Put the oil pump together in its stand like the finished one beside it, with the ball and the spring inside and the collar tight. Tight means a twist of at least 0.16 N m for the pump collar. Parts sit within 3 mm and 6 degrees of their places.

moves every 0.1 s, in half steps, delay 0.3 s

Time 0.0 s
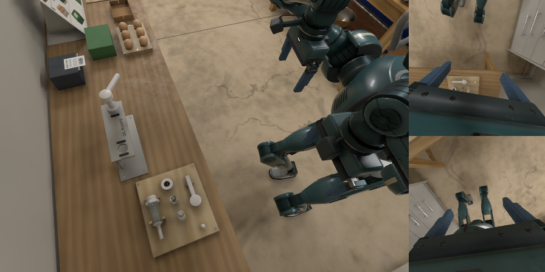C562 R571611362500600500483500598110e572591429 L572610293500600500518500402110e614589241

hold
B501499500
B503496502
B506493504
B510489506
B514485507
B517481509
B519478511
B522474513
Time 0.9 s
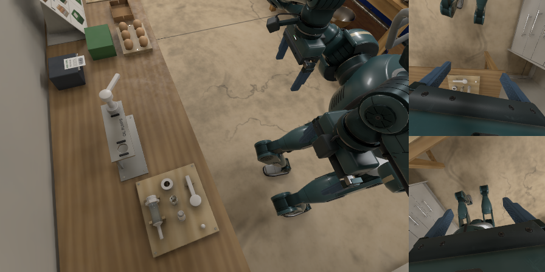C562 R568611364500600500482500598110e569591430 L570610294500600500519500402110e613589242

B525472514
B527469515
B529468516
B531465518
B532464519
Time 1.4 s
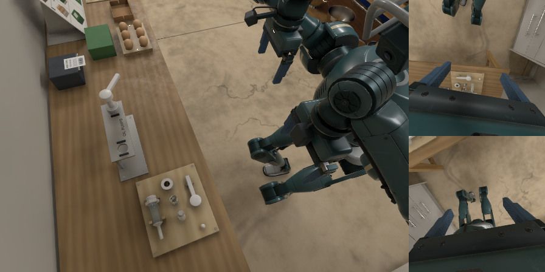C562 R555611370500600500478500597110e553591437 L560610301500600500523500403110e605589250

B533462519
B535461519
B536461520
B535461520
B535461520
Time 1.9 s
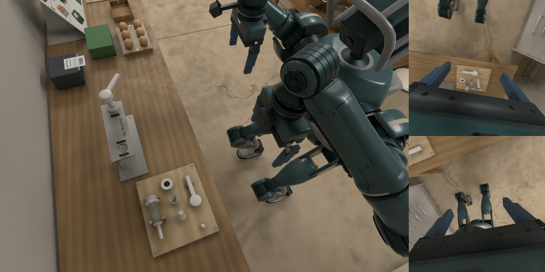C562 R535611378500600500471500596110e528591445 L544610309500600500529500404110e592589262

B534461519
B534462519
B533463518
B531465518
B529467517
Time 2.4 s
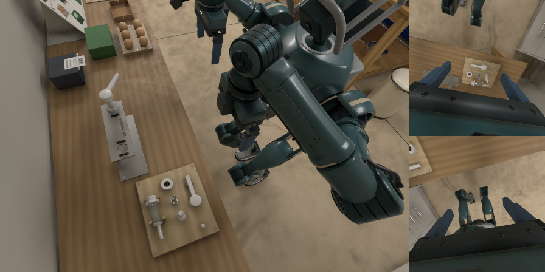C562 R511611386500600500464500593110e500591452 L525610318500600500536500407110e576589274

B527469516
B525472514
B523474513
B520477511
B517481510
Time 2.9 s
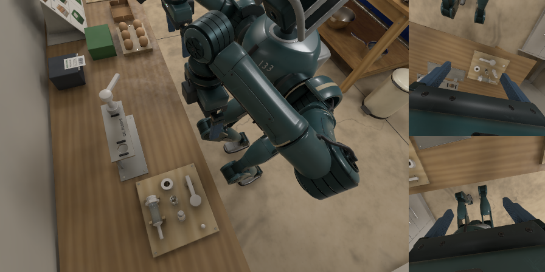C562 R490611391500600500459500591110e474591456 L509610324500600500542500409110e562589284

B514485508
B511488506
B507491504
B504495502
hold
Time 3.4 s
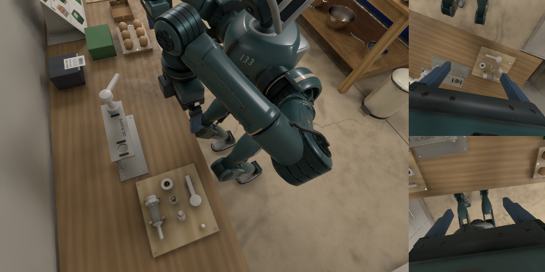C562 R477611394500600500455500589110e458591458 L498610328500600500545500411110e553589290

hold
hold
hold
hold
L494512490500490500460e507498499
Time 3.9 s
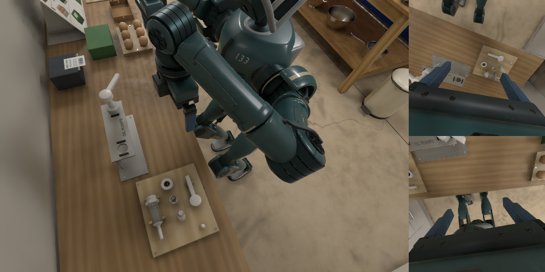C562 R474611394500600500454500589110e455591458 L496610328500600500546500411110e551589291

L486526478500478500460e517494497
L480538468500470500460e523490498
L477544464500464500460e522486500
L475546464500462500460e518492500
L476548462500462500462e509502495
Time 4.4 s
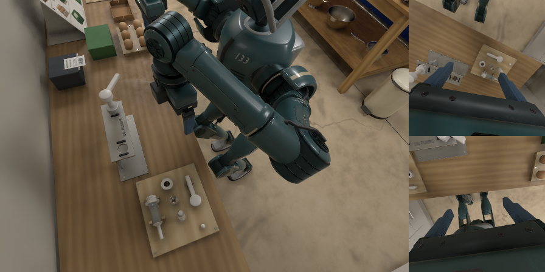C562 R474611394500600500454500589110e455591458 L494613325500600500555500416096e553589290

L476548462500462500500
L476548462499460502500
L475548464499460502500
L475550464500462500500
L475550464500462500500
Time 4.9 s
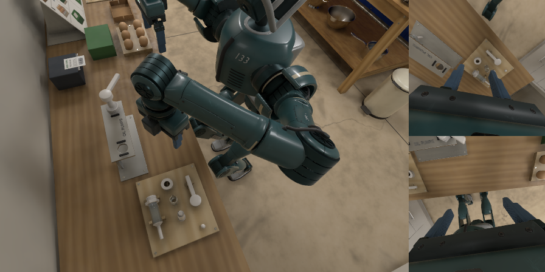C562 R474611394500600500454500589110e455590458 L487625316500600501580500440051e556588290

L475550464500462500500
L475550464500462500500
L475552464500462500500e489512499
L476552466499462502500e488518497
L478550467499462502500e487524494
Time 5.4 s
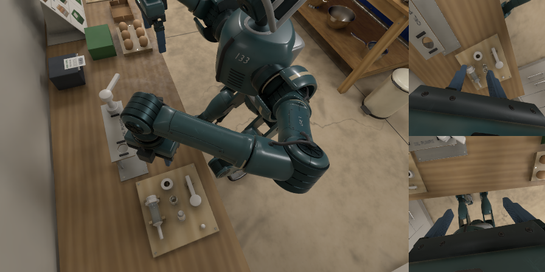C562 R474611394500600500454500589110e455590459 L481639306500600501596500472045e554593287

L479552465500462500500
L479552465500462500500
L481550471499462502500
L484550474499464502500
L487544480500470500500
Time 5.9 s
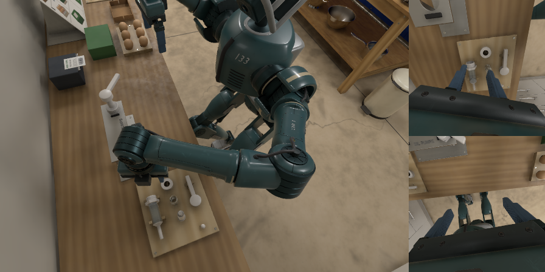C562 R474611394500600500454500589110e455591458 L475652296500600501600500506045e550598286

L489538486500476500500
L495528493500486500500
L497522496500492500500
L500516500
L500510500
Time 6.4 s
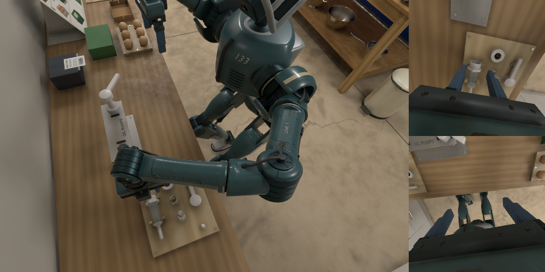C562 R474611394500600500454500589110e455591458 L471664291500600501594500533045e547603286

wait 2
L500500500
hold
L500502500
L500514500
L500528500
L500536500
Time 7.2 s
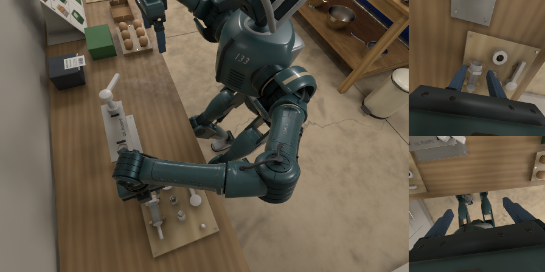C562 R474611394500600500454500589110e455591458 L471667291500600501593500535045e546605285

L500536500
L500530500497498501500
L500524500
L500514500500500500500
L500508500
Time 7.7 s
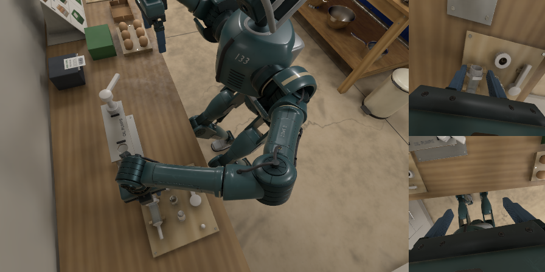C562 R474611394500600500454500589110e455591458 L471673291500600501594500535045e546608285

L500504500
hold
L500502500500500500489
hold
hold
hold
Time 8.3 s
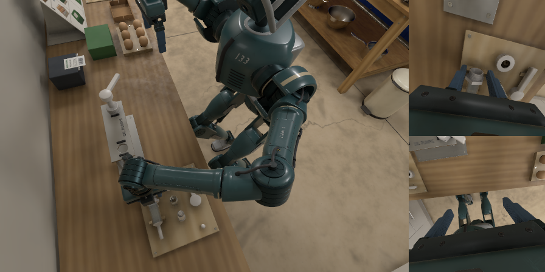C562 R474611394500600500454500589110e455591458 L471677291500600500593500536045e545609284

L500502500500500500467
hold
hold
hold
L500496500
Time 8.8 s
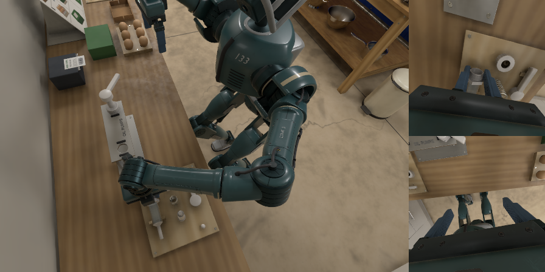C562 R474611394500600500454500589110e455591458 L471677291500600500593500536030e545609284

L500488500
L498472499e503482504
L498454499
L498446499
L500446500
L500460500
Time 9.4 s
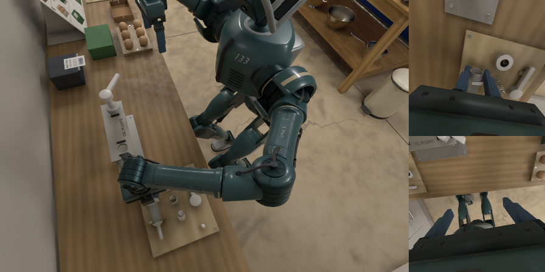C562 R474611394500600500454500589110e455591458 L471675291500600500593500536029e546607285

L500480500
hold
hold
L496490507509496504500
L493480514519490507500
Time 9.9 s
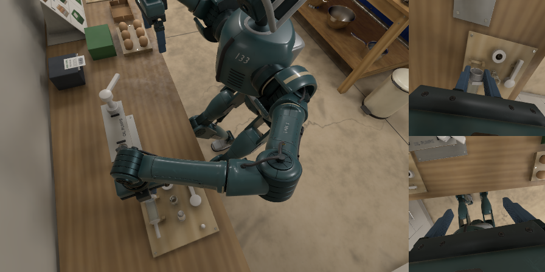C562 R474611394500600500454500589110e455590458 L471663291500600500593500536029e546603286

L490470520526486510500
L488466525529484514500
L486462524531482518500
L486460524531482518500
L486460524531482518500
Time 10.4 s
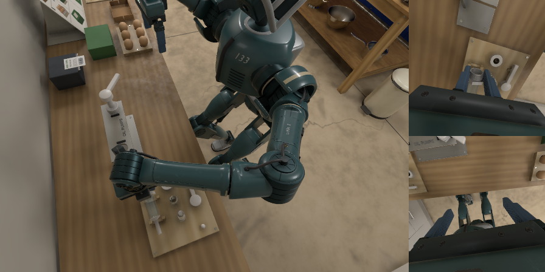C562 R474611394500600500454500589110e455590458 L470660293495599511591500542029e548604285

L485460526531482519500
L483460525531482519500e529506490
L483458525530482521500
L484458523527482522500
L484460523527482522500
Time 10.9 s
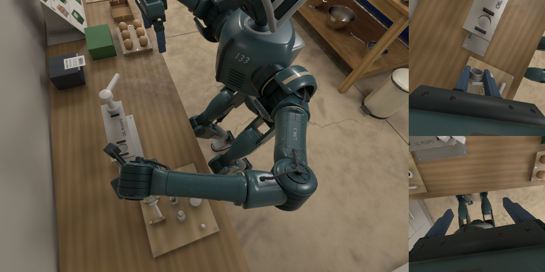C562 R474611394500600500454500589110e455590459 L466650300476590535583500556029e555607282

L482460523526482524500
L482458523526482524500
L482456523525484526500
L483456521524484527500
L483460521524482527500
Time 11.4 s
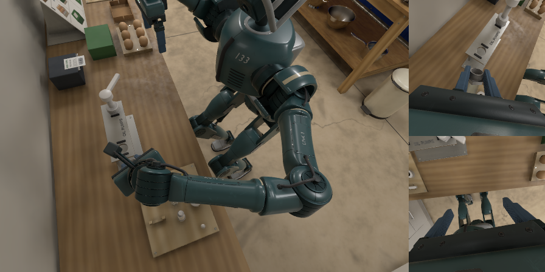C562 R474611394500600500454500589110e455590459 L462639306452572550572500569029e563610279

L483460521524482527500
L482458523522482528500
L483458521519482529500
L484460523519482529500
L484462523519482529500
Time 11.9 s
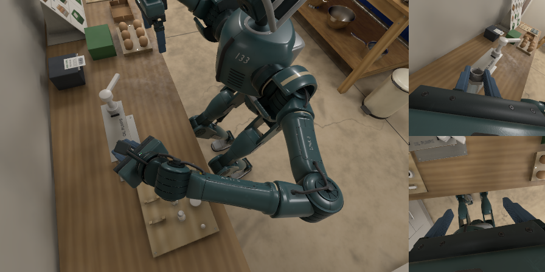C562 R474611394500600500454500589110e455590459 L457628312429546554560500580029e570614277

L484466523516484530500
L485472522514486527500
L487484518512488521500
L489494517509490518500
L492510516505494513500
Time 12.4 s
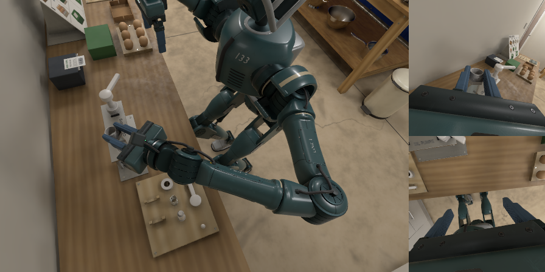C562 R474611394500600500454500589110e455590459 L453618318413516546547500588029e574618276

L493524514505496509500
L494542508
L497554505
L499550502
L500536500
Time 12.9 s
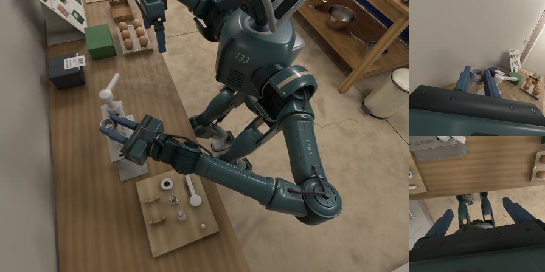C562 R474611394500600500454500589110e455590459 L450618322408500540540500592029e572620276

L500522500
L500514500
hold
hold
hold
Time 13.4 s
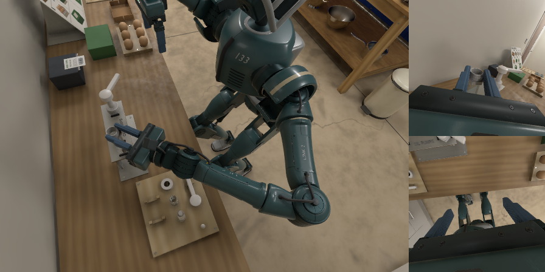C562 R474611394500600500454500589110e455590459 L450629322408499540540499592029e571630276

L500506500
L500512500
L500516500
L501516498
L501522498
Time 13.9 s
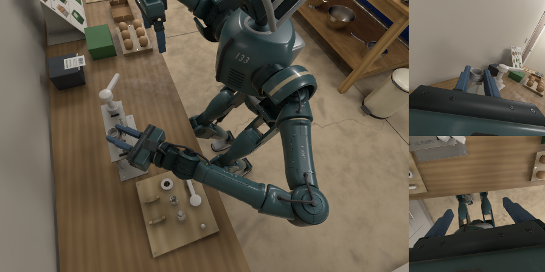C562 R474611394500600500454500589110e455590459 L450630322408499540540499592029e571631276

L500530500
L500542500
L500548500
L500550500
L500546500
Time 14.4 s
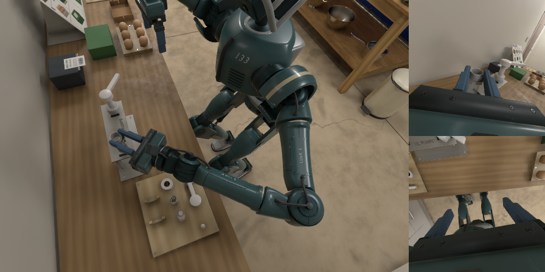C562 R474611394500600500454500589110e455590459 L450636322408499540540499592029e572637276

L500536500
L500526500
L500516500
L500510500498500499516
hold
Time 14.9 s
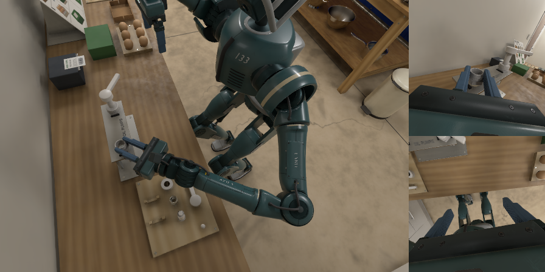C562 R474611394500600500454500589110e455590459 L450647322408499540540499592029e572649279

L500502500
hold
L500500500
hold
hold
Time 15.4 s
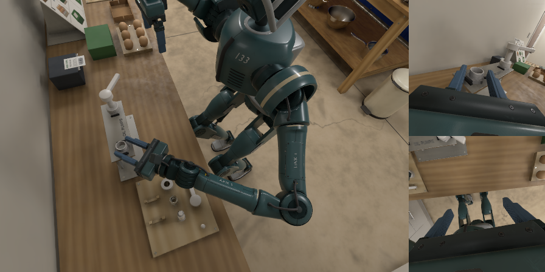C562 R474611394500600500454500589110e455590459 L450649322408500540540500592045e573651279

L502484501500502496500
L505470498498504490500
L512466490494504486500
L521476484491506482500
L534482472487508476500e529432492
L545488462485512471481e538444496
L553492455483512467500e538460499
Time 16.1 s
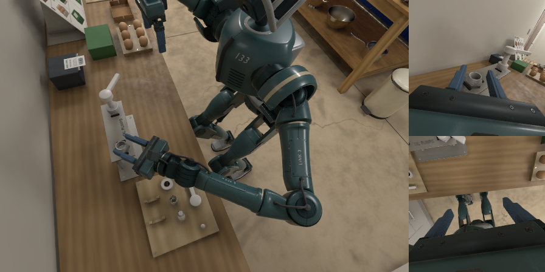C562 R474611394500600500454500589110e455590459 L451644321410508542542499591045e573641277

L558500455481512466500e535472501
L559508453480512468500
L557510452480514468500
L559514453480514468500
L559514453477512469500
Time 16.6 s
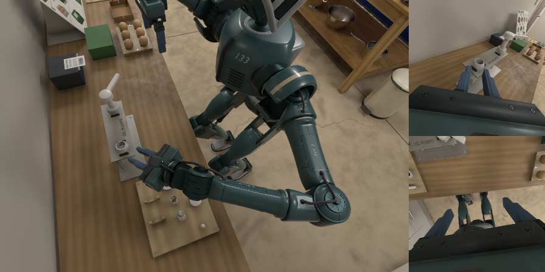C562 R474611394500600500454500589110e455590459 L464642311420538547551500586026e582628276

L560516454477512469500
L559518451477512469500
L559522451477514469500
L558526450476514471500
L558528448474514472500
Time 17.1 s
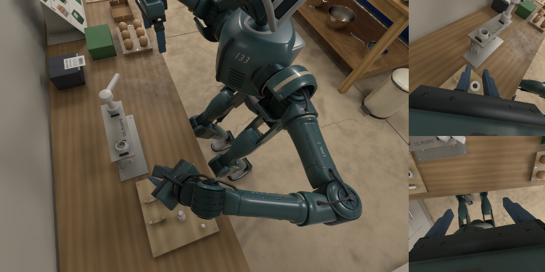C562 R474611394500600500454500589110e455590459 L480646298440566545560500580026e586625277

L558530448474512472500
L558532450474512472500
L555536451473512473500
L554540453473514473500
L553542455470514474500e504494502
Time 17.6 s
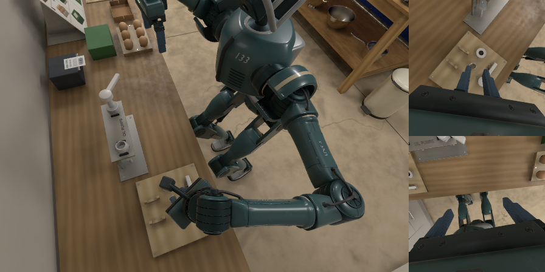C562 R474611394500600500454500589110e455590459 L496653285465588533569500573026e587624277

L547546458472512475500
L540548464473510478500
L528548474477510480500
L517542484481508484500
L508532493486506491500
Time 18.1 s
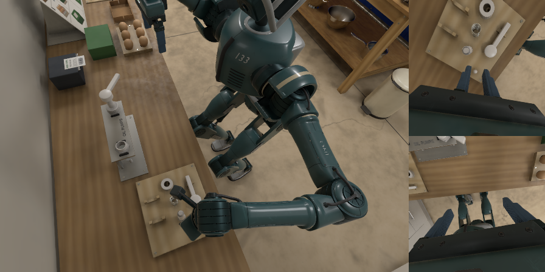C562 R474611394500600500454500589110e455590459 L509664273489599513577500564026e588623277

L504526497491504496500
L501518498
L500510500
hold
hold
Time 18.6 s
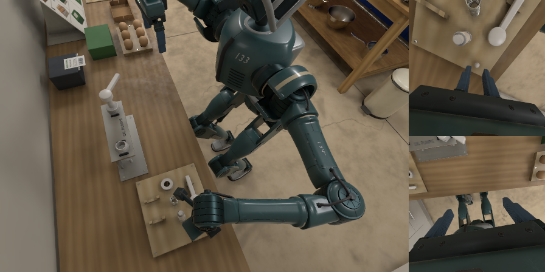C562 R474611394500600500454500589110e455590459 L513673270500600500580501560026e588624277

hold
L500512500
L501526498
L503532499
L500530500
L500526500
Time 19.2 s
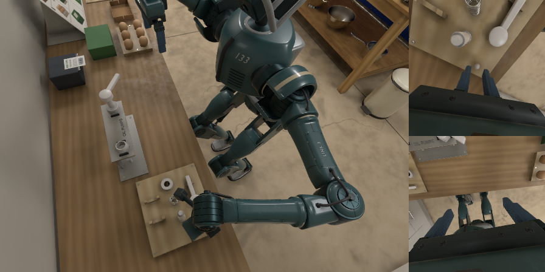C562 R474611394500600500454500589110e455590459 L513675270499600499580501560026e588625277

L500520500501498498493
L500514500
L500508500500500500500
L500504500
hold
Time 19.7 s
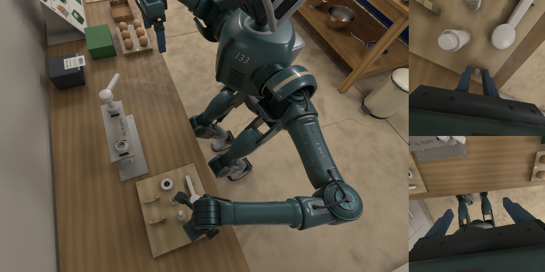C562 R474611394500600500454500589110e455590459 L513682270500600500580500560020e588626277

hold
L500500500500500500493
hold
hold
L500500500500500500495
hold
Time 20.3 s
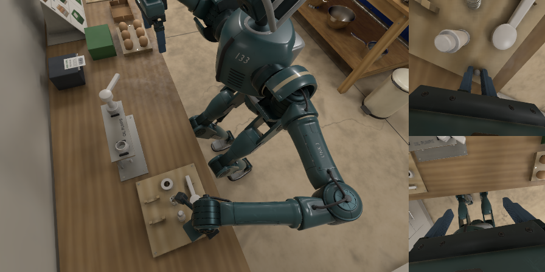C562 R474611394500600500454500589110e455590459 L513683270500600500580500560014e588627277

L500500500500500500495
L500498500500500500504
L500490500
L500478500
L500462500
L500452500
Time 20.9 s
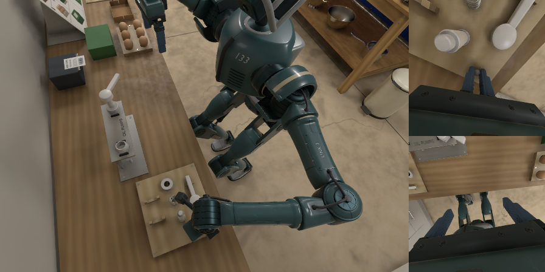C562 R474611394500600500454500589110e455590459 L513683270500600500580500560013e588627277

L499446502
L499452502
L500470500
hold
hold
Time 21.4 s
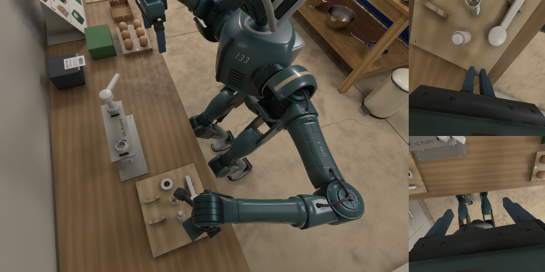C562 R474611394500600500454500589110e455590459 L513671270500600500580500560013e588625277

hold
L494482504500496500500
L486464511500490500500
L469450527500484500500e468478498
L454448540500480500500e450472498
L437448552500476500500e436470500
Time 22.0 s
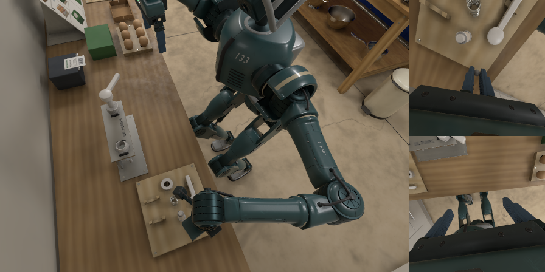C562 R474611394500600500454500589110e455590459 L513668270500600500579500561013e587624277

L426452560500472500500
L422458564500472500500
L420460568500472500500
L418466567500472500500
L418468569502472501500
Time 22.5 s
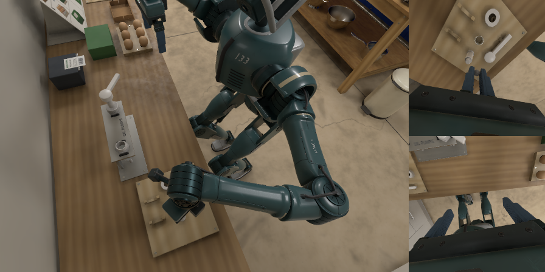C562 R474611394500600500454500589110e455591458 L499655281500600500566500575013e572617277

L418472567501474503500
L418474567499474502500e416470539
L418478569499472502500e416470548
L417482571500472500500e417474555
L420488568500476500500
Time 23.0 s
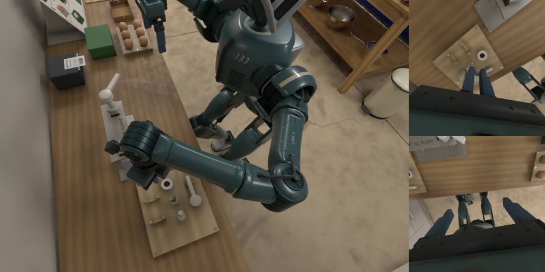C562 R474611394500600500454500589110e455591458 L478646299500600500545500589013e549610283

L425492563499482502500
L437502552499490502500
L449510540
L469518523
L487522509
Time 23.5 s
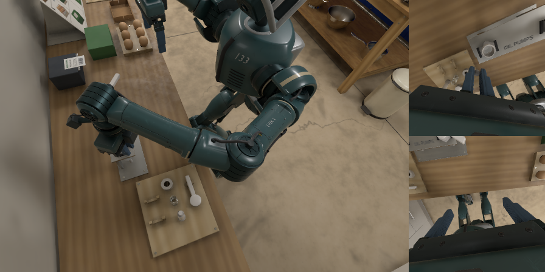C562 R474611394500600500454500589110e455591458 L457641317500600500524500597013e527604297

L497518501
L500510500
L500504500
hold
hold
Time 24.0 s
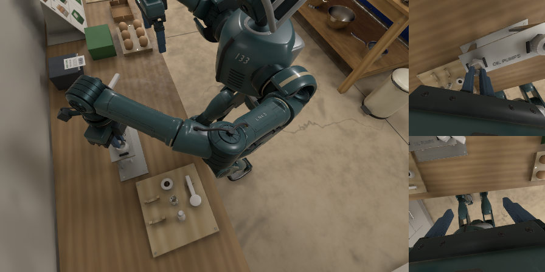C562 R474611394500600500454500589110e455591458 L450646322500600500523500597013e521606303

hold
L501506498
L503514499500500500514
L503514499500500500509
L500508500
L500504500
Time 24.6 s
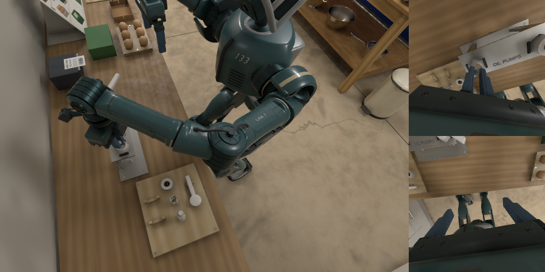C562 R474611394500600500454500589110e455591458 L450646322500600500523500597013e521606303

hold
hold
hold
hold
hold
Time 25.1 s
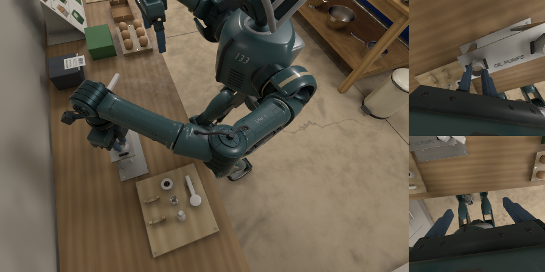C562 R474611394500600500454500589110e455591458 L450649322500600500523500597022e521607302

L504482497
L511468492500498500500
L526472479500496500500
L540488468500494500500
L555502451500494500500
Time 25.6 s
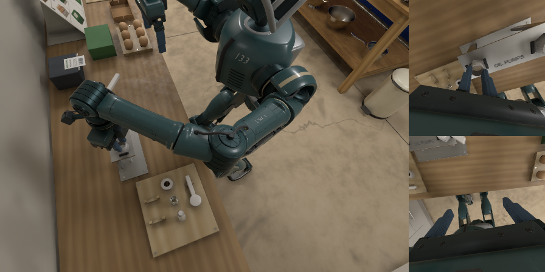C562 R474611394500600500454500589110e455591458 L450648322500600500523500597022e521607302

L566512441500492500514
L576522435500492500500
L579528434501492498500
L579534434501490498500
L576536435501490498500
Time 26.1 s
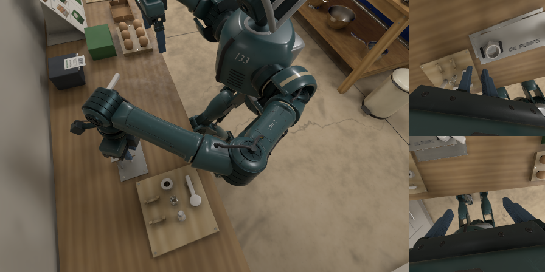C562 R474611394500600500454500589110e455591458 L462645312499600499518501598023e533606292

L570540438500492500500
L562544446500492500500
L549544459
L535540470501494498500e540512491
L519534485
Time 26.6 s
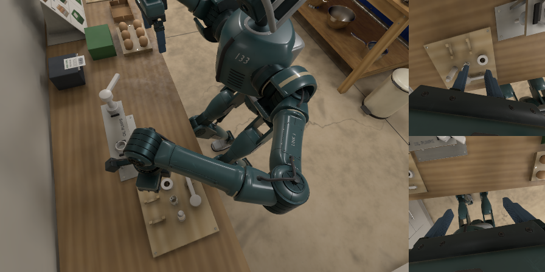C562 R474611394500600500454500589110e455591458 L482654295499600500510500600036e554613280

L505526494500498500500
L501518498
L501512498
hold
hold
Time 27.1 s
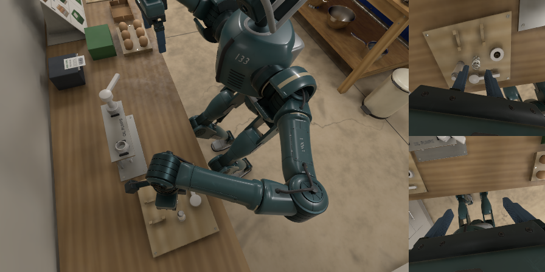C562 R474611394500600500454500589110e455591458 L490663288500600500506500600036e564617277

hold
L498510499
L498520499
L498526499
L500524500
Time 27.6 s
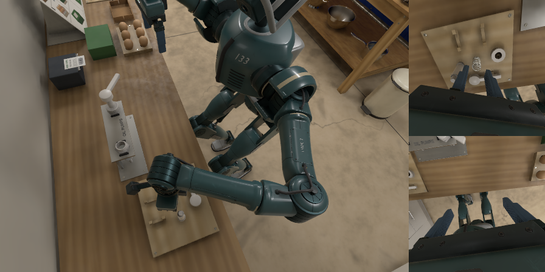C562 R474611394500600500454500589110e455591458 L490665288500600500505500600036e564618277

L500520500
L500516500500500500493
L500512500
hold
L500502500
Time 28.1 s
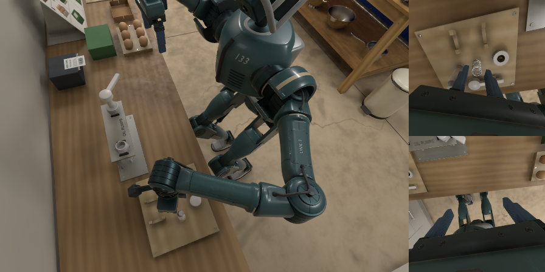C562 R474611394500600500454500589110e455591458 L490671288500600500505500600036e564620277

L500500500500500500493
hold
L500500500500500500493
hold
L500498500
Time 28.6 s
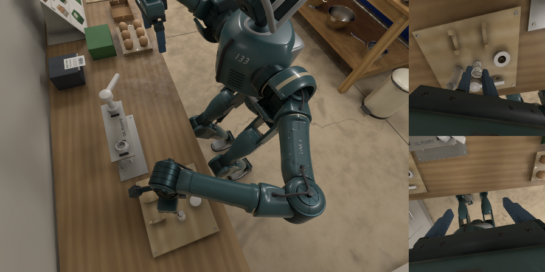C562 R474611394500600500454500589110e455591458 L490672288500600500505500600023e564620277

L500490500
L500478500
L500462500
L500452500
L500448500
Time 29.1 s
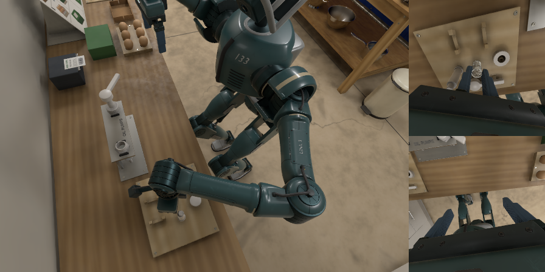C562 R474611394500600500454500589110e455591458 L490671288500600500505500600022e564620277

L500452500
L498470499
hold
hold
hold
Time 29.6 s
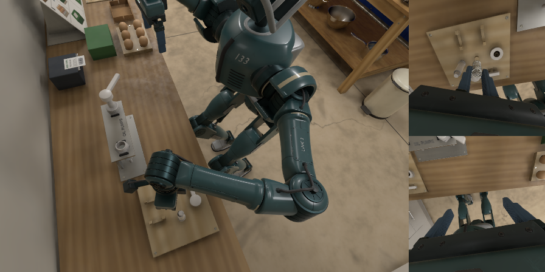C562 R474611394500600500454500589110e455591458 L490659288500600500505500600022e563617278

L485486513500490500500
L468472529500480500500
L453458542498474499500
L444454546500468500500
L440452551500464500500e434462530
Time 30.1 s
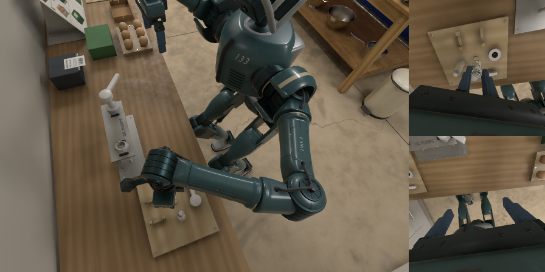C562 R474611394500600500454500589110e455591458 L488657289500600500501500600022e562616278

L439454553499464502500
L440452555499464502500
L437452556500464500500
L437454556500466500500
L436458553500466500500
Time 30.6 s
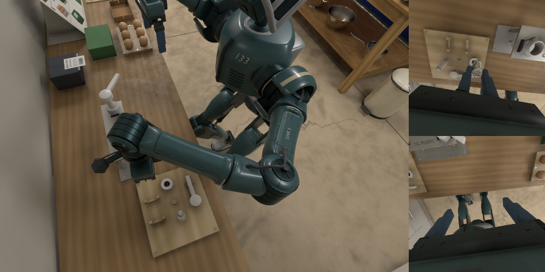C562 R474611394500600500454500589110e455591458 L475646301500600500474500597022e546608285

L440464551500468500500
L443472548499474502500
L453486542499486502500
L465498532
L478512518
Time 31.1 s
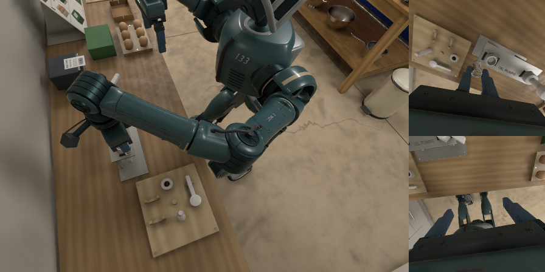C562 R474611394500600500454500589110e455591458 L458634315501600500445500584022e528600299

L490518506
L499516502
L500510500
L500504500
hold
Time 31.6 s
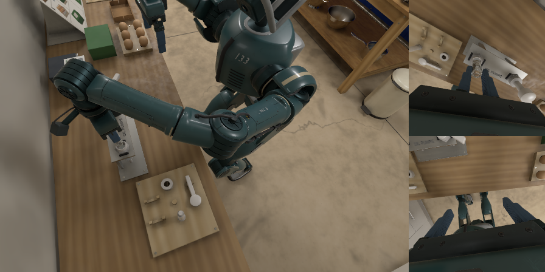C562 R474611394500600500454500589110e455591458 L450634322500600500440500580022e520600306

hold
L501504498
L501510498
L501516498
L500518500
L500524500
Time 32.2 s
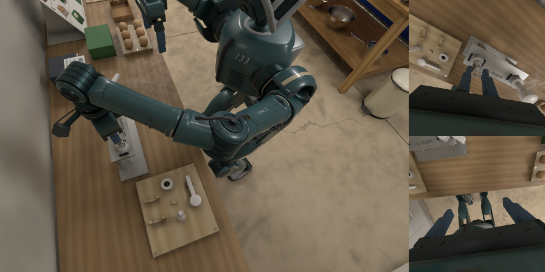C562 R474611394500600500454500589110e455591458 L450636322500600500440500580022e521600306

L500532500
L500538500
L500536500
L502526501
L500518500501498498514
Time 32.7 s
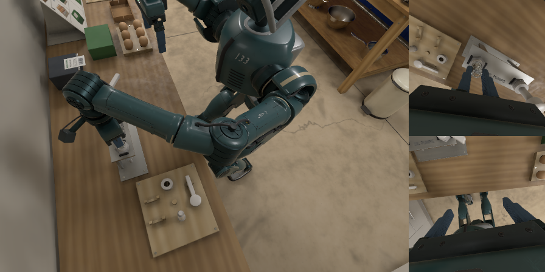C562 R474611394500600500454500589110e455591458 L450643322500600500440500580022e521603304

L500510500500498500509
L500504500500500500500
hold
hold
hold
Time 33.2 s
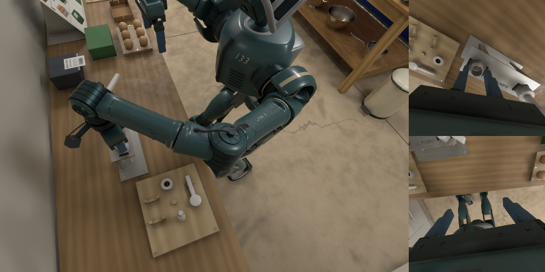C562 R474611394500600500454500589110e455591458 L450648322500600500440500580031e521606302

L504484495500498500500
L510470489500494500500
L523468476500488500500
L535482464500484500500
L553492446500478500500
L565498434500472500500
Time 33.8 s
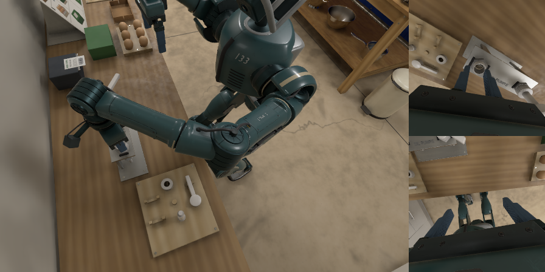C562 R474611394500600500454500589110e455591458 L452644320500600500438500578031e522605302

L575506428500470500500e578500445
L575512428500470500500
L576516426500470500500
L574520425501470498500
L574526425501468498500
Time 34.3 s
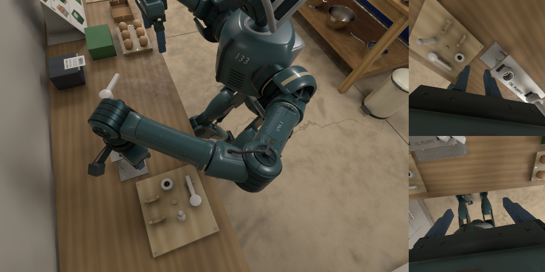C562 R474611394500600500454500589110e455591458 L468644305500600500422500562031e537604290

L574528429501468498500
L567532435500472500500
L560534440498474499500
L547536454498478499500
L534534467500482500500
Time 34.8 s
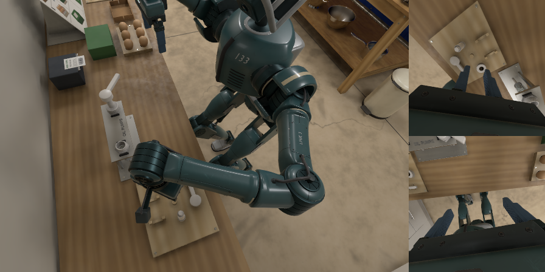C562 R474611394500600500454500589110e455591458 L487650286500600500407500538031e558609280

L518530482500488500500
L508524493
L503516499
L500508500
L500504500
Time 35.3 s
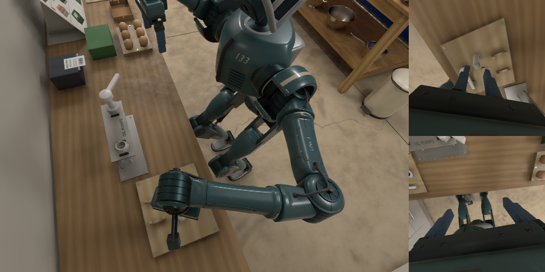C562 R474611394500600500454500589110e455591458 L497658277500600500403500522031e570615277

hold
hold
hold
L498514499
L499526497
L499534497
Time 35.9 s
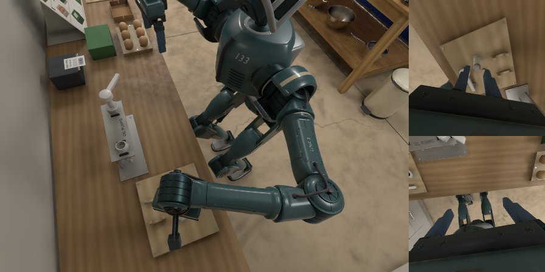C562 R474611394500600500454500589110e455591458 L497660277500600500403500522031e571616277

L499532497
L500528500e500502500
L500522500500500500492
L500512500
L500508500
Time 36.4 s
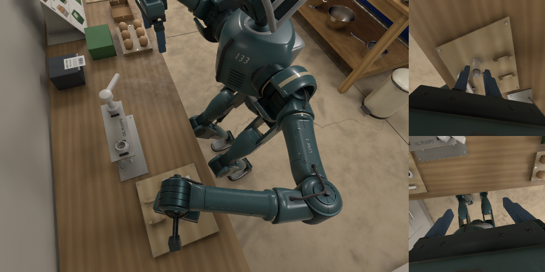C562 R474611394500600500454500589110e455591458 L497667276500600500403500522031e571618276

hold
hold
hold
hold
L500500500500500500492
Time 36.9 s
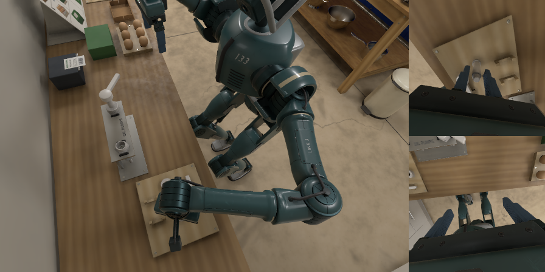C562 R474611394500600500454500589110e455591458 L497670276500600499403500522031e571618276

hold
L500500500500500500492
hold
L500498500
L500490500
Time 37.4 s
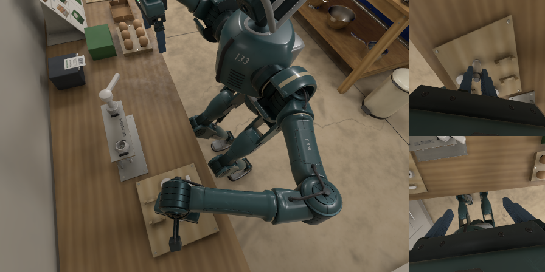C562 R474611394500600500454500589110e455591458 L497670276500600499403500522018e571618276

L500478500
L499462502
L500450500
L500446500
L501454498
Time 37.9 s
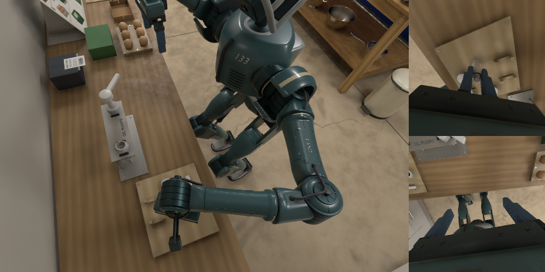C562 R474611394500600500454500589110e455591458 L497667276500600500403500522018e571617277

L500470500
L500490500
hold
hold
hold
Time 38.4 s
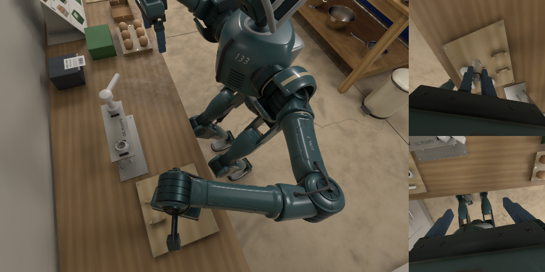C562 R474611394500600500454500589110e455591458 L497656276500600500403500522018e570614277

L482488518500494500500
L461472539500490500500
L443458557500488500500
L435452564500484500500e432462520
L434452568500482500500e427460527
L432452571500484500500e426462533
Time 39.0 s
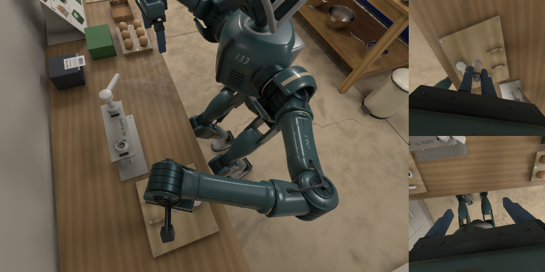C562 R474611394500600500454500589110e455591458 L492652281500600500402500518018e566612278

L429454572502484501500
L426454571502484501500
L427454571500482500500
L429456572499484502500
L430462571499484502500
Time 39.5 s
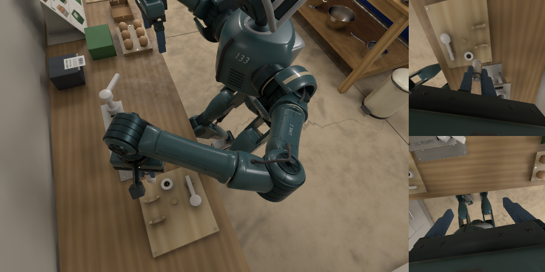C562 R474611394500600500454500589110e455590458 L474640300501600500400501503018e547603285

L435470566500486500500
L444484555500492500500
L456496545
L474512525
L488520510
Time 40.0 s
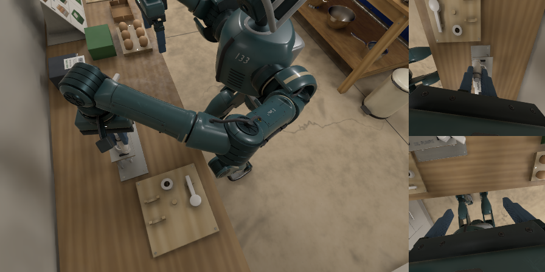C562 R474611394500600500454500589110e455590458 L455630318501600500401501489018e527596301

L497518501
L498510499
hold
hold
hold
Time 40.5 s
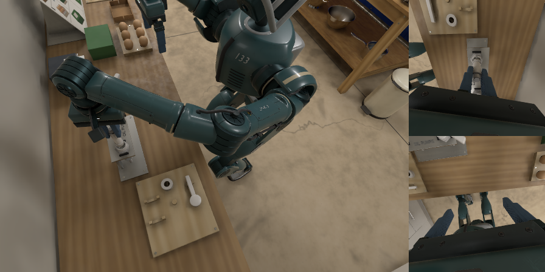C562 R474611394500600500454500589110e455590458 L451633322500600500401500489018e521597307

L503506499498500499500
L504512497
L502516496
L501518498
L500520500
L502524501
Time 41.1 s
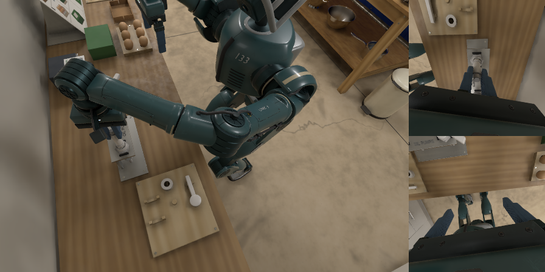C562 R474611394500600500454500589110e455590458 L451635322501600499401501489018e521598306

L501524498
L501520498
L500514500498500499500
L500508500498500499514
L500504500498500499513
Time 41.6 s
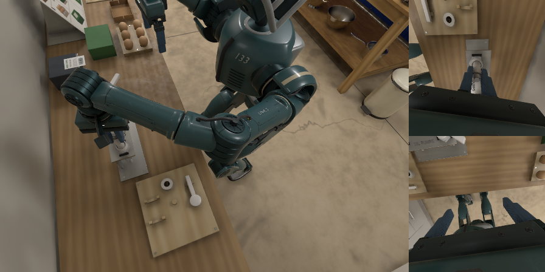C562 R474611394500600500454500589110e455590459 L451640322500600499401500489018e522600304

hold
hold
hold
hold
L503472499
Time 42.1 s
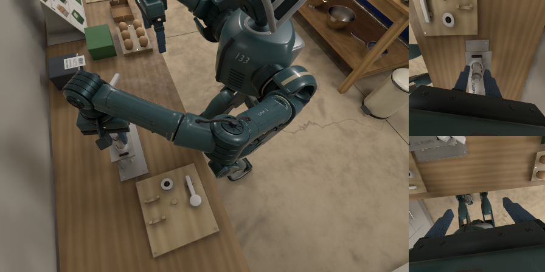C562 R474611394500600500454500589110e455590458 L451642322501600498401501489031e522601304

L506446496
L512440493
L520454487502500501500
L530476479
L541496475500500500523
L551520469
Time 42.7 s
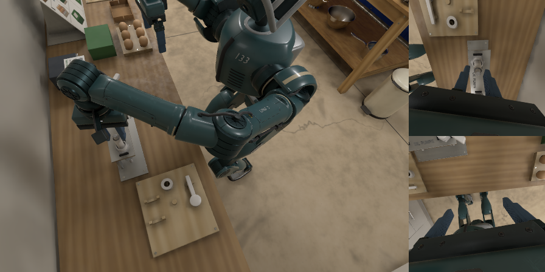C562 R474611394500600500454500589110e455590458 L452633322501600498401501489031e522597306

L558542464
L561562461e566526441
L563576462e567532444
L560584464503500499500e565538449
L555590465
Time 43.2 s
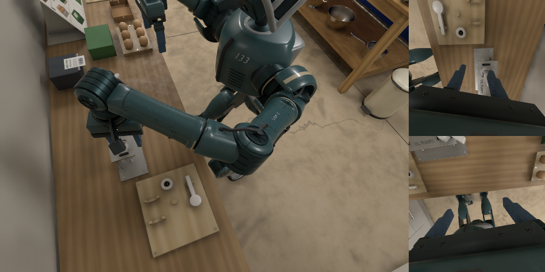C562 R474611394500600500454500589110e455591459 L463635314500600499401500489053e533598295

L549590468
L541586475
L528578483
L519564489
L510546494
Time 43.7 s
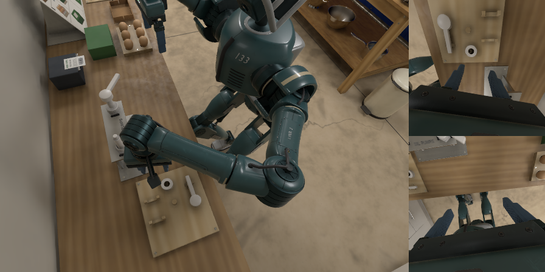C562 R474611394500600500454500589110e455590459 L478657305500600500401500489054e549608283

L505532498
L500520500
L502512501
hold
hold
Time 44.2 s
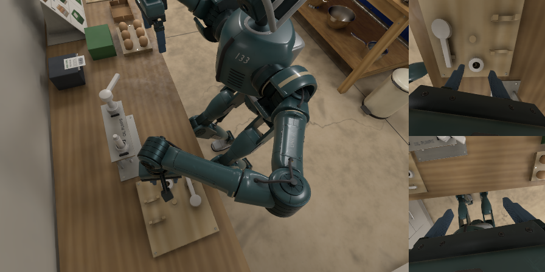C562 R474611394500600500454500589110e455590459 L483672302500600500401500489054e554615280

hold
L500512500
L500524500
L501530498
L501528498
L500526500
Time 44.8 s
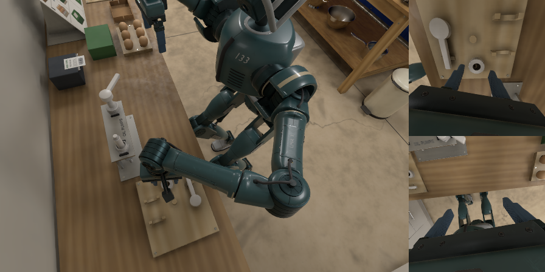C562 R474611394500600500454500589110e455590459 L483674302500600500401500489054e554616280

L500520500502500501492
L500512500
L500506500500500500496
L500504500
hold
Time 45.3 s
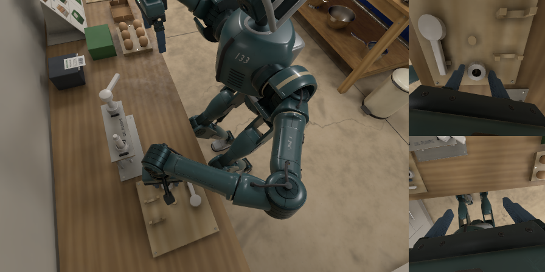C562 R474611394500600500454500589110e455590459 L483681302501600500401501489053e554619279

L500500500
L500498500500500500492
hold
L500500500499500502492
hold
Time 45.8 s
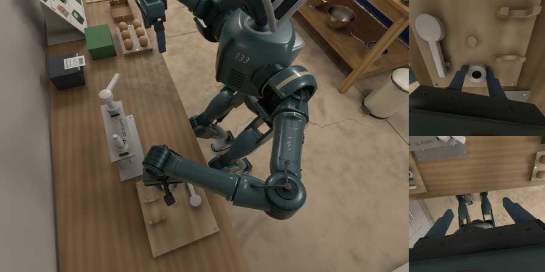C562 R474611394500600500454500589110e455590459 L483682302501600500401501489044e554619279

L500498500
L500490500
L500478500
L500464500
L500452500e500476504
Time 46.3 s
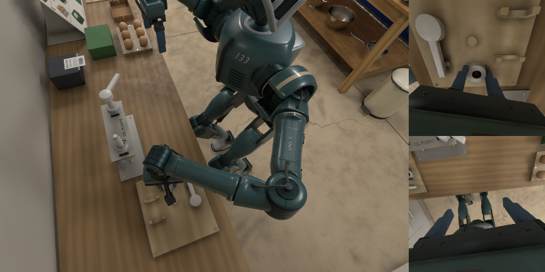C562 R474611394500600500454500589110e455590459 L483682302500600500401500489038e554619279

L500446500
L500452500501500498500
L500470500
hold
hold
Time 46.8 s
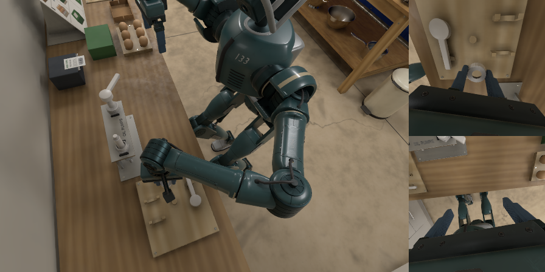C562 R474611394500600500454500589110e455591458 L483672302500600500401500489038e555615280

hold
L497484501500492500500
L494464504500482500500
L485446508500474500500
L475438515500470500500
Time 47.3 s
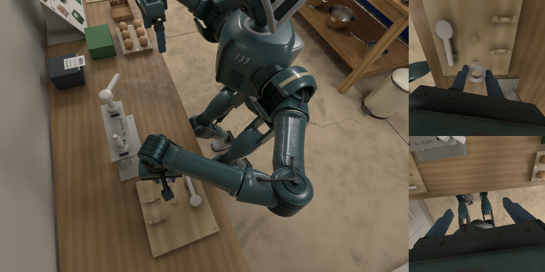C562 R474611394500600500454500589110e455591458 L483668302500600500401500489038e555614280

L468434520500466500500
L462434524500464500500
L456436526500464500500
L453438528500464500500
L452440530500462500500
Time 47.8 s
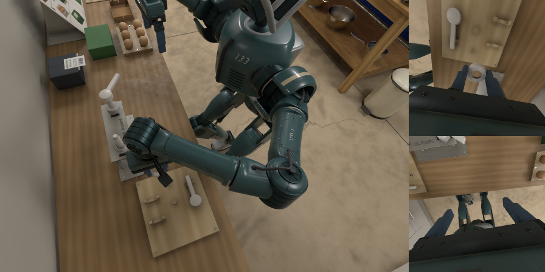C562 R474611394500600500454500589110e455591458 L478653306500600500407500463038e550608283

L452444530500464500500
L451446532500464500500
L449450531498464499500e452464552
L449456531497468501500e459458558
L452464530499474502500e460464559
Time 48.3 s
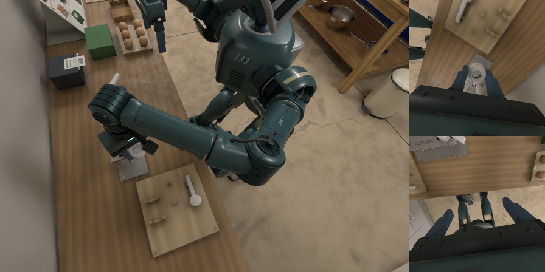C562 R474611394500600500454500589110e455591458 L465637313501600501425501434038e537599292

L457478528499484502500
L462490524
L475508515500498500500
L490518506
L497518501
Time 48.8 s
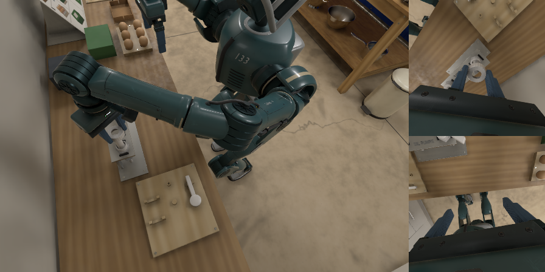C562 R474611394500600500454500589110e455591458 L453628321500600500442500419038e525591307

L500510500
L500504500
hold
hold
L500504500502500501500
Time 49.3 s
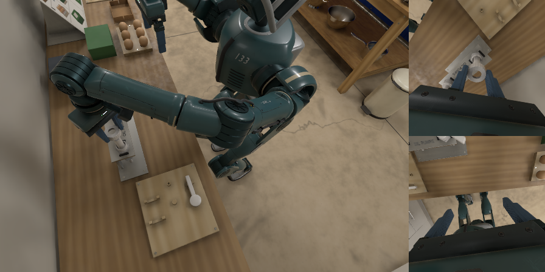C562 R474611394500600500454500589110e455591458 L451631323500600500442500419038e522592309

L500508500
L501514498500498500500
L501516498500494500500
L500518500500494500500
L498520499500494500500
L500524500500494500500
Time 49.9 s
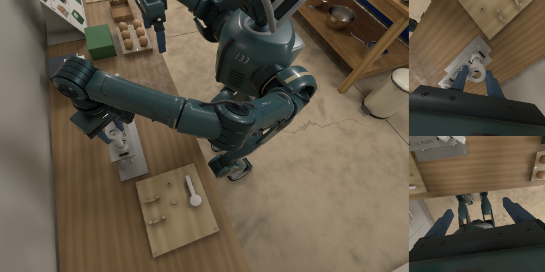C562 R474611394500600500454500589110e455591458 L451633322500600500443500418038e523593308

L500530500500492500500
L500536500500492500500
L500540500500494500500
L500538500500494500500
L499532502500494500500
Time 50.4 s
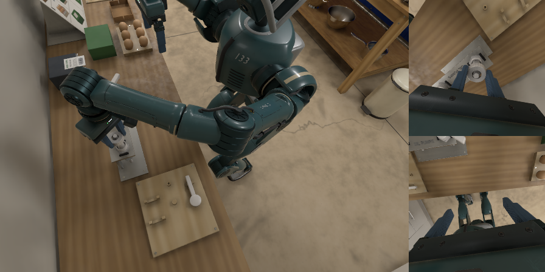C562 R474611394500600500454500589110e455591458 L451640322500600500448500414038e523595306

L499522502500492500500
L500516500500492500500
L500510500502492501500
L500506500502502501500
L500504500500540500500
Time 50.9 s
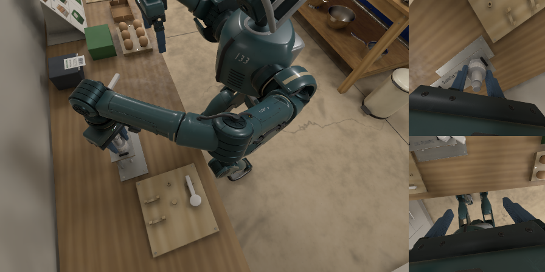C562 R474611394500600500454500589110e455591458 L451648323500600500454500411038e523598304

L499506497500582500500
L499506497499604502500
L498506499499608502500
L498506499499610502500
L500506500500610500500
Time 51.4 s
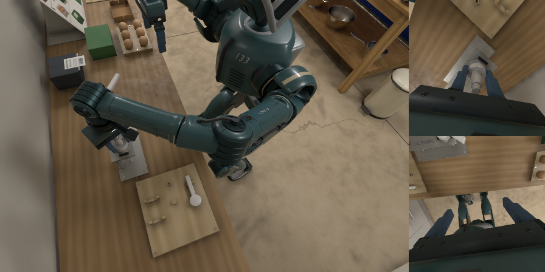C562 R474611394500600500454500589110e455591458 L451649323500600501432501426038e523600303

L500506500500610500500
L500506500500610500500
L500506500500610500500
L501506498500610500500
L501506498500610500500
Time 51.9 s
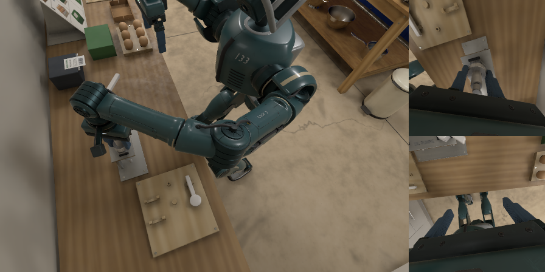C562 R474611394500600500454500589110e455591458 L451649322500600500403500524038e522603302

L503506499500610500500e502504496
L503506499500610500500
L503506499500610500500
L503506499500610500500
L503506499500610500500
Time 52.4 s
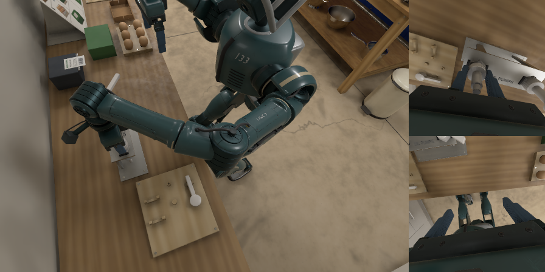C562 R474611394500600500454500589110e455591458 L450649322499600500466500594038e522605302

L503506499500612500500
L503506499498610499500
L501506498498610499500
L502506496498610499500
L502506496500610500500
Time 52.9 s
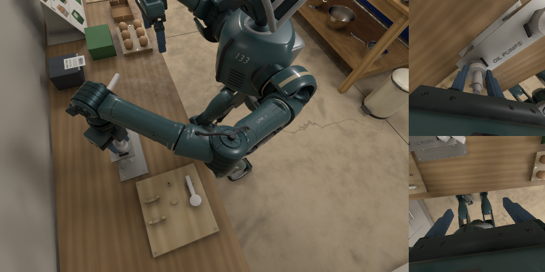C562 R474611394500600500454500589110e455591458 L450649322499600501551500586038e522607301

L502506496500610500500
L502506496498610499500
L502506496498610499500
L502506496498608499500
L500506496500608500500
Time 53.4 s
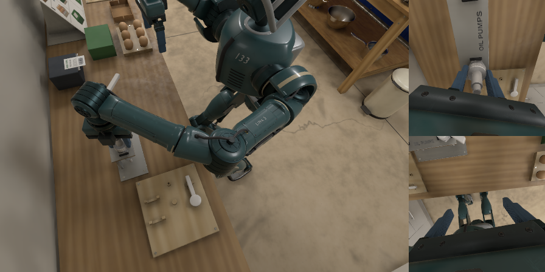C562 R474611394500600500454500589110e455591458 L450649323499600501600501495038e521610301

L500506496500610500500
L500504496498612499500e500500500
L499506497497610501500e500498500
L499504497497602501500
L499504497500566500500
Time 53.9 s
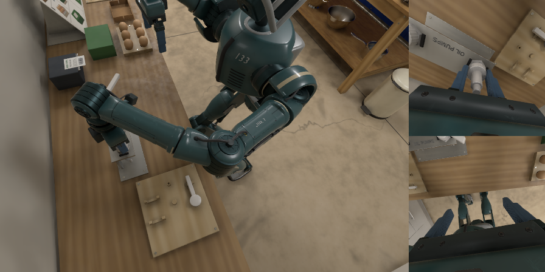C562 R474611394500600500454500589110e455591458 L450649323499600502552502415038e521611301

L499504497500526500500
hold
hold
L501504498500498500514
L501504498500486500509
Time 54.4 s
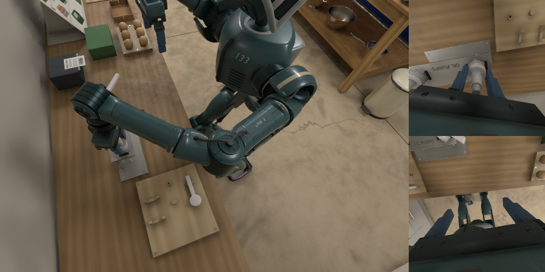C562 R474611394500600500454500589110e455591458 L450649323500600501496501400038e521611301

L500502500500450500500
L499500502500414500500
L499498502500394500500
L500498500501390498500
L500500500501388498500
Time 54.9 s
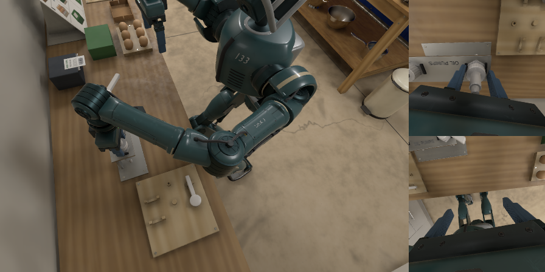C562 R474611394500600500454500589110e455591458 L450650323500600501520501402047e521611300

L500500500500390500500
L500500500500390500500
L500500500500390500500
L500500500501390498500
L500498500500388500500e504488502
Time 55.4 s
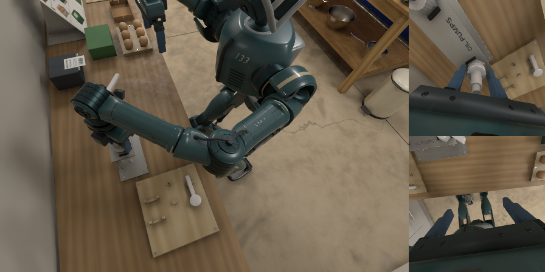C562 R474611394500600500454500589110e455590458 L450650322499600500593501464047e521610301

L500498500500388500500e504486502
L500500500502390501500
L498500499502390501500
L500500500500390500500
L500498500501388498500
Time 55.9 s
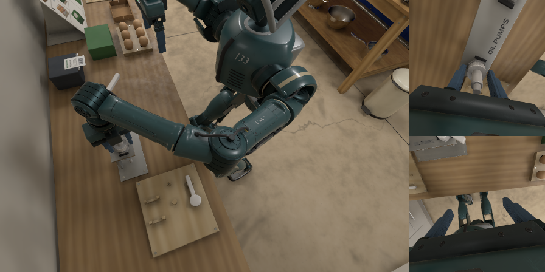C562 R474611394500600500454500589110e455591458 L450649322500600500581500559047e521608301

L500500500501390498500
L500500500501390498500
L500500500500390500500
L500500500500388500500
L500500500500388500500e503486504
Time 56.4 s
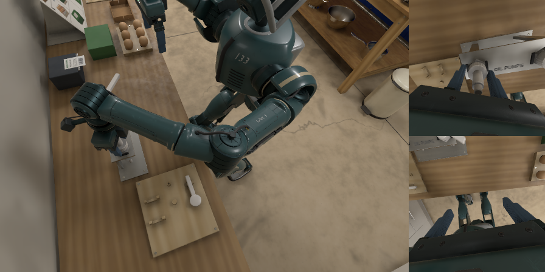C562 R474611394500600500454500589110e455591458 L450649322500600501495499600047e522607301

L500500500501390498500e503484504
L500498500501396498492
L500498500500430500500
L500500500500476500500
L501502498500538500492
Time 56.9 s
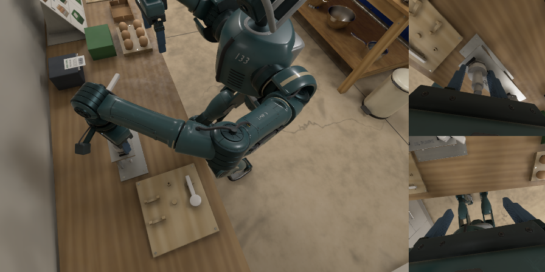C562 R474611394500600500454500589110e455591458 L451649322500600501413500549047e522604302

L500502500500586500500
L501502498500610500500
L501502498499616502500
L501502498499616502500
L501502498497614501500
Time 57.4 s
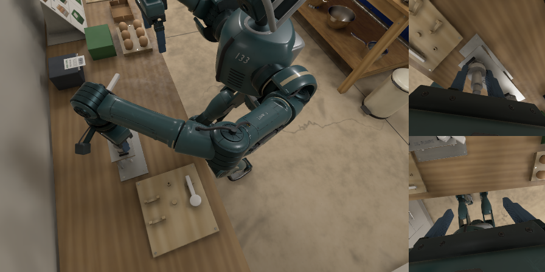C562 R474611394500600500454500589110e455590459 L450649322500600501423499564039e522604302

L501502498498614499500
L502502496498616499500
L502502496500616500500
L502502496499616502500
L502502496499616502500
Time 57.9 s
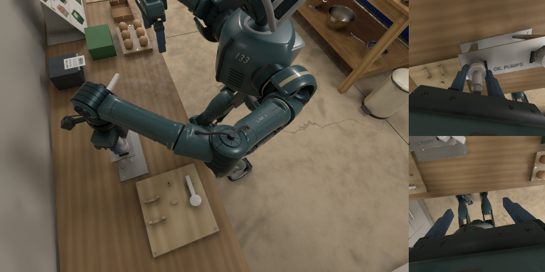C562 R474611394500600500454500589110e455590459 L450649322499600501517500599039e522607301

L500504496497616501500
L500504496498616499500
L502504496498616499500
L502504496497614501500e500500500
L502502496499614502500
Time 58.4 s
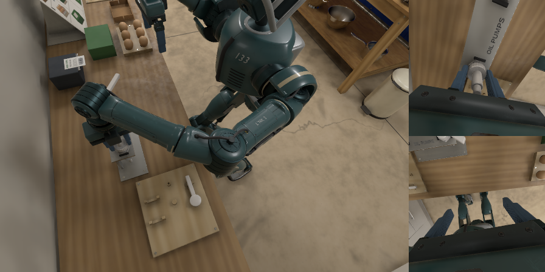C562 R474611394500600500454500589110e455590459 L450649323499600501594501534039e521609301

L500502496500616500500
L499504497498616499500
L499504497497616501500
L501504498499614502500
L501502498500616500500
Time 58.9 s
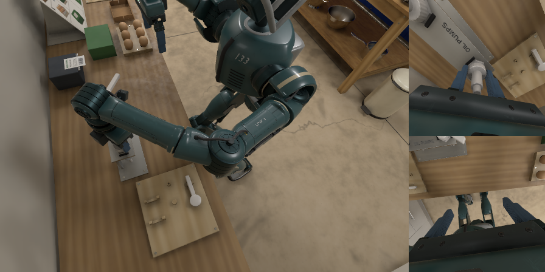C562 R474611394500600500454500589110e455591458 L450649323500600502577501436039e521611301

L501504498500608500500
L501502498500570500500
L500502500500528500500
hold
hold
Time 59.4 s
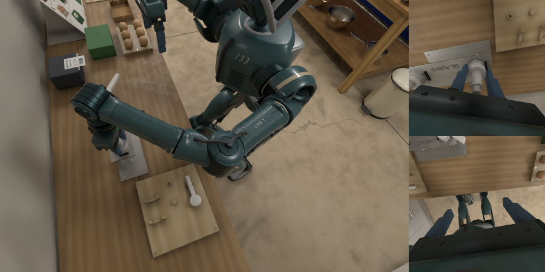C562 R474611394500600500454500589110e455591458 L450650323500600501489501401039e520612301

L500502500500496500515
L498502499500486500508
L500502500500448500500
L500500500500410500500
L500498500500390500500
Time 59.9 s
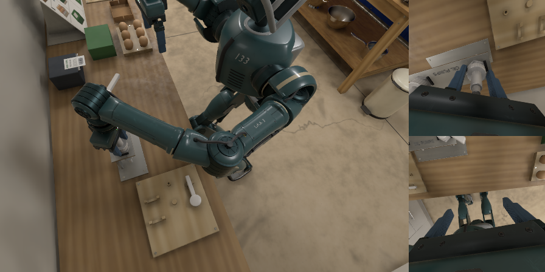C562 R474611394500600500454500589110e455591458 L450650323500600501485501401048e520612301

L500498500501386498500e502488501
L500500500501386498500
L500500500500386500500
L500502500500386500500
L500500500500388500500
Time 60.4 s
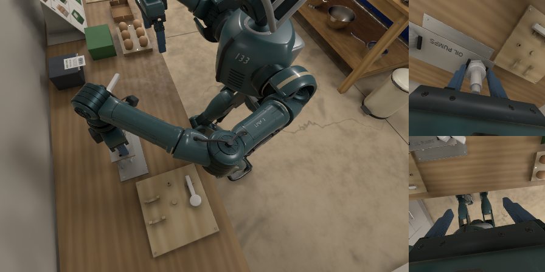C562 R474611394500600500454500589110e455590458 L450650323500600501564501424047e521611301

L500498500502386501500
L499498502502386501500
L500500500501386498500
L500500500501386498500
L500500500500386500500e504486502
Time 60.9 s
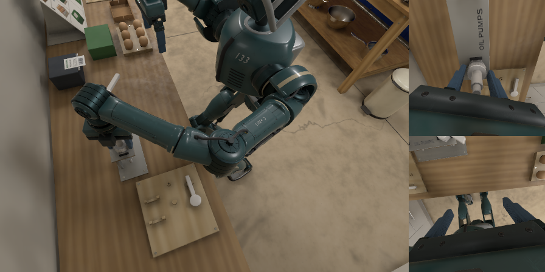C562 R474611394500600500454500589110e455590459 L450650322499600501599501516047e521610301

L500500500500386500500
L500500500500386500500
L500500500501386498500
L500500500501386498500
L500500500500386500500
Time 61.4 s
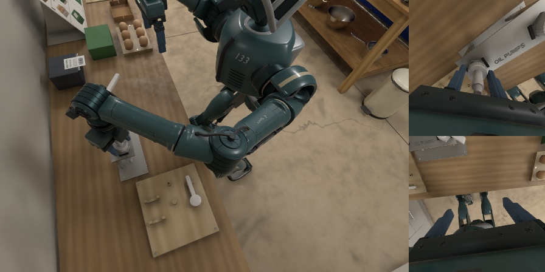C562 R474611394500600500454500589110e455591458 L450650322499600500537500593047e522608301

L500500500500386500500
L500500500500386500500
L500498500501388498500
L500500500501394498492
L500500500500428500500
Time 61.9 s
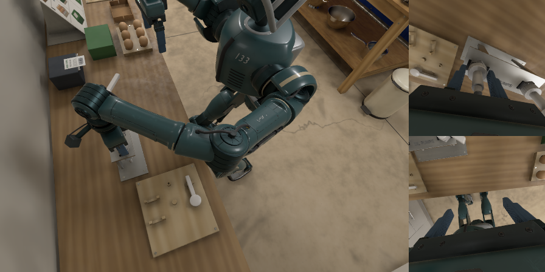C562 R474611394500600500454500589110e455591458 L451650322500600500439499579047e522606301

L500500500500474500500
L500500500500536500492e502496501
L500502500500586500500
L500502500499612502492
L500502500499616502500
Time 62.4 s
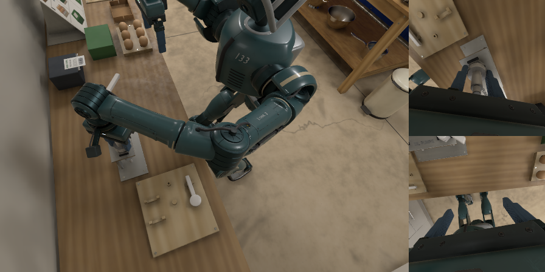C562 R474611394500600500454500589110e455591458 L451650322500600501405500532039e522604302

L501502498500616500500
L501502498500616500500
L501502498500616500500
L501502498499616502500
L501502498497614501500
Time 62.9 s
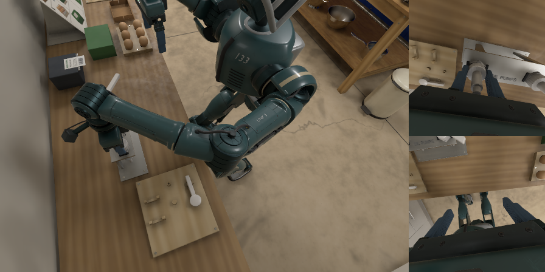C562 R474611394500600500454500589110e455591458 L450650322499600501476499597038e522606301

L502502496497614501500
L502502496500616500500
L502502496500616500500
L502502496498616499500
L502502496497616501500
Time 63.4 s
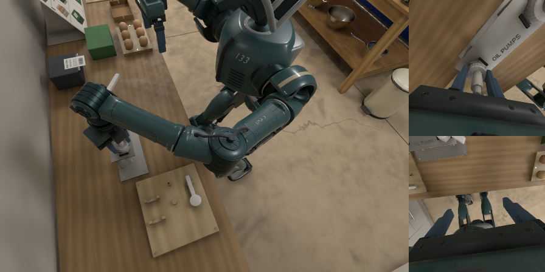C562 R474611394500600500454500589110e455591459 L450650322499600501571500570038e521609301

L500502496499614502500
L500502496500616500500e500500500
L499502497498616499500
L501502498497614501500
L501502498499614502500
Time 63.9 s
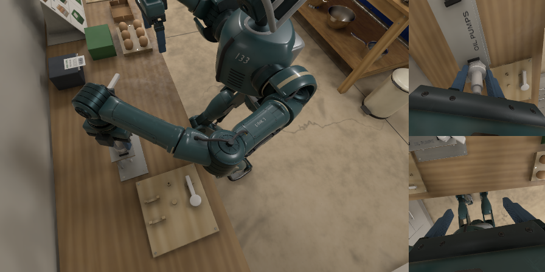C562 R474611394500600500454500589110e455591458 L450650323499600502596501473038e521611300

L499502497500616500500
L499502497500616500500
L498502499499608502500
L500502500499568502500
L500502500500528500500
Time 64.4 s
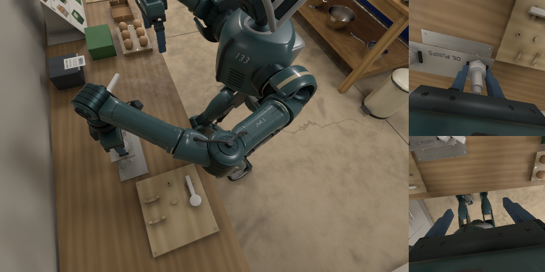C562 R474611394500600500454500589110e455590459 L450650323500600501525501403038e521612301

hold
L500502500500500500500
hold
L500502500500498500514
L500502500500496500509
L500502500500486500500
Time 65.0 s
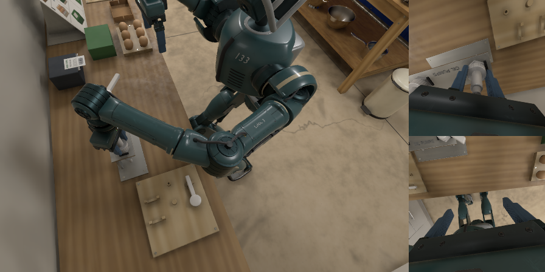C562 R474611394500600500454500589110e455590459 L450650323500600501484501401038e520613300

L500500500500450500500
L500500500500412500500
L500498500500394500500
L500498500501390498500
L500500500501388498500
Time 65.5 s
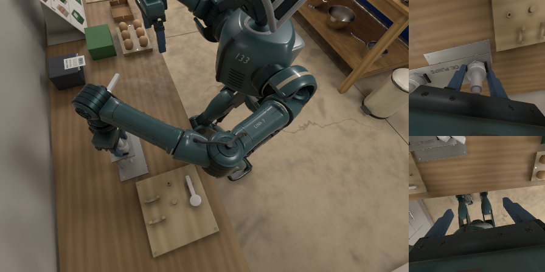C562 R474611394500600500454500589110e455590459 L450651323500600501500501400047e520613300

L500500500500388500500e504488500
L500500500500388500500
L500498500500390500500
L500500500502390501500
L500500500500388500500
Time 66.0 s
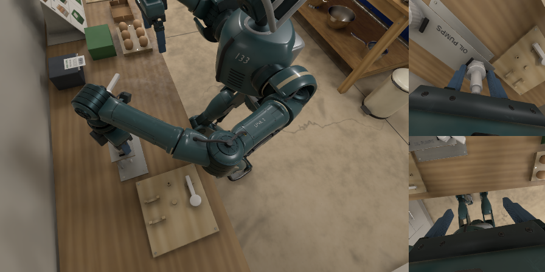C562 R474611394500600500454500589110e455590459 L450651323500600501583500445047e521611301

L500500500500388500500
L500500500500388500500
L500500500500390500500
L500500500503390499500
L500500500503390499500
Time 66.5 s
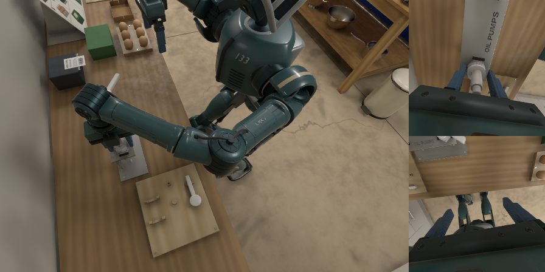C562 R474611394500600500454500589110e455590458 L450650322499600500591500541047e521609301

L500500500500388500500e504486502
L500500500498388499500
L500498500500390500500
L500500500501390498500
L500500500501388498500
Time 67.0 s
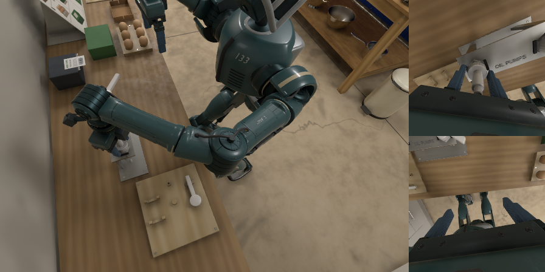C562 R474611394500600500454500589110e455591458 L450651322499600501514500599047e522608301

L500500500500388500500
L500500500500390500500
L500500500500390500500
L500500500500396500492
L500500500500430500500
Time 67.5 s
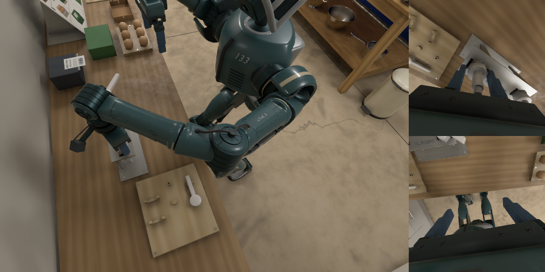C562 R474611394500600500454500589110e455591458 L451650322500600500424500565047e522605301

L500500500501468498492
L500500500501490498492
L500500500500498500500
L500500500500500500492
hold
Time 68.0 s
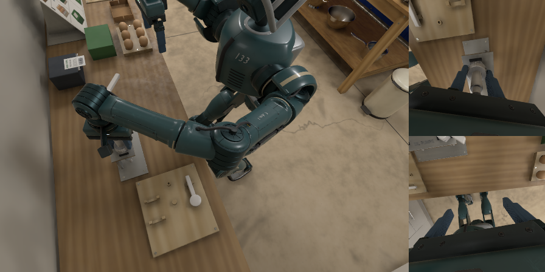C562 R474611394500600500454500589110e455591458 L451650322500600500400500499039e522604302

L500500500500508500500
L500500500499546502500
L501500498499586502500
L501500498500608500500e500504500
L501500498500612500500e500502500
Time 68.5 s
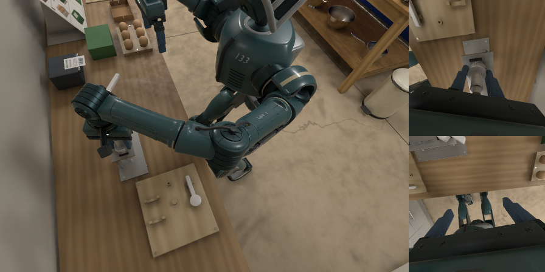C562 R474611394500600500454500589110e455591458 L451650322500600500400500503039e522604302

L500500500500612500500
L501500498499612502500
L501500498499612502500
L501500498497612501500
L501500498498612499500
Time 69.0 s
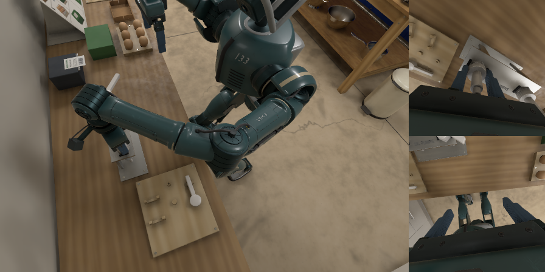C562 R474611394500600500454500589110e455591458 L450651322500600501446499584039e522606301

L501500498498614499500
L501500498500612500500
L501500498499612502500
L502502496499612502500
L502502496497612501500
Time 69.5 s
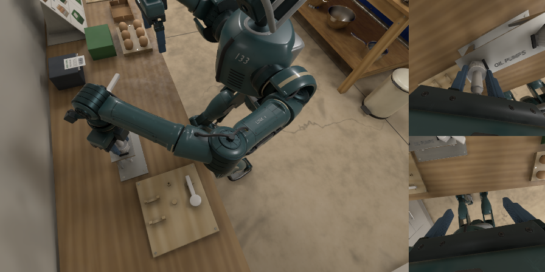C562 R474611394500600500454500589110e455591458 L450651322499600501544500590039e521608301

L500502496498612499500
L499502497498614499500
L499502497500614500500
L501502498499612502500
L501502498499612502500e501498498
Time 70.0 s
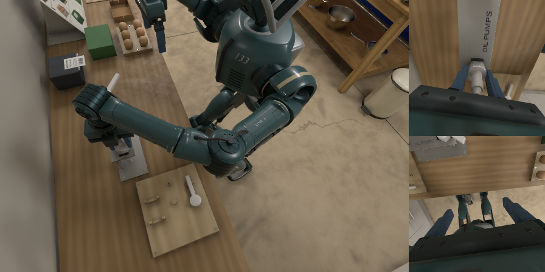C562 R474611394500600500454500589110e455591458 L450651323499600501599501511039e521611301

L501502498497610501500
L501502498498604499500
L501502498498594499500
L501502498500570500500
L503502499500546500500
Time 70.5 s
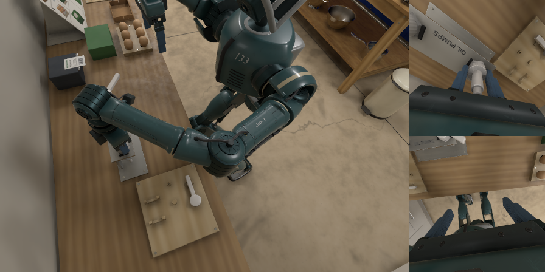C562 R474611394500600500454500589110e455591458 L450651323499600501570501428039e521611300

L503502499498524499500
hold
hold
L501500498500500500514
L501494498500500500513
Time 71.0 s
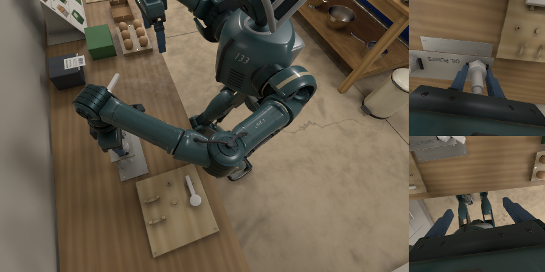C562 R474611394500600500454500589110e455591458 L450651323499600501523501403040e521612300

L501470498500494500500
L503442499500484500500
L509418495500474500500e505448513
L519410489500468500500e516434512
L535414479500464500500e532432502
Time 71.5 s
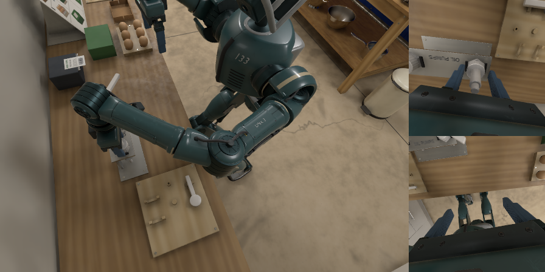C562 R474611394500600500454500589110e455591458 L450647322499600501526501403053e521611301

L550430471500464500500e548440488
L564454460501464498500e563454471
L575478456501464498500
L581502453501464498500
L582520451500464500500
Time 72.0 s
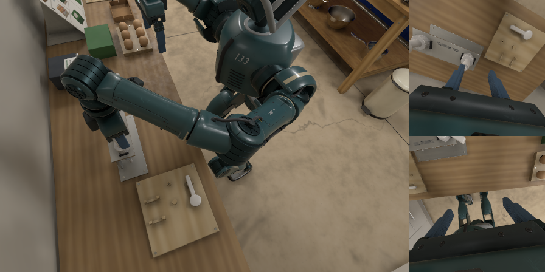C562 R474611394500600500454500589110e455591458 L459626318499600501553501415053e527596301

L579536452500462500500
L575546456501462498500
L571554459501462498500
L569562458499464497500e577530466
L566568461501464498500
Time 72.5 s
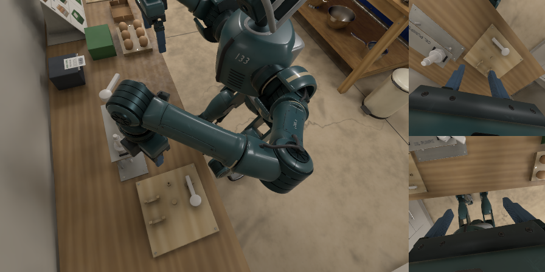C562 R474611394500600500454500589110e455591458 L478629306499600501576501435053e548596288

L561570465500462500500
L558578468500462500500
L551580469500464500500
L544580474501464498500
L534578481501466498500
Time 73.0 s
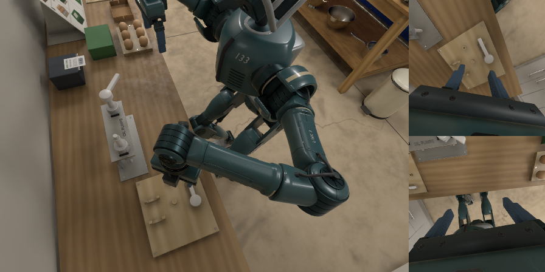C562 R474611394500600500454500589110e455590459 L495646296499600501594501465053e568605279

L521570488500472500500
L512558493500480500500
L506542496500486500500
L503530499500492500500
L500518500
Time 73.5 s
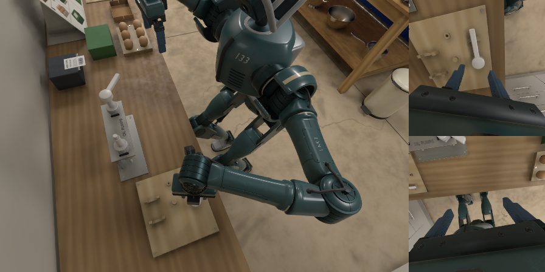C562 R474611394500600500454500589110e455590459 L506667290499600501600501497053e580616277

L499510497
hold
L500500500
hold
hold
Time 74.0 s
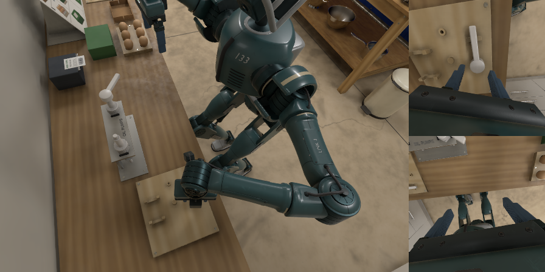C562 R474611394500600500454500589110e455590459 L506673289499600501600501502053e581618277

L502512501
L501524503
L501530503
L502528501
L500524500
L500520500498500499488
L500512500
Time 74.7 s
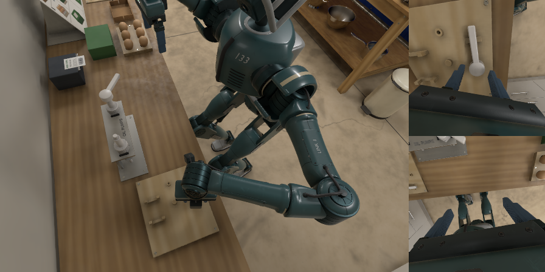C562 R474611394500600500454500589110e455590459 L506677290499600501600501502053e581619276

L500508500500500500500
hold
hold
hold
L500500500500500500460
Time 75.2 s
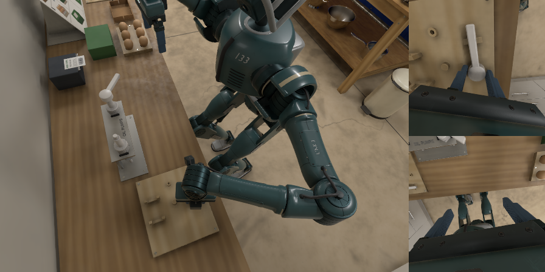C562 R474611394500600500454500589110e455590459 L507682290500600500600500502041e581620276

hold
hold
hold
L500494500
L500484500
L500470500
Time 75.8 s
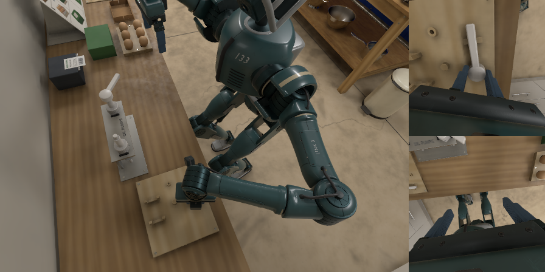C562 R474611394500600500454500589110e455590459 L507682289500600500600500502036e581621276

L500456500
L501448498
L500448500
L500460500
L500480500
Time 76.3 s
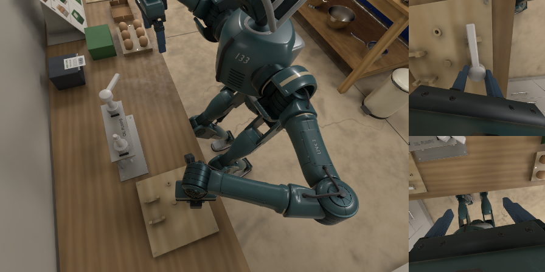C562 R474611394500600500454500589110e455590459 L507676289500600500600500502036e581619276

hold
hold
L481484511500506500500e479482501
L460466523500514500500e456470503
L440450536500520500500
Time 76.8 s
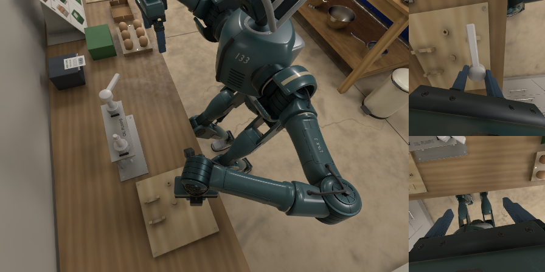C562 R474611394500600500454500589110e455590459 L507668289500600500600500502036e581618277

L432444540500524500500
L426438542500524500500
L425438544500526500500
L425440544500526500500
L425442544499526502500
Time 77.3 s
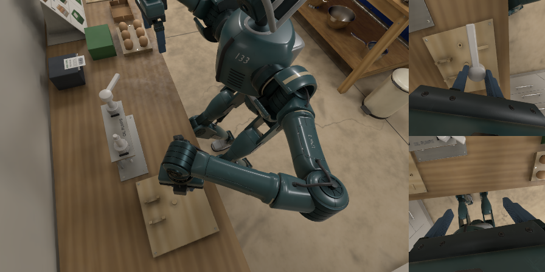C562 R474611394500600500454500589110e455590459 L496659296500600500599500489036e569611278

L424442543499526502500e422462542
L423444545500526500500e423464549
L423444545500526500500e422470555
L423446545502524501500e422474560
L425452544499522502500
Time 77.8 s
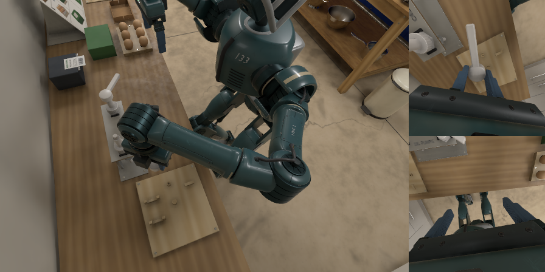C562 R474611394500600500454500589110e455590458 L476643307500600500594500466036e547601286

L431460542499518502500
L440474536
L454488526
L473506514
L488516505
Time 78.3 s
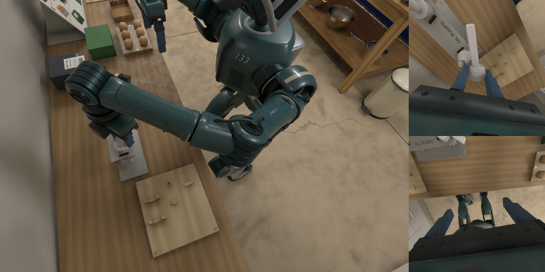C562 R474611394500600500454500589110e455590458 L456630319500600500585500447036e527595302

L498516499
L501510498
hold
L500502500
hold
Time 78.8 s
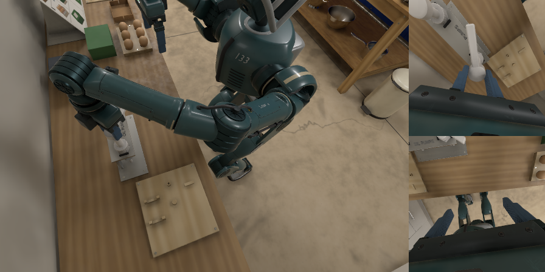C562 R474611394500600500454500589110e455590458 L450631323500600500584500447036e521595308

hold
L499502502
L501506503
L501508503
L500510500
L499512502
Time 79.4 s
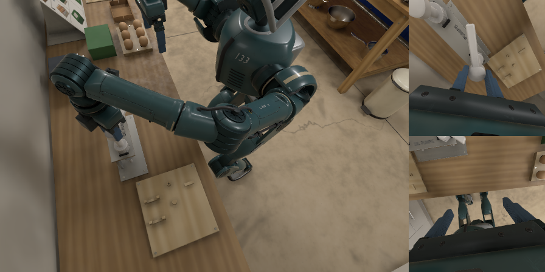C562 R474611394500600500454500589110e455590459 L450632323500600500585500447036e521596308

L499514502
L502516501
L501520498
L501520498
L500524500
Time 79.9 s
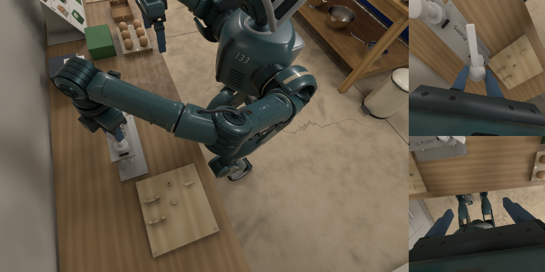C562 R474611394500600500454500589110e455590459 L450634323500600500585501447036e521597307

L500524500
hold
L498512499
L498506499
L498496499
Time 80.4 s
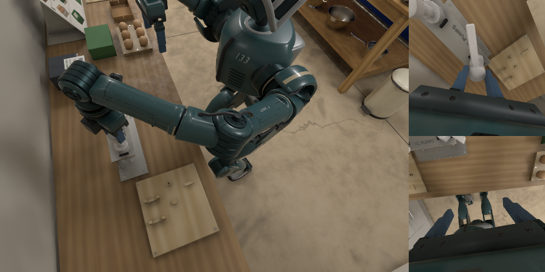C562 R474611394500600500454500589110e455590459 L450636323499600500585501447036e522598305

L500486500
L500482500
L500484500
L500490500
L500494500
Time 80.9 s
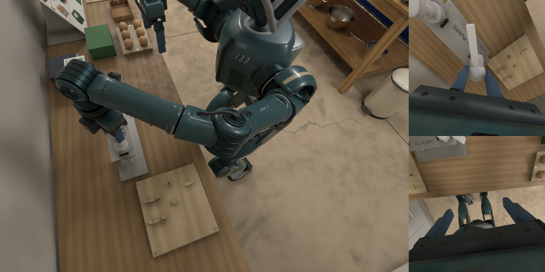C562 R474611394500600500454500589110e455591459 L450634323500600500585500447036e522597306

L500496500
hold
hold
hold
L499508502
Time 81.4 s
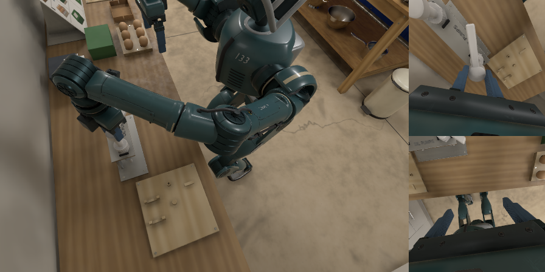C562 R474611394500600500454500589110e455590458 L450632323500600500585500447036e521596307

L501514503
L502516501
L500514500
L500510500
L500508500500500500516
hold
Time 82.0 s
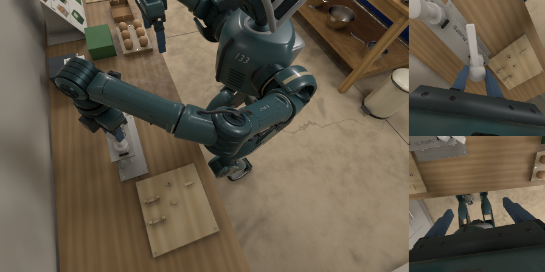C562 R474611394500600500454500589110e455590458 L450634323500600500585500447036e522597306

L500502500
hold
L500496500
L500476500
L502454501
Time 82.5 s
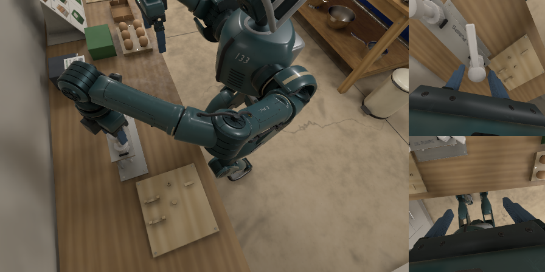C562 R474611394500600500454500589110e455590459 L450636323500600500584500447052e522598306

L509438500
L520434496
L541444489e534464490
L562456481e558460473
L572468480e565470463
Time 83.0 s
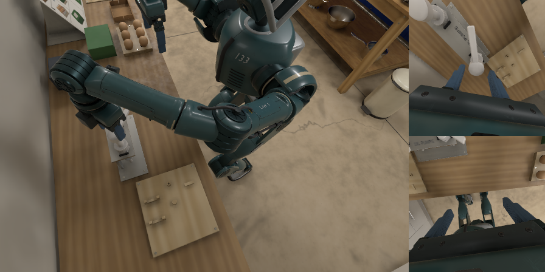C562 R474611394500600500454500589110e455590459 L451628323500600500584500447052e522595308

L567474481e563476466
L554482486e553476477
L541486489
L523492493
hold
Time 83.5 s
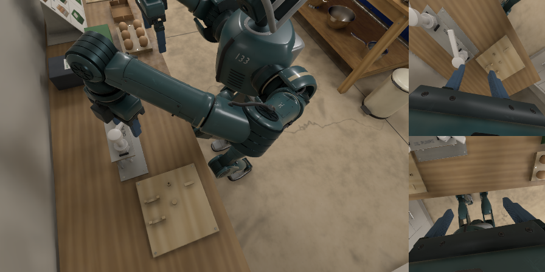C562 R474611394500600500454500589110e455591458 L465617319499600500584501447052e535586302

hold
hold
hold
hold
hold
hold
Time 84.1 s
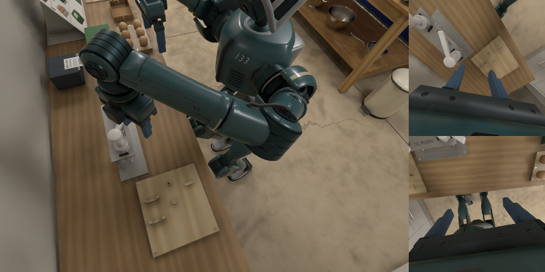C562 R474611394500600500454500589110e455591458 L471615318500600500585500447052e540584300

hold
hold
L502500501
hold
hold
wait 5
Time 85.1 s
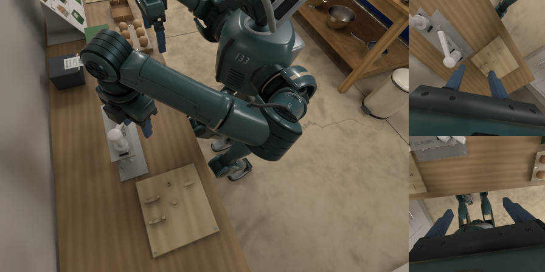C562 R474611394500600500454500589110e455591458 L471615318500600500585500447052e540584299

hold
hold
hold
hold
hold
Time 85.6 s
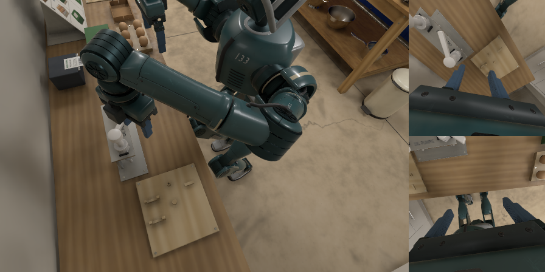C562 R474611394500600500454500589110e455591458 L471615318500600500585500447052e540584299

done
